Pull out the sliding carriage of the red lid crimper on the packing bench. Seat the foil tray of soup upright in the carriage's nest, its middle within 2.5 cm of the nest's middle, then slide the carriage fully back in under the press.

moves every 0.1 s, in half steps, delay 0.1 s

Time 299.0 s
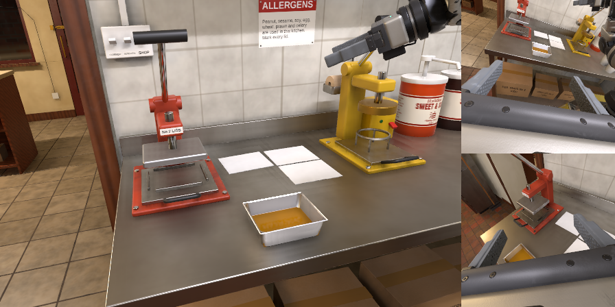C523 R547520412416541537539496592110e556477333 L530537256484525595598493518110e588576196

hold
R496504499501500498500
R488510498501498496492
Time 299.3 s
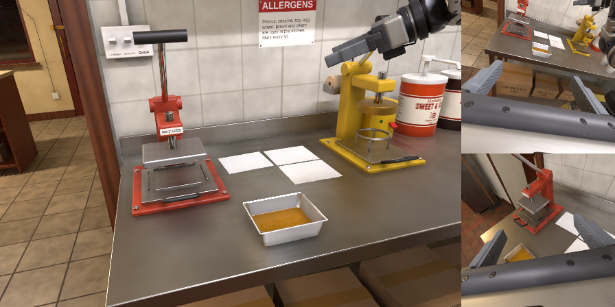C523 R547521411417541537538496592110e555478333 L530537256484525595598493518110e588576196

R472520496501494492500
R457534495501492485492
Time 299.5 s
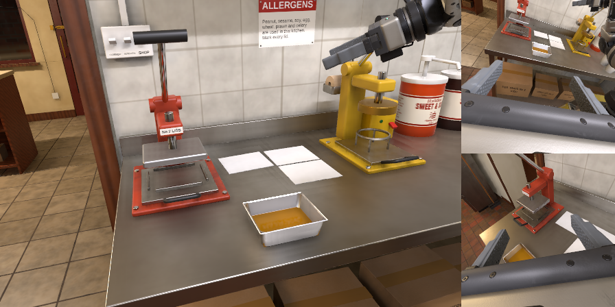C523 R544523411417544535536495593102e553479333 L530537256484525595598493518110e588576196

R441546492502490482500
R429556489504486478491
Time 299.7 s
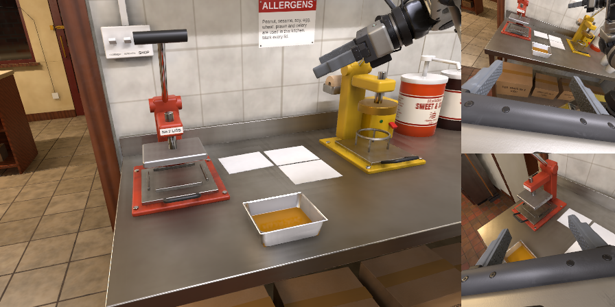C523 R538528410419549532532491594094e549484331 L530537256484525595598493518110e588576196

R421562488504486476500
R421564488503486474491
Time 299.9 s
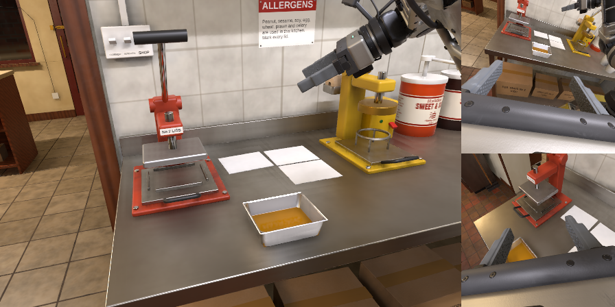C523 R529535409422556529526487596085e544490328 L530537256484525595598493518110e588576196

R421564488503486474500e470554476
R421564488503486474491
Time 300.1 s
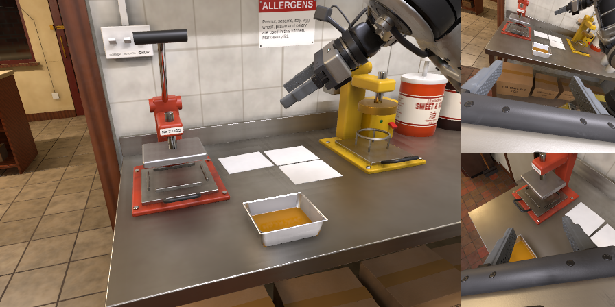C523 R520542408427564525519484597076e540497325 L530537256484525595598493518110e588576196

R421564488505484474500
R421562488505484474491
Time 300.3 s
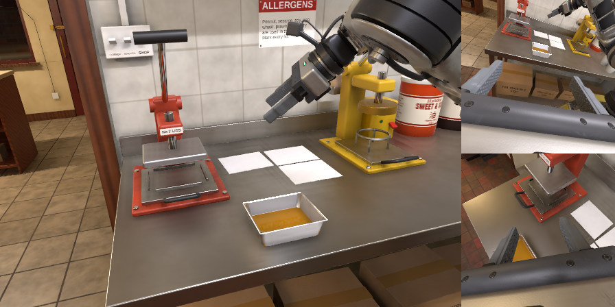C523 R511549407433571522511480597067e537503324 L530537256484525595598493518110e588576196

R421562488503486475500
R421562488503486475491
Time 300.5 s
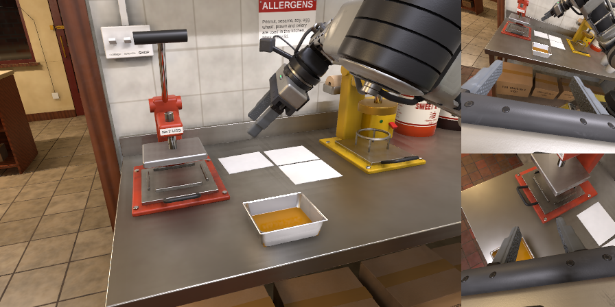C523 R502556405439577519504479598058e535509323 L530537256484525595598493518110e588576196

R421562490505486474500
R422562491505484474491e481542510
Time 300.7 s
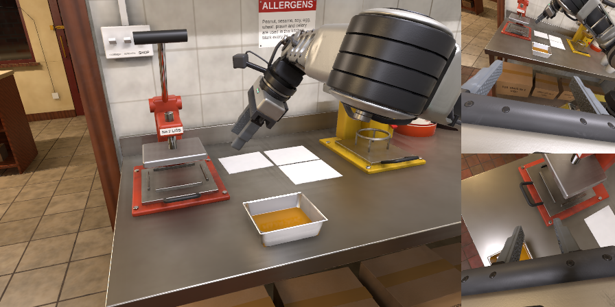C523 R494563404446582517496477597049e532515323 L530537256484525595598493518110e588576196

R424560492503484474500e480540520
R424558492503486475495e480540525
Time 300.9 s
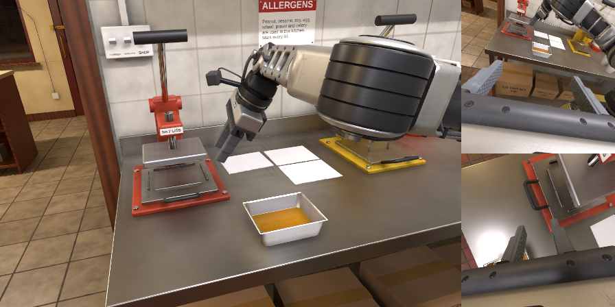C523 R483572403456589515486477596035e530519326 L530537256484525595598493518110e588576196

R431554492504488478500
R441546493504490482500
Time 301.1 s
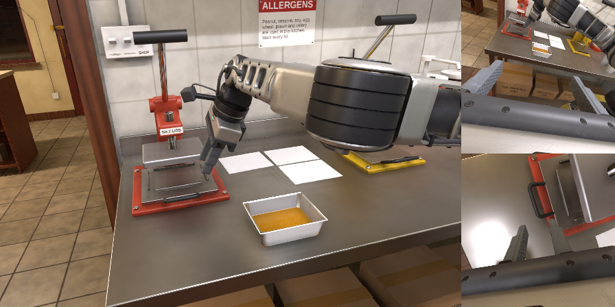C523 R477577402461591514481477595035e528524329 L530537256484525595598493518110e588576196

R457532495503492486500
R474520497501494492500
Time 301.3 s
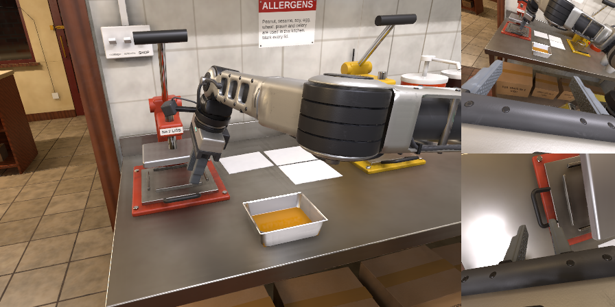C523 R472581402466593514476478595035e527527332 L530537256484525595598493518110e588576196

R487508500501496496500
R496502501501500498503
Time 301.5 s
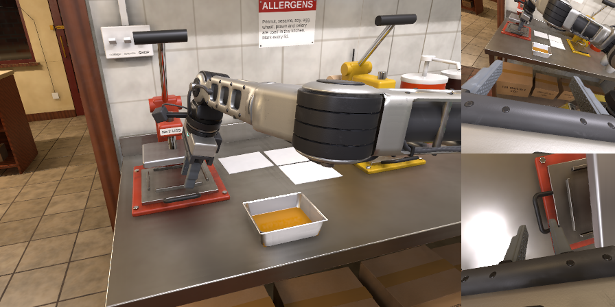C523 R470582401468594514474478594035e526528333 L530537256484525595598493518110e588576196

R500500500500500500500
R500500500499500502495
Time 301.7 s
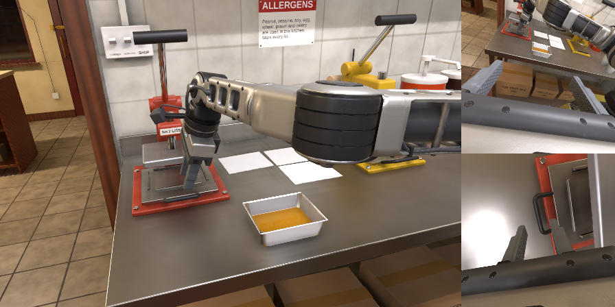C523 R470582401468594514474478594035e526528333 L530537256484525595598493518110e588576196

hold
R500498500500500500500
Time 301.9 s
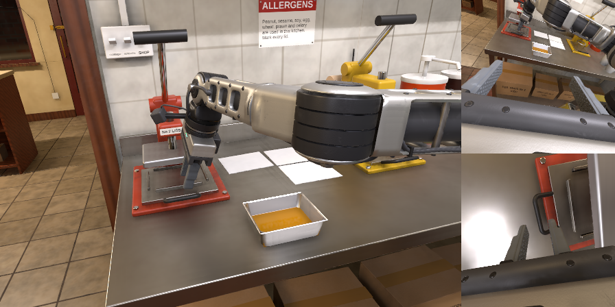C523 R470582401468594513475478594033e526528333 L530537256484525595598493518110e588576196

hold
hold
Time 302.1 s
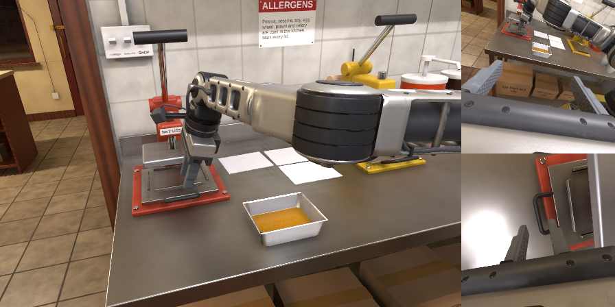C523 R470582401468594513475478594033e526528333 L530537256484525595598493518110e588576196

R500502500
R497508501
R495518502
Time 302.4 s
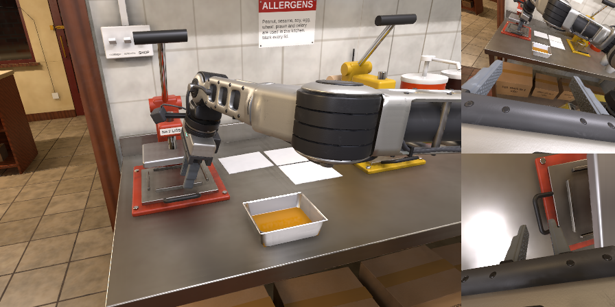C523 R470583401468594513475478594033e526528333 L530537256484525595598493518110e588576196

R489534507500498500500
R485548507
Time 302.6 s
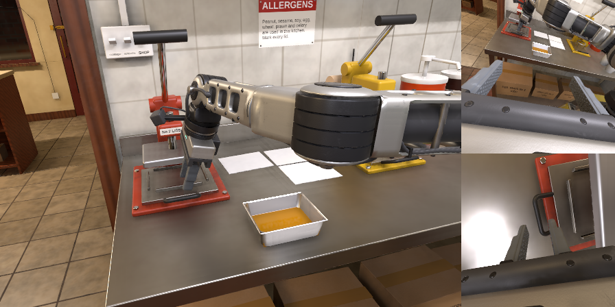C523 R469585402468594513474478594033e526530334 L530537256484525595598493518110e588576196

R484554509
R485552507
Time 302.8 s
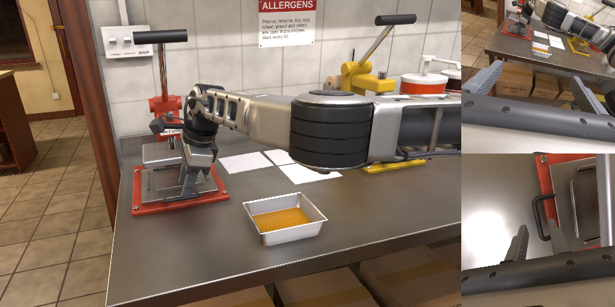C523 R467592403468594513474478594033e525534336 L530537256484525595598493518110e588576196

R487538506
R490522503
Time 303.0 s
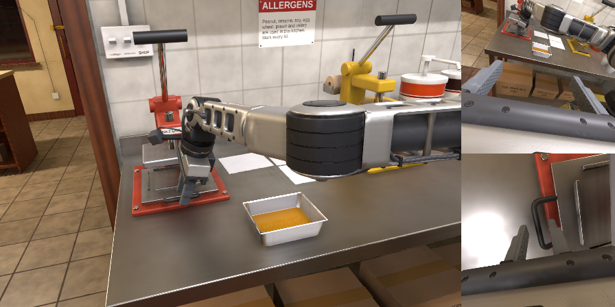C523 R466596404468594513474478594033e525536338 L530537256484525595598493518110e588576196

R496510501
hold
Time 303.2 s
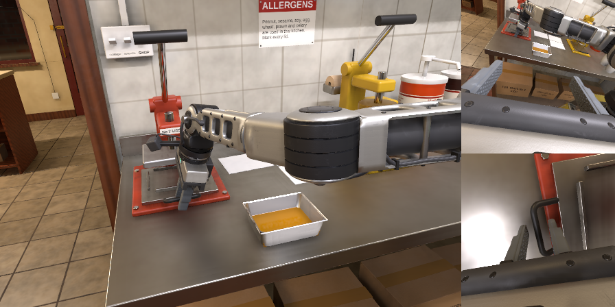C523 R465598404468594513474478594033e524537338 L530537256484525595598493518110e588576196

hold
R500500500500500500467
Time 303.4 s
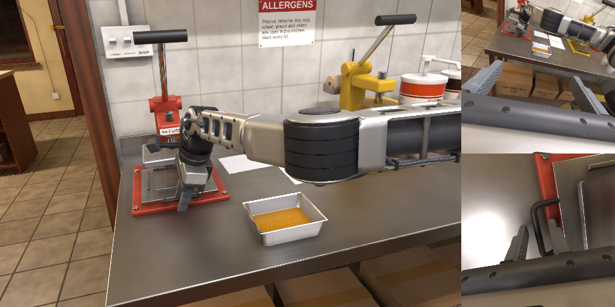C523 R465598404468594513474478594033e524537338 L530537256484525595598493518110e588576196

hold
hold
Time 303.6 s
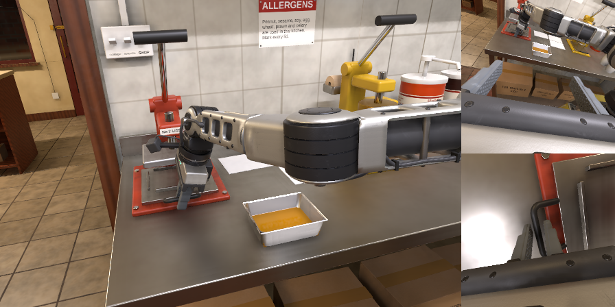C523 R465598404468594513473478594010e524537338 L530537256484525595598493518110e588576196

hold
hold
R502500494
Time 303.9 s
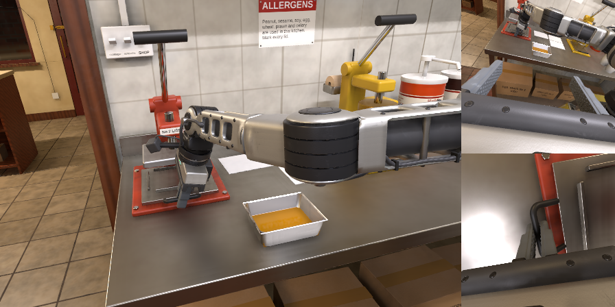C523 R465598404468594513473478594010e524537338 L530537256484525595598493518110e588576196

R505500485498500499500
R510500467496500499500
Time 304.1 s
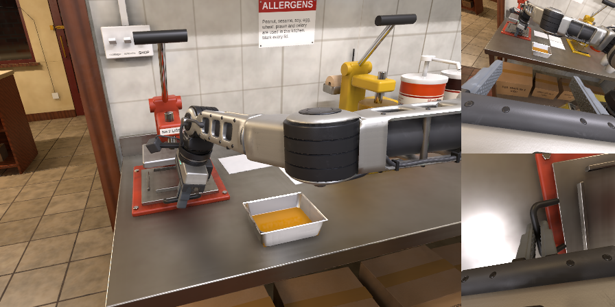C523 R465598403468594513473478594010e525537337 L530537256484525595598493518110e588576196

R515500452494502498500
R519500435492502499500
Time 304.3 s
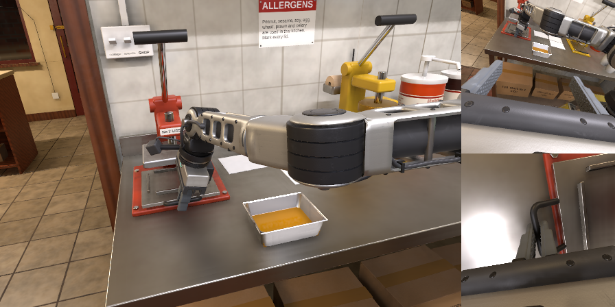C523 R467598398468594512473479594010e526536333 L530537256484525595598493518110e588576196

R523500425490500498500
R526500418488500498500
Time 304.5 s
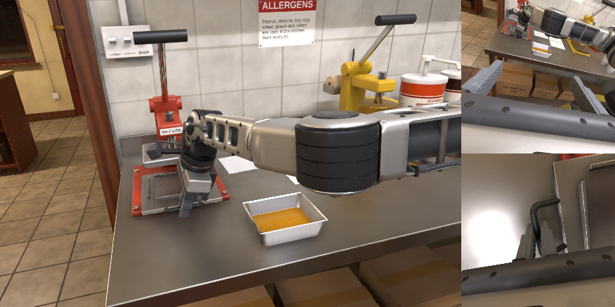C523 R469598389469595508473483595010e528535327 L530537256484525595598493518110e588576196

R527500414489502496500
R527500414489502496500
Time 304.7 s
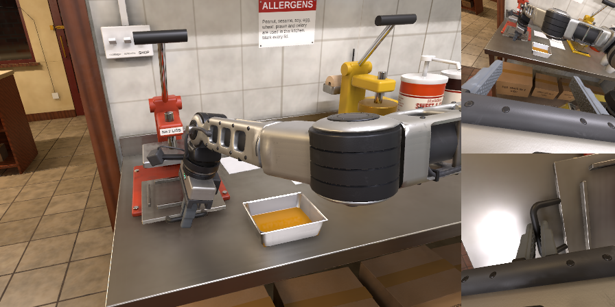C523 R472598380470595505473487595010e531534320 L530537256484525595598493518110e588576196

R524500422489502496500
R519500435491502497500e525482460
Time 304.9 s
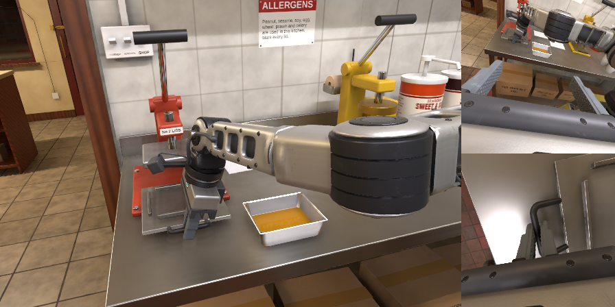C523 R474598371471596501473491596010e534533314 L530537256484525595598493518110e588576196

R517500449492502499500e519488471
R513500464e514494479
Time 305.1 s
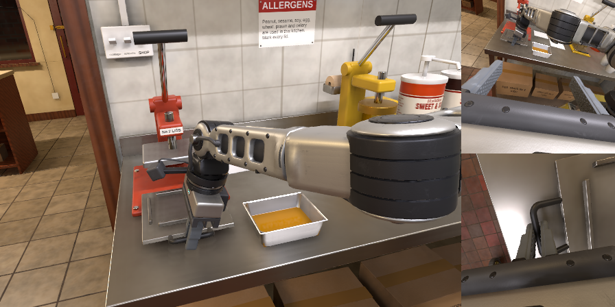C523 R476598365472596499473493596010e536532311 L530537256484525595598493518110e588576196

R507500479496502499500
R505500491
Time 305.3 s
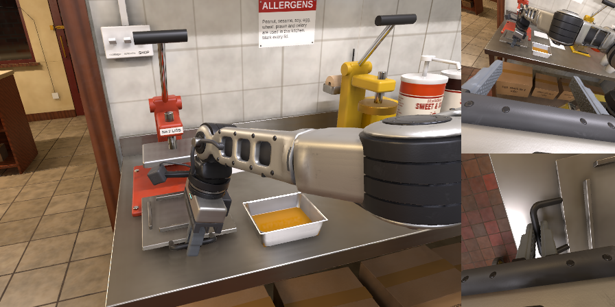C523 R477598362472596498473494596010e537531309 L530537256484525595598493518110e588576196

hold
hold
R502500501500500500523
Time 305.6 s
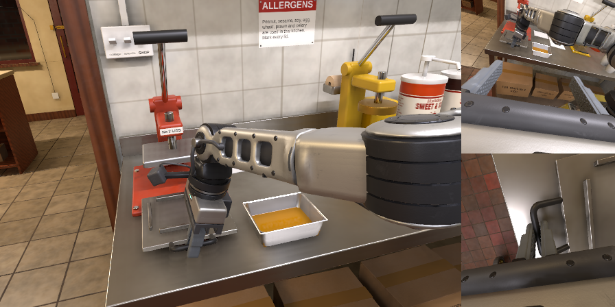C523 R477598362472596498473494596010e537531309 L530537256484525595598493518110e588576196

R502496501500502500500
R502486501499506502500e503484499
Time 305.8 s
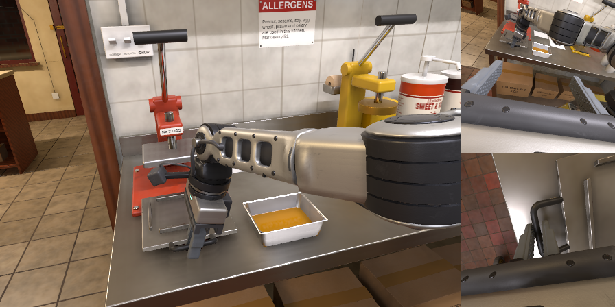C523 R477598362473596498473495596033e537531309 L530537256484525595598493518110e588576196

R504478501497508501500e504466499
R513460505496516499500e507442505
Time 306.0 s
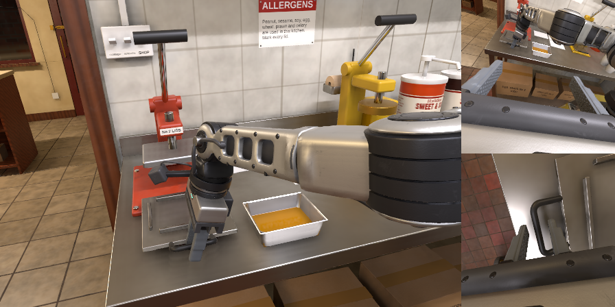C523 R477597362472596498475495597033e538528309 L530537256484525595598493518110e588576196

R522446510496522499500e513426505
R525450513496522501500e513440505
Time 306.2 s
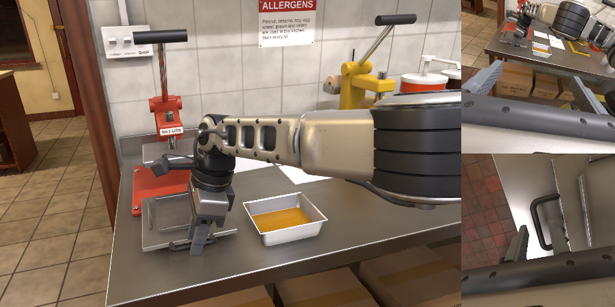C523 R479591363472596498482497598033e539519309 L530537256484525595598493518110e587576196

R527466518496522501500e511458504
R530480524494528498500e509458510
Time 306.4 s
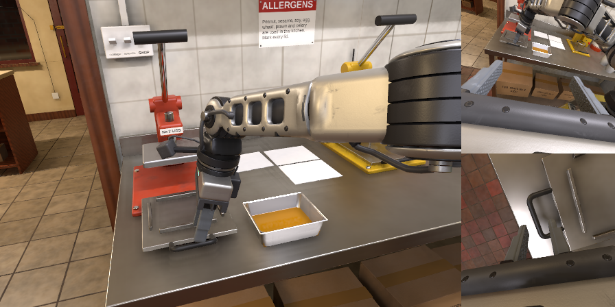C523 R483586365472596499493499600033e540514310 L530537256484525595598493518110e587576196

R532486529494536500500e508450518
R547490540492542499500e509440529
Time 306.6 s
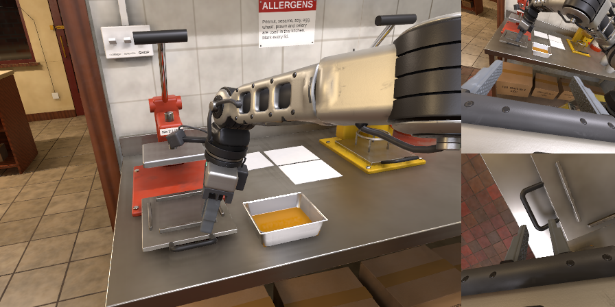C523 R486584367472596500502501600033e541509312 L530537256484525595598493518110e587576196

R562494552490548498500e506448532
R568498552490552498500e504466523
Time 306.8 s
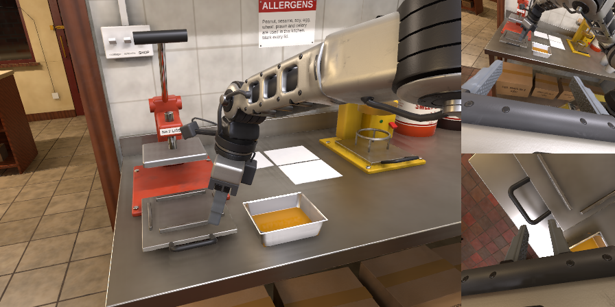C523 R491583372472596502520504598033e542503315 L530537256484525595598493518110e588576196

R570498547490552498500
R574496544492552499500
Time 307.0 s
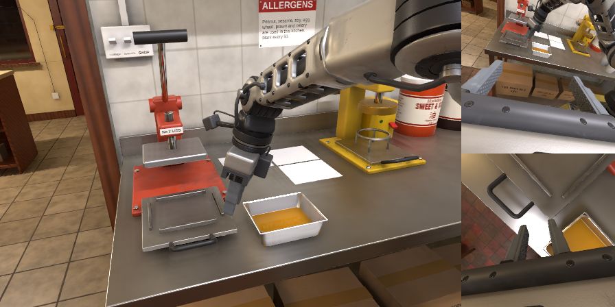C523 R499583378473596503539508592033e542500317 L530537256484525595598493518110e588576196

R576496538492552499500
R578496532490552498500
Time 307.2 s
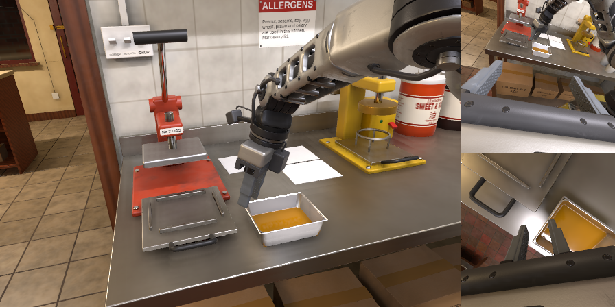C523 R508583383474596506557511582033e543499318 L530537256484525595598493518110e588576196

R581498529490552498500
R583498524490552498500
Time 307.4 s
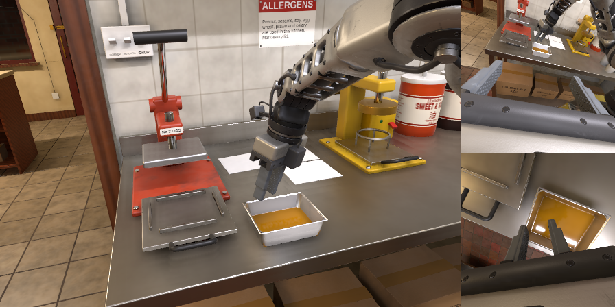C523 R517582386475597506572514568033e543498319 L530537256484525595598493518110e588576196

R581496519490550498500e505482515
R572498513492544499500e506482513
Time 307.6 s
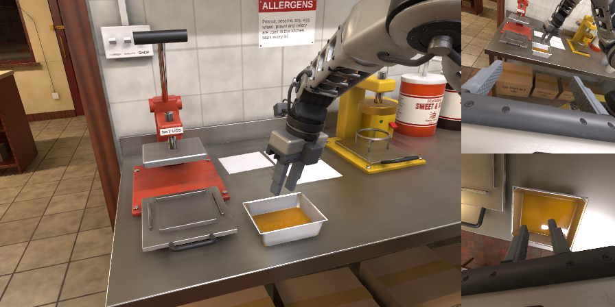C523 R526582389477597507584516551033e544496321 L530537256484525595598493518110e588576196

R561500509494536500500e503488510
R542498507496526499500
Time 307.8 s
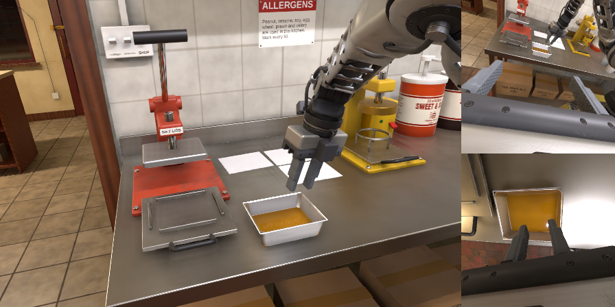C523 R535582390478597508592518534033e544494322 L530537256484525595598493518110e587576196

R525498503496514499500
R511500500498506499500
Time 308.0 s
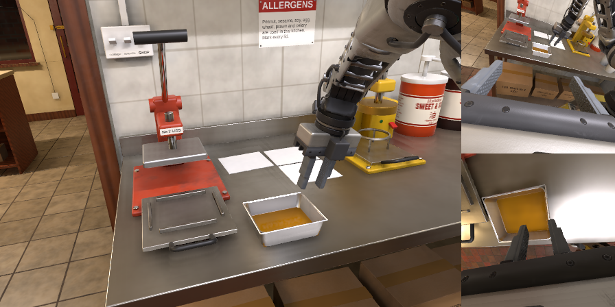C523 R538581390479597508594518528033e544494323 L530537256484525595598493518110e587576196

hold
R500500500
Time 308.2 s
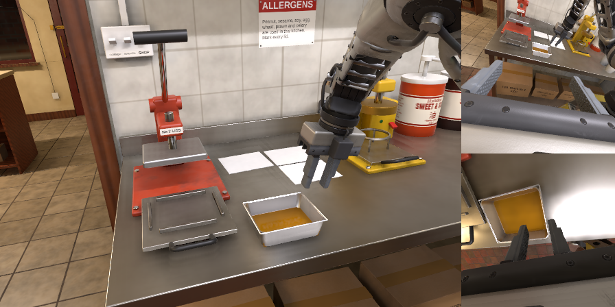C523 R538582390479597508595518527033e544494323 L530537256484525595598493518110e588576196

hold
R499502502
R499506502
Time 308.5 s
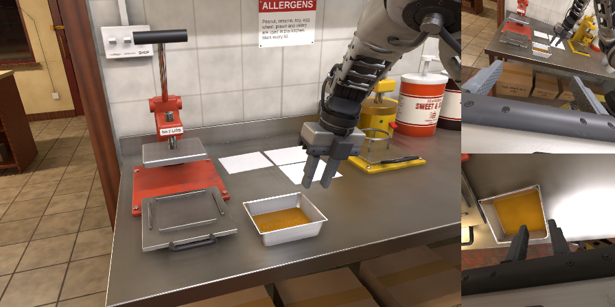C523 R538582390479597508595518527033e544494323 L530537256484525595598493518110e588576196

R501512503
R503522503
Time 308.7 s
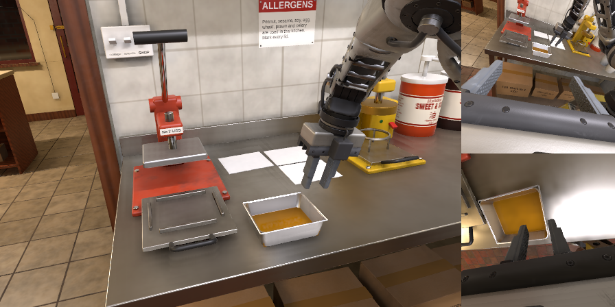C523 R538583391479597508595518527033e543494323 L530537256484525595598493518110e588576196

R503534503
R501544504
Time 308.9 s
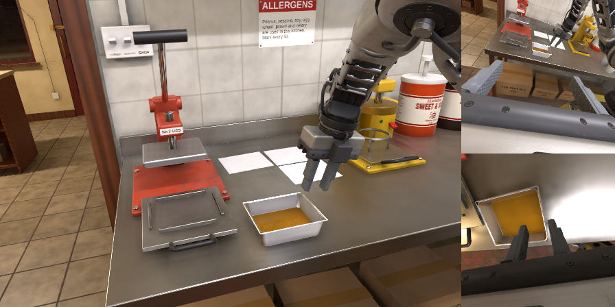C523 R539585391479597508595518527033e541496325 L530537256484525595598493518110e588576196

R500550506
R496546505
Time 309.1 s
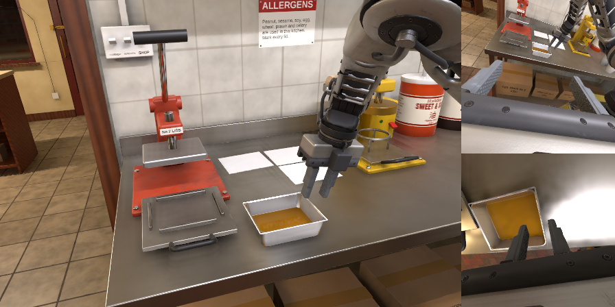C523 R539591392479597508595518527033e538499328 L530537256484525595598493518110e588576196

R495538502
R496526501
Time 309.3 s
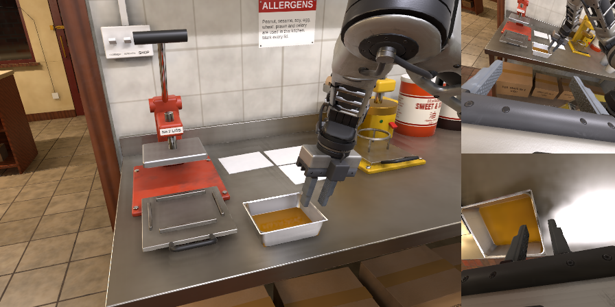C523 R538596392479597508595518527033e535502330 L530537256484525595598493518110e588576196

R496514501e495504507
R497506501
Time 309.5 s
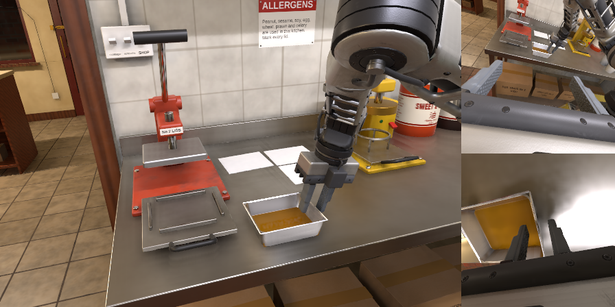C523 R538598392479597508595518527033e535503331 L530537256484525595598493518110e588576196

hold
hold
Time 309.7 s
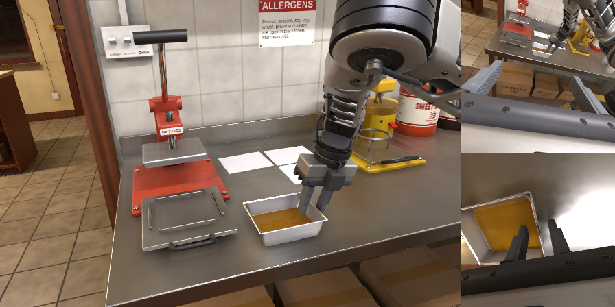C523 R538599392479597508595518527033e534503331 L530537256484525595598493518110e588576196

R500500500500500500467
hold
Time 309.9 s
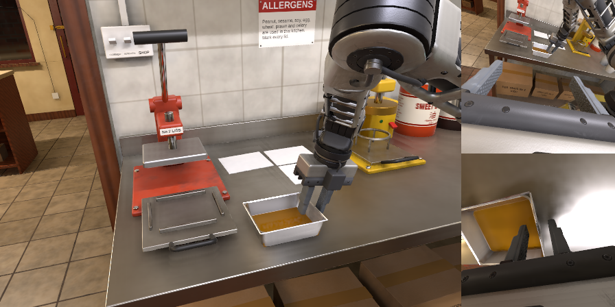C523 R538599392479597508595518527019e534503331 L530537256484525595598493518110e587576196

hold
hold
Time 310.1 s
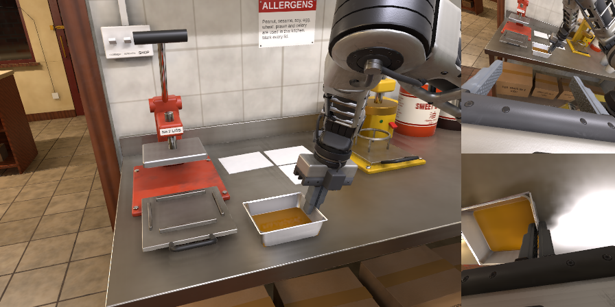C523 R538599392479597508595518527002e534503331 L530537256484525595598493518110e587576196

R500498500
R500494500
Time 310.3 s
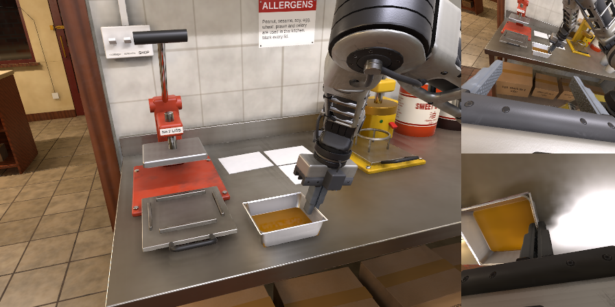C523 R538599392479597508595518527002e534503331 L530537256484525595598493518110e587576196

R500488500
R498476499
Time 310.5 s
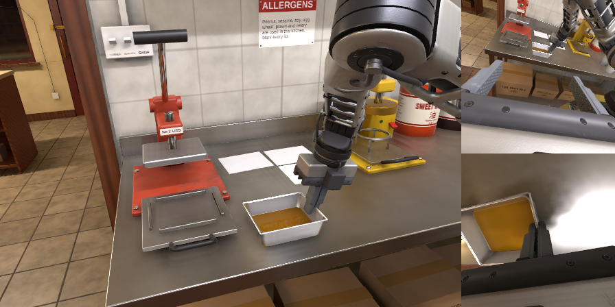C523 R538598392479598508595518527002e535502331 L530537256484525595598493518110e587576196

R494466500
R484458503
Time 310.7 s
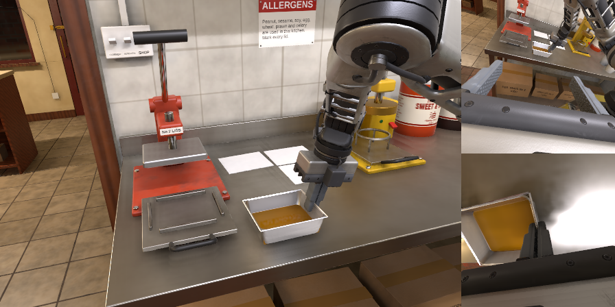C523 R537595392480598508595518527002e537500329 L530537256484525595598493518110e587576196

R477456504
R475462504
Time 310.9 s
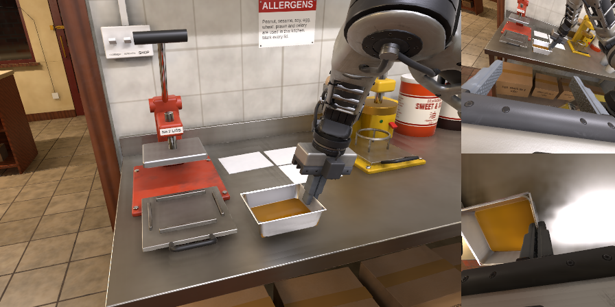C523 R535590393479598508595518527002e539498327 L530537256484525595598493518110e587576196

R475472504
R480482503
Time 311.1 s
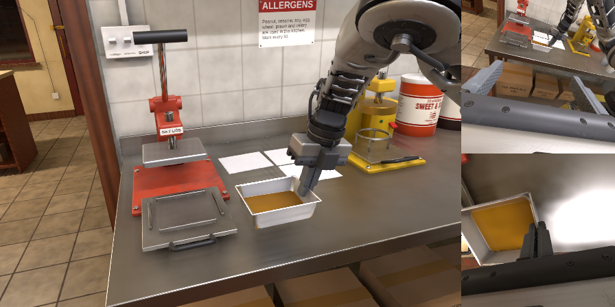C523 R532586393480598508595517527002e540497326 L530537256484525595598493518110e587576196

R489488502
R495494502
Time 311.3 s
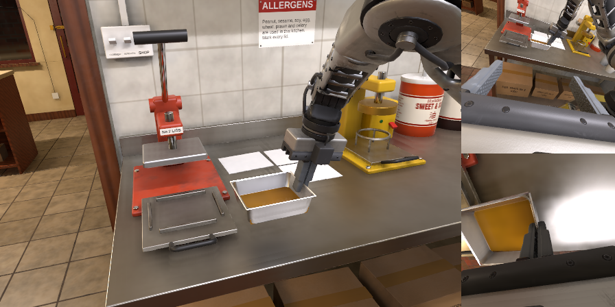C523 R530584394480598508595517527002e540497325 L530537256484525595598493518110e587576196

hold
hold
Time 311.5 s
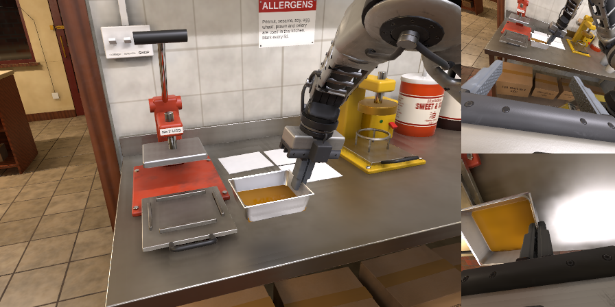C523 R530584394479598508595518527002e540497326 L530537256484525595598493518110e587576196

hold
R494500500
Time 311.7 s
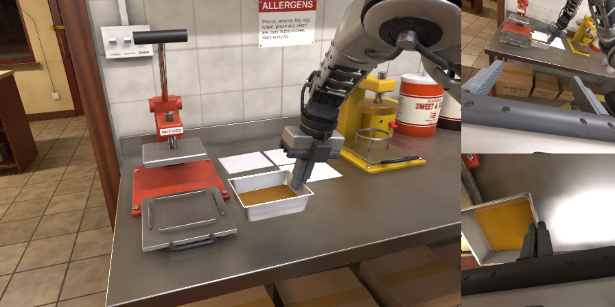C523 R530584394479597508595518527002e540497326 L530537256484525595598493518110e587576196

R485500501
R469500504e497502503
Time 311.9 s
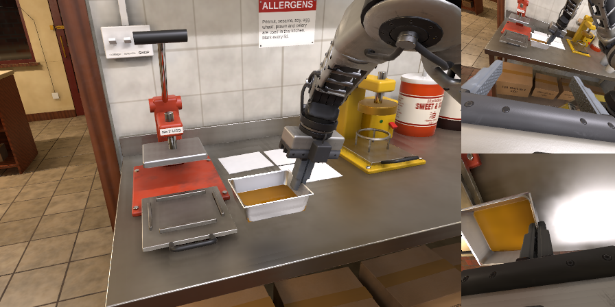C523 R529584394479598508595518527002e540497325 L530537256484525595598493518110e587576196

R455498507e494506506
R440498512e487514508
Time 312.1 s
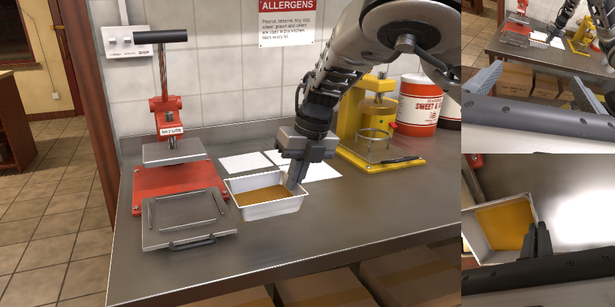C523 R525584394480598508595517527002e539498326 L530537256484525595598493518110e588576196

R427500514e483518511
R414500516e480522514
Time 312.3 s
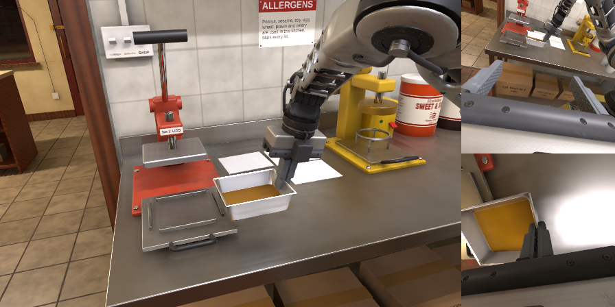C523 R516584396480598508595517527002e537500327 L530537256484525595598493518110e588576196

R405500517e478526520
R403498516501502503500e477528523
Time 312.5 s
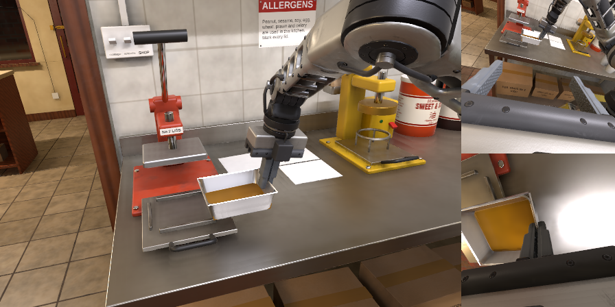C523 R508584398480598508595517527002e535503330 L530537256484525595598493518110e588576196

R407500515e477530528
R418508515e478530530
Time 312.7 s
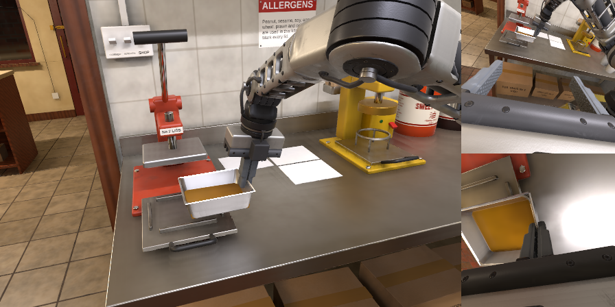C523 R497585399480598509595517526002e532507332 L530537256484525595598493518110e588576196

R434516512
R457524508
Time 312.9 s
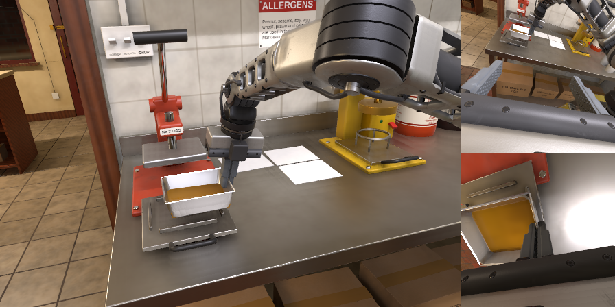C523 R488586401480598509595517526002e530510336 L530537256484525595598493518110e588576196

R477528504499500502500
R491524501
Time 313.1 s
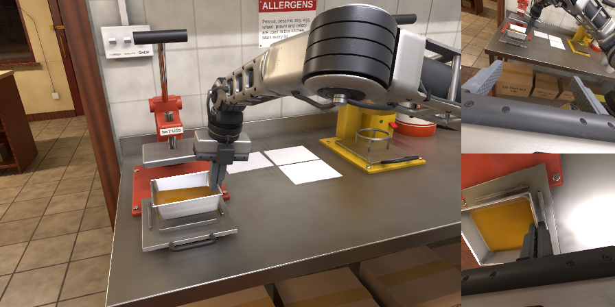C523 R485589402480598509595517526002e528513337 L530537256484525595598493518110e587576196

R498516499
R500506500
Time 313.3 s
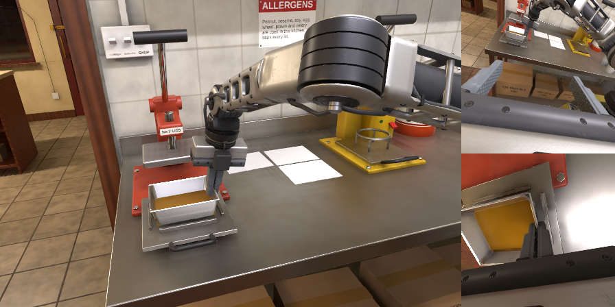C523 R484592402480598509595518526002e528514338 L530537256484525595598493518110e587576196

hold
R502500501
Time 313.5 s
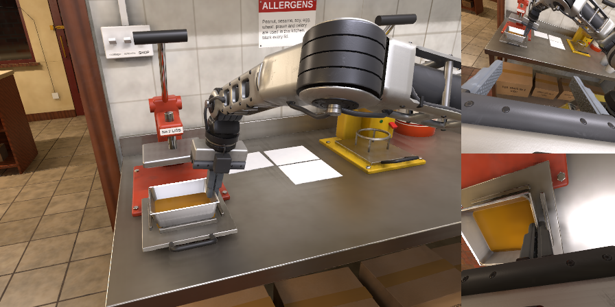C523 R484592402479597509595518526002e528514338 L530537256484525595598493518110e587576196

hold
R500500500500500500531
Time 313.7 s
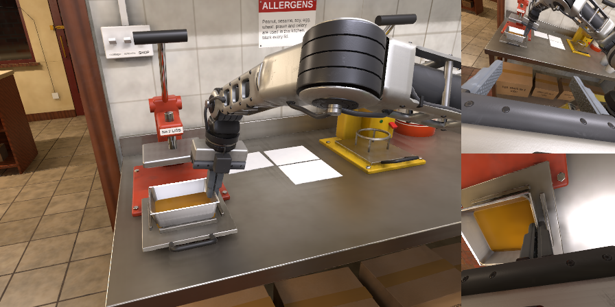C523 R484592402479597509595518526002e528514338 L530537256484525595598493518110e587576196

hold
hold
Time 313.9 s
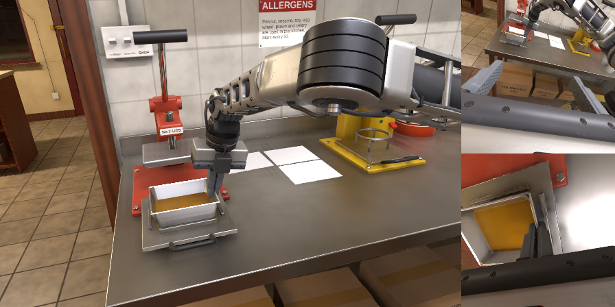C523 R484592402479597508595518526028e528514338 L530537256484525595598493518110e587576196

hold
hold
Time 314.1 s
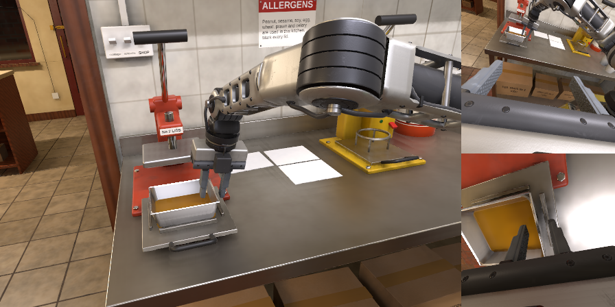C523 R484592402479597509595518526033e528514338 L530537256484525595598493518110e587576196

R500498500
R501496498
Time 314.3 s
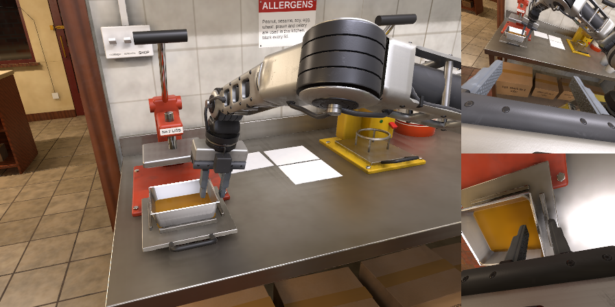C523 R484592402479597509595518526033e528514338 L530537256484525595598493518110e587576196

R503488499502494501500
R505476498503488499500
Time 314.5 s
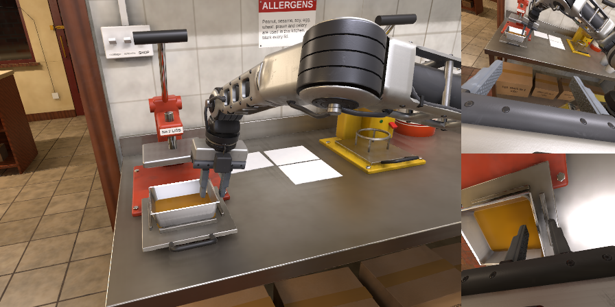C523 R484592402479597509595518527033e528513337 L530537256484525595598493518110e587576196

R508460495504480499500
R510450489504474499500
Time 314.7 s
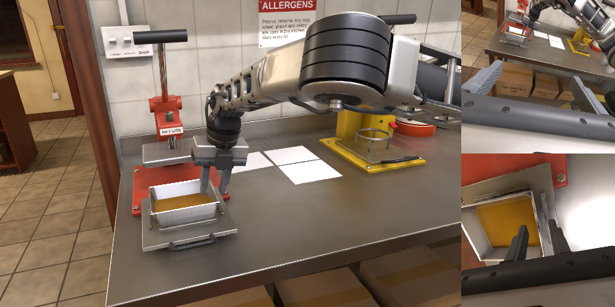C523 R485587401479597509592517535033e530511336 L530537256484525595598493518110e587576196

R507458481504476499500
R501472479504478499500
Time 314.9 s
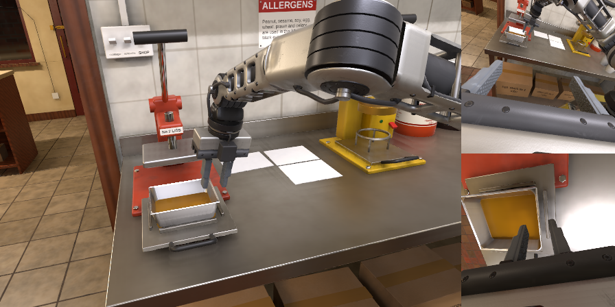C523 R486582400478597508589517542033e531507334 L530537256484525595598493518110e587576196

R500486481504474499500
R499494480506468500500
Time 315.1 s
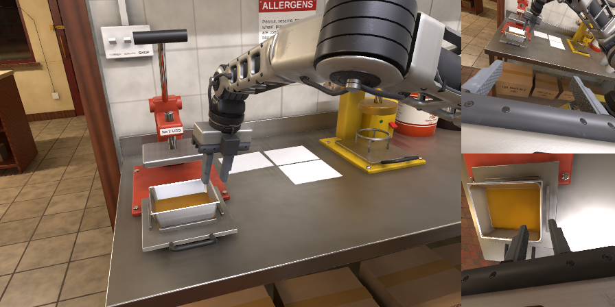C523 R486580398477597508585516550033e533506332 L530537256484525595598493518110e587576196

R496500471508462501500
R495502462508454501500
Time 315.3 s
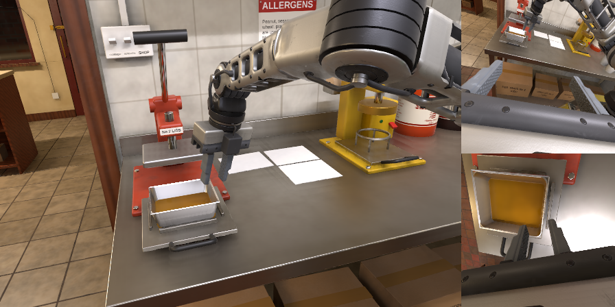C523 R486580395476597508577514562033e534505330 L530537256484525595598493518110e587576196

R493504455509448499500
R492506450509448499500e514488478
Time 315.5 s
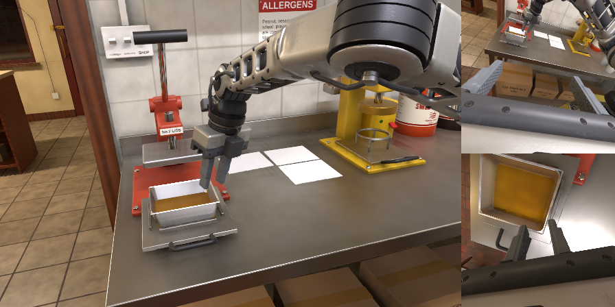C523 R485580390475597506564512576033e535504328 L530537256484525595598493518110e587576196

R491508448510448502500
R493506449510448502500
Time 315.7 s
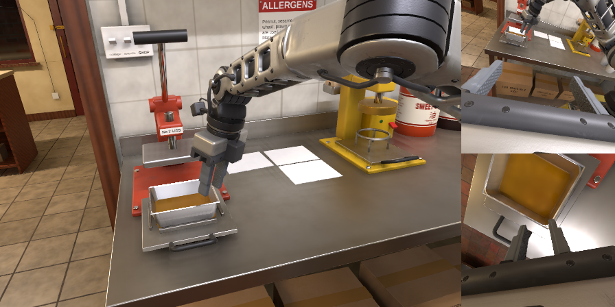C523 R484581385474596505548509587033e537503325 L530537256484525595598493518110e587576196

R493506449511448500500
R491506448509448499500
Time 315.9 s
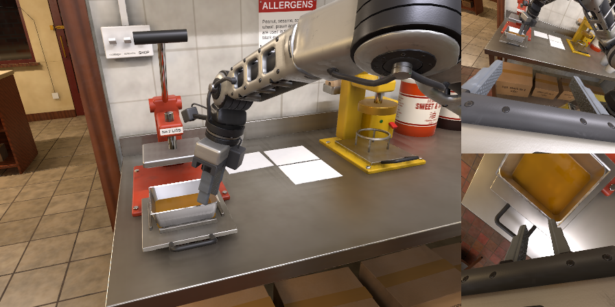C523 R483581379472596503529505596033e538502322 L530537256484525595598493518110e588576196

R493506449508450501500
R494506451508450501500
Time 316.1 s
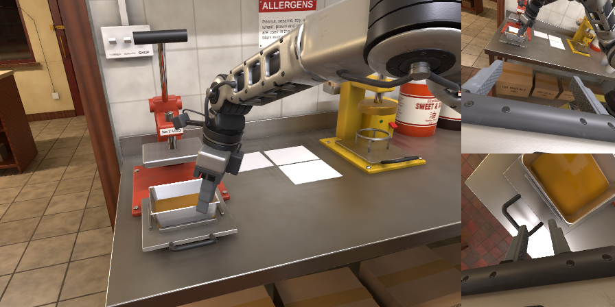C523 R482582373472596501509502600033e540502320 L530537256484525595598493518110e588576196

R495504456508456501500
R494504464506464500500
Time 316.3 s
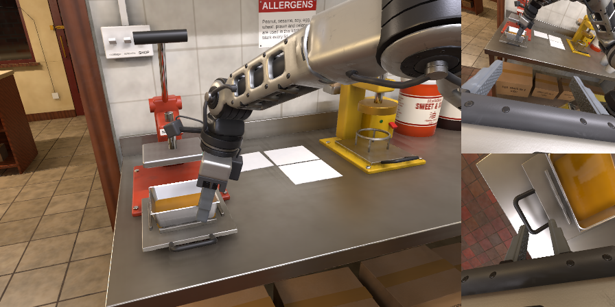C523 R481583367472596499487497599033e541502318 L530537256484525595598493518110e588576196

R496504475504474499500
R497502486503484499500
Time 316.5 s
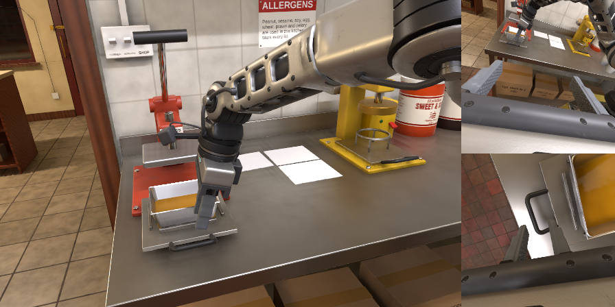C523 R481583364472596498478496597033e542502317 L530537256484525595598493518110e588576196

R500500494
R501500498
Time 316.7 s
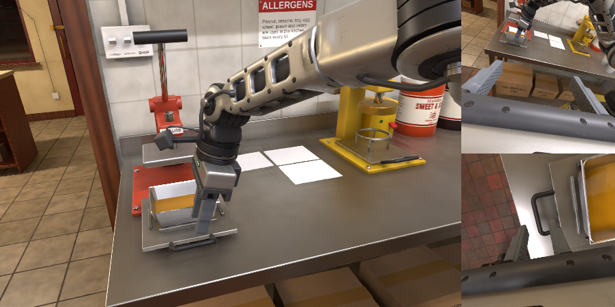C523 R481583363473596497473495596033e542502316 L530537256484525595598493518110e588576196

hold
hold
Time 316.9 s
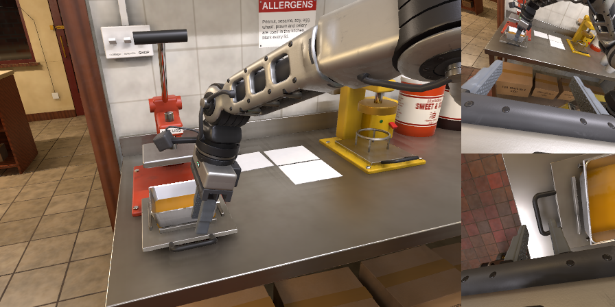C523 R481583363473596497473495596033e542502316 L530537256484525595598493518110e588576196

R497508501
R496518501
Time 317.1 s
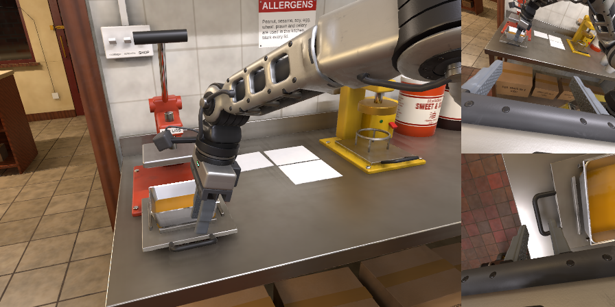C523 R481585363473596497474495596033e542502316 L530537256484525595598493518110e588576196

R492532499e488510509
R488544498
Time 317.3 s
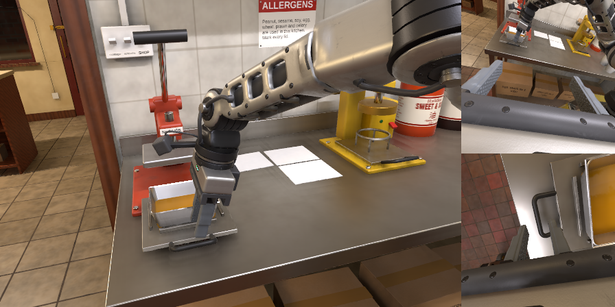C523 R480587363473596497474495596033e540504317 L530537256484525595598493518110e588576196

R485550499
R485548499
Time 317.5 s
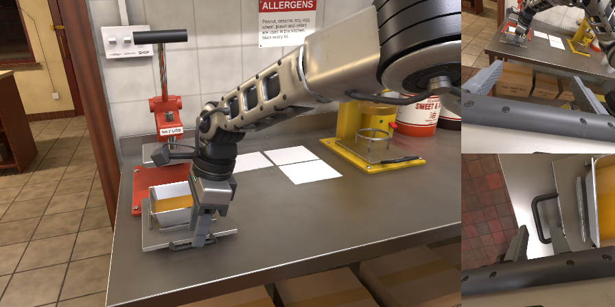C523 R478593363473596497474495596033e538507318 L530537256484525595598493518110e588576196

R490534498
R494520500
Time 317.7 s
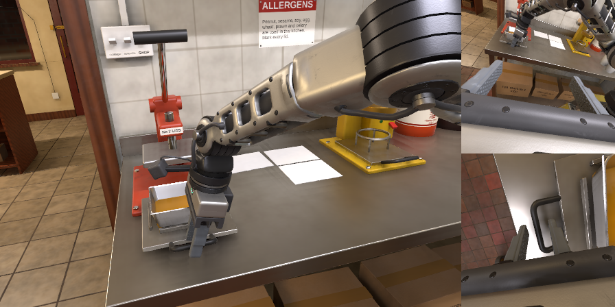C523 R477597362473596497474495596033e536509319 L530537256484525595598493518110e588576196

R496508499
hold
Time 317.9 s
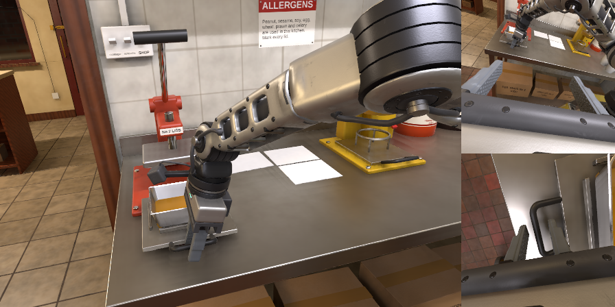C523 R477598362473596497474495596033e536510319 L530537256484525595598493518110e588576196

hold
R500500500502500501467
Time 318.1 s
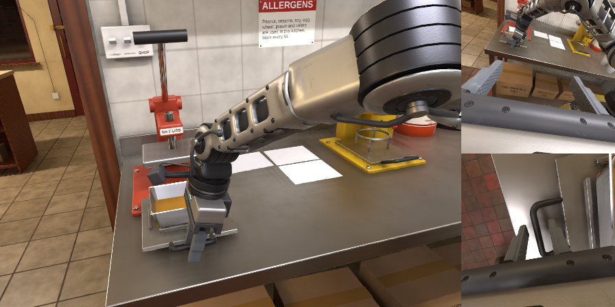C523 R477598362473596497474495596033e536510319 L530537256484525595598493518110e588576196

hold
hold
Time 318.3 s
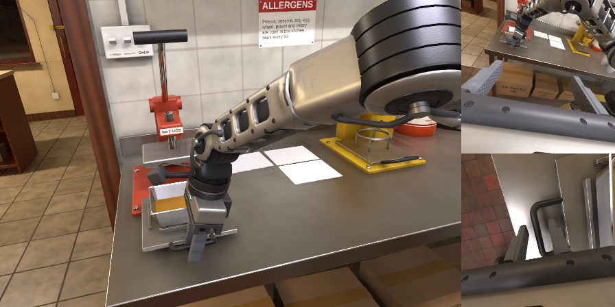C523 R476598362472596498474494596010e536510319 L530537256484525595598493518110e588576196

hold
R500500500
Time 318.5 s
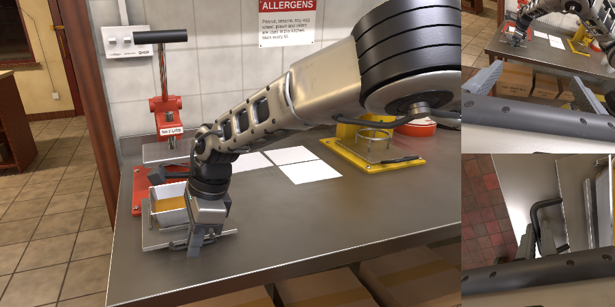C523 R476598362472596498473494596010e536510319 L530537256484525595598493518110e588576196

R500500506
R497500514
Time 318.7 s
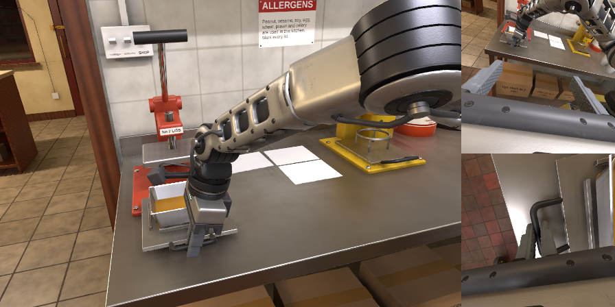C523 R476598363473596498473495596010e536510319 L530537256484525595598493518110e588576196

R494500530504502501500
R489500541506502502500
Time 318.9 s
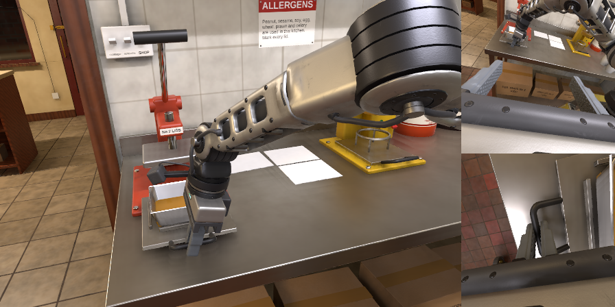C523 R476598365472596498473494596010e535510321 L530537256484525595598493518110e588576196

R486500557508502503500
R481500570509502503500
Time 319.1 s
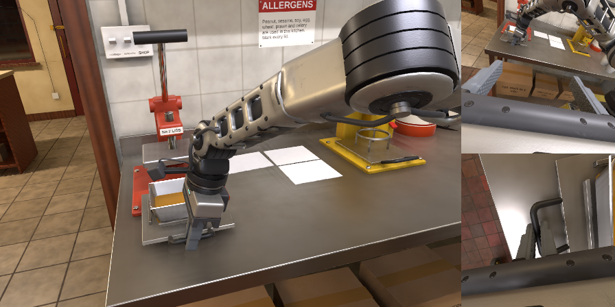C523 R474598370471596500472492596010e533511324 L530537256484525595598493518110e588576196

R480500580510502502500
R478500584512502502500
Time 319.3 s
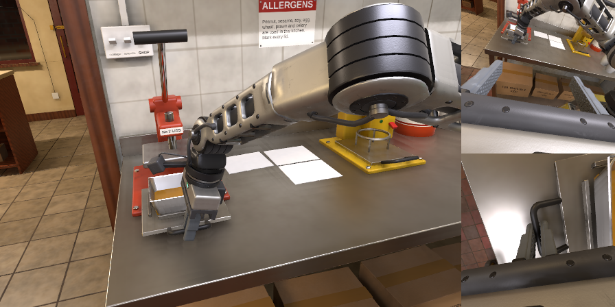C523 R472598379470595503472488595010e531513329 L530537256484525595598493518110e588576196

R478500584512502502500
R480500580511502504500
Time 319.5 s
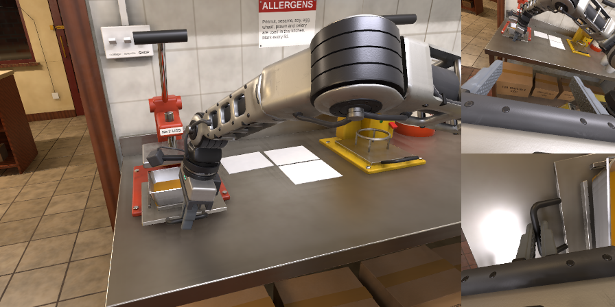C523 R470598388470595507472484595010e528515334 L530537256484525595598493518110e588576196

R481500570509502503500
R485500558508502501500
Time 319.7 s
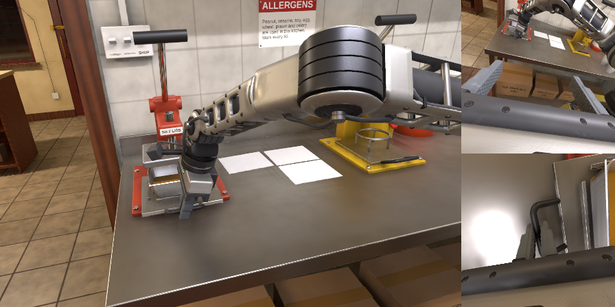C523 R467598395468594510473481594010e527517339 L530537256484525595598493518110e588576196

R489500543506502500500
R493500531506502502500
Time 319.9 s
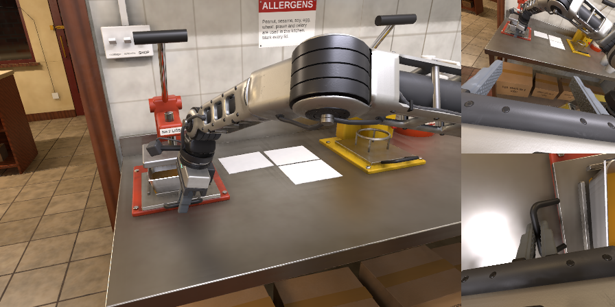C523 R466598400468594512473479594010e526519342 L530537256484525595598493518110e588576196

R494500521
R496500518
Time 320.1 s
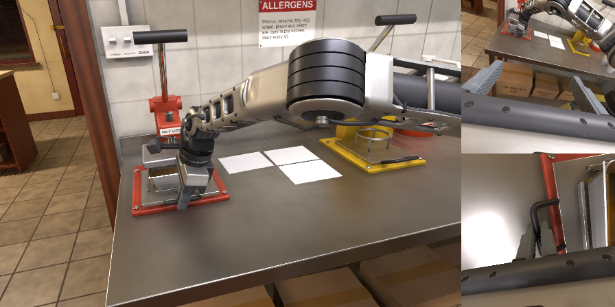C523 R465598403467594513473478594010e525519344 L530537256484525595598493518110e588576196

R497500514
R498500510
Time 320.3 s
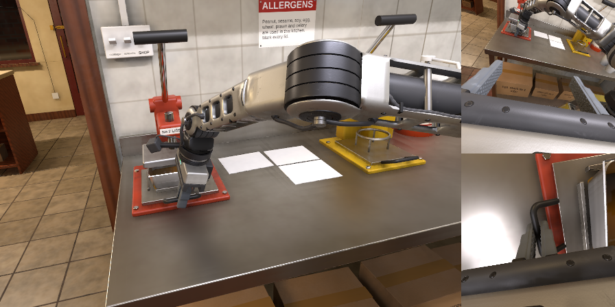C523 R465598404468594513473478594010e525520345 L530537256484525595598493518110e588576196

R499500508
hold
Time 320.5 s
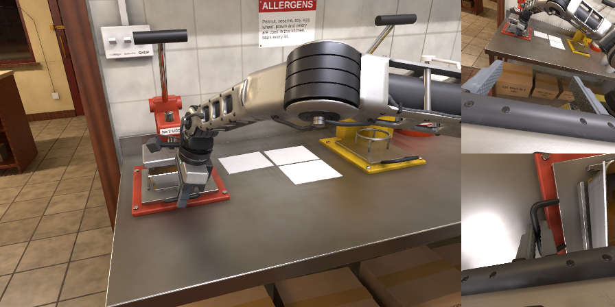C523 R465598404468594513473478594010e525520345 L530537256484525595598493518110e588576196

hold
R501500504500502500523
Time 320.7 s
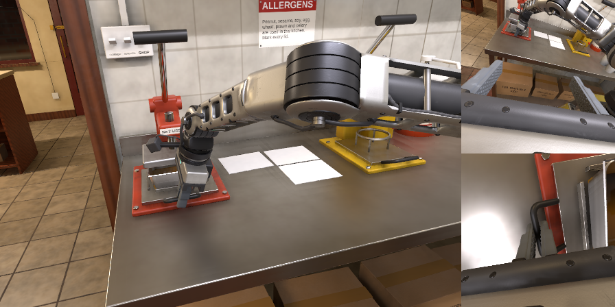C523 R465598404468594513473478594010e525520345 L530537256484525595598493518110e588576196

R502496501
R505488498
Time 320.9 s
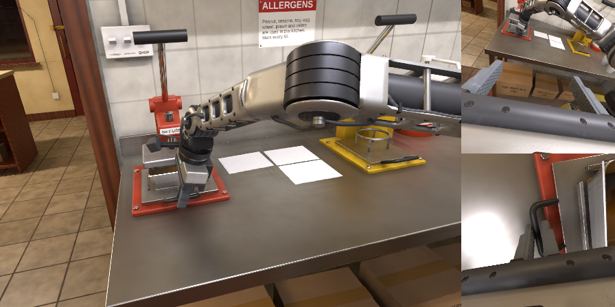C523 R465598405468594513474478594033e525520345 L530537256484525595598493518110e588576196

R507478492
R515458488
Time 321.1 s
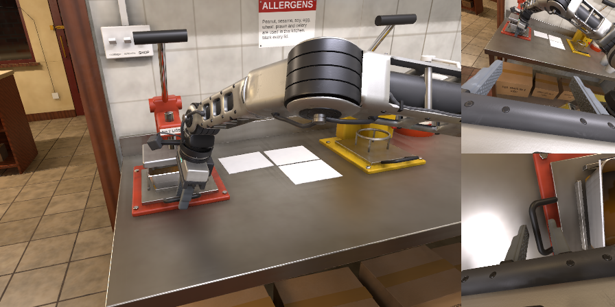C523 R466596404468594513474478594033e526518344 L530537256484525595598493518110e588576196

R523438483500500500515e518450473
R531426467e528442459
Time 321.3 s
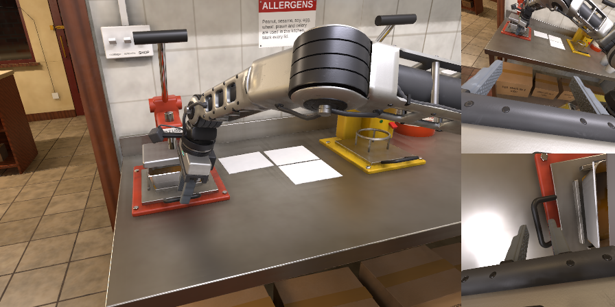C523 R469589402467594513474478594048e528513341 L530537256484525595598493518110e588576196

R536424453500500500514e535444445
R534436448e536456441
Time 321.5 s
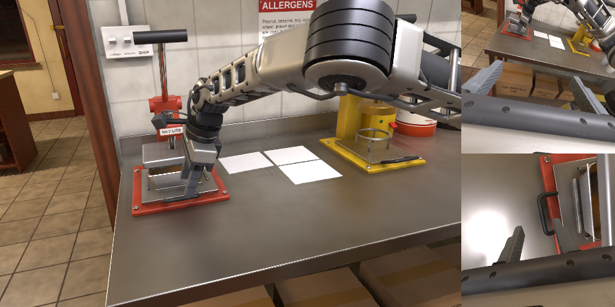C523 R473580397467594513474478594062e532506335 L530537256484525595598493518110e588576196

R529452449501500498504e534466446
R520470463
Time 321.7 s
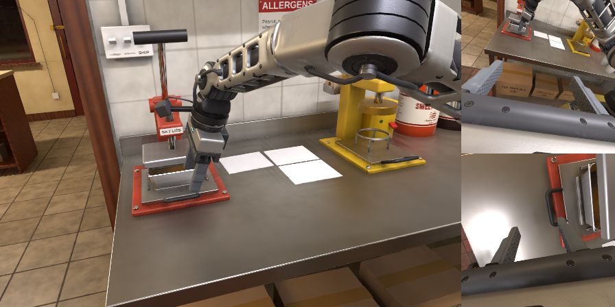C523 R476575391467594514474477594066e536502329 L530537256484525595598493518110e587576196

R512482479
R505492491
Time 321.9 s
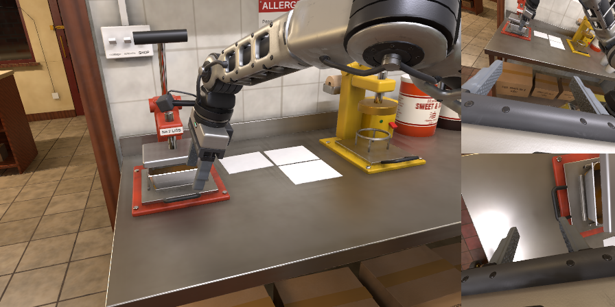C523 R477572389468594514474477594066e537501326 L530537256484525595598493518110e588576196

hold
hold
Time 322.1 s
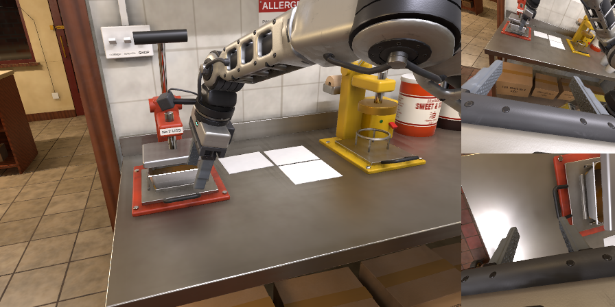C523 R478572388468594514474477594066e538501326 L530537256484525595598493518110e588576196

hold
R500502500
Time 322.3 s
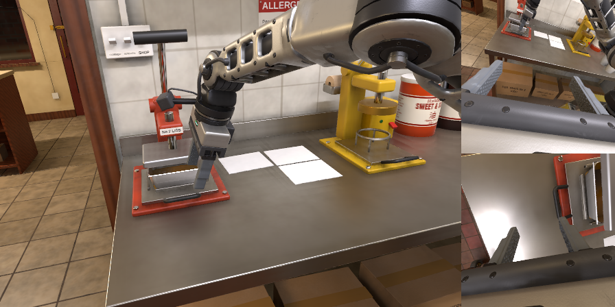C523 R477572388468594514474477594066e538501326 L530537256484525595598493518110e588576196

hold
hold
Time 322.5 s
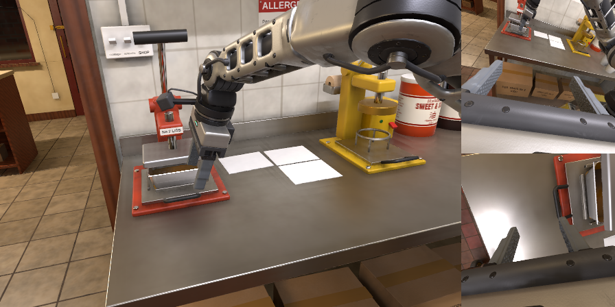C523 R477572388468594514474477594066e538501326 L530537256484525595598493518110e588576196

hold
hold
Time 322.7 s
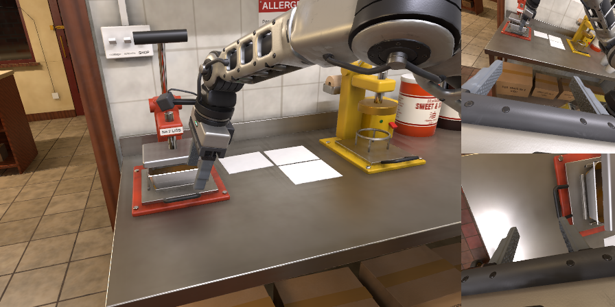C523 R477572388468594514474477594066e538501326 L530537256484525595598493518110e588576196

hold
hold
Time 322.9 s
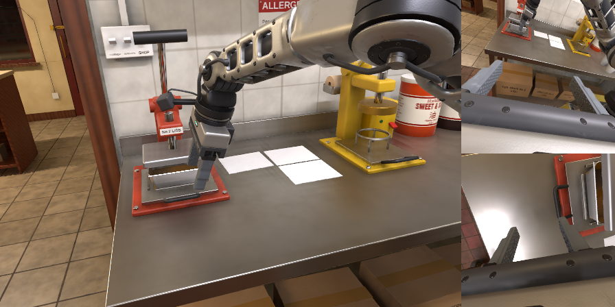C523 R477572388468594514474477594066e538501326 L530537256484525595598493518110e588576196

done
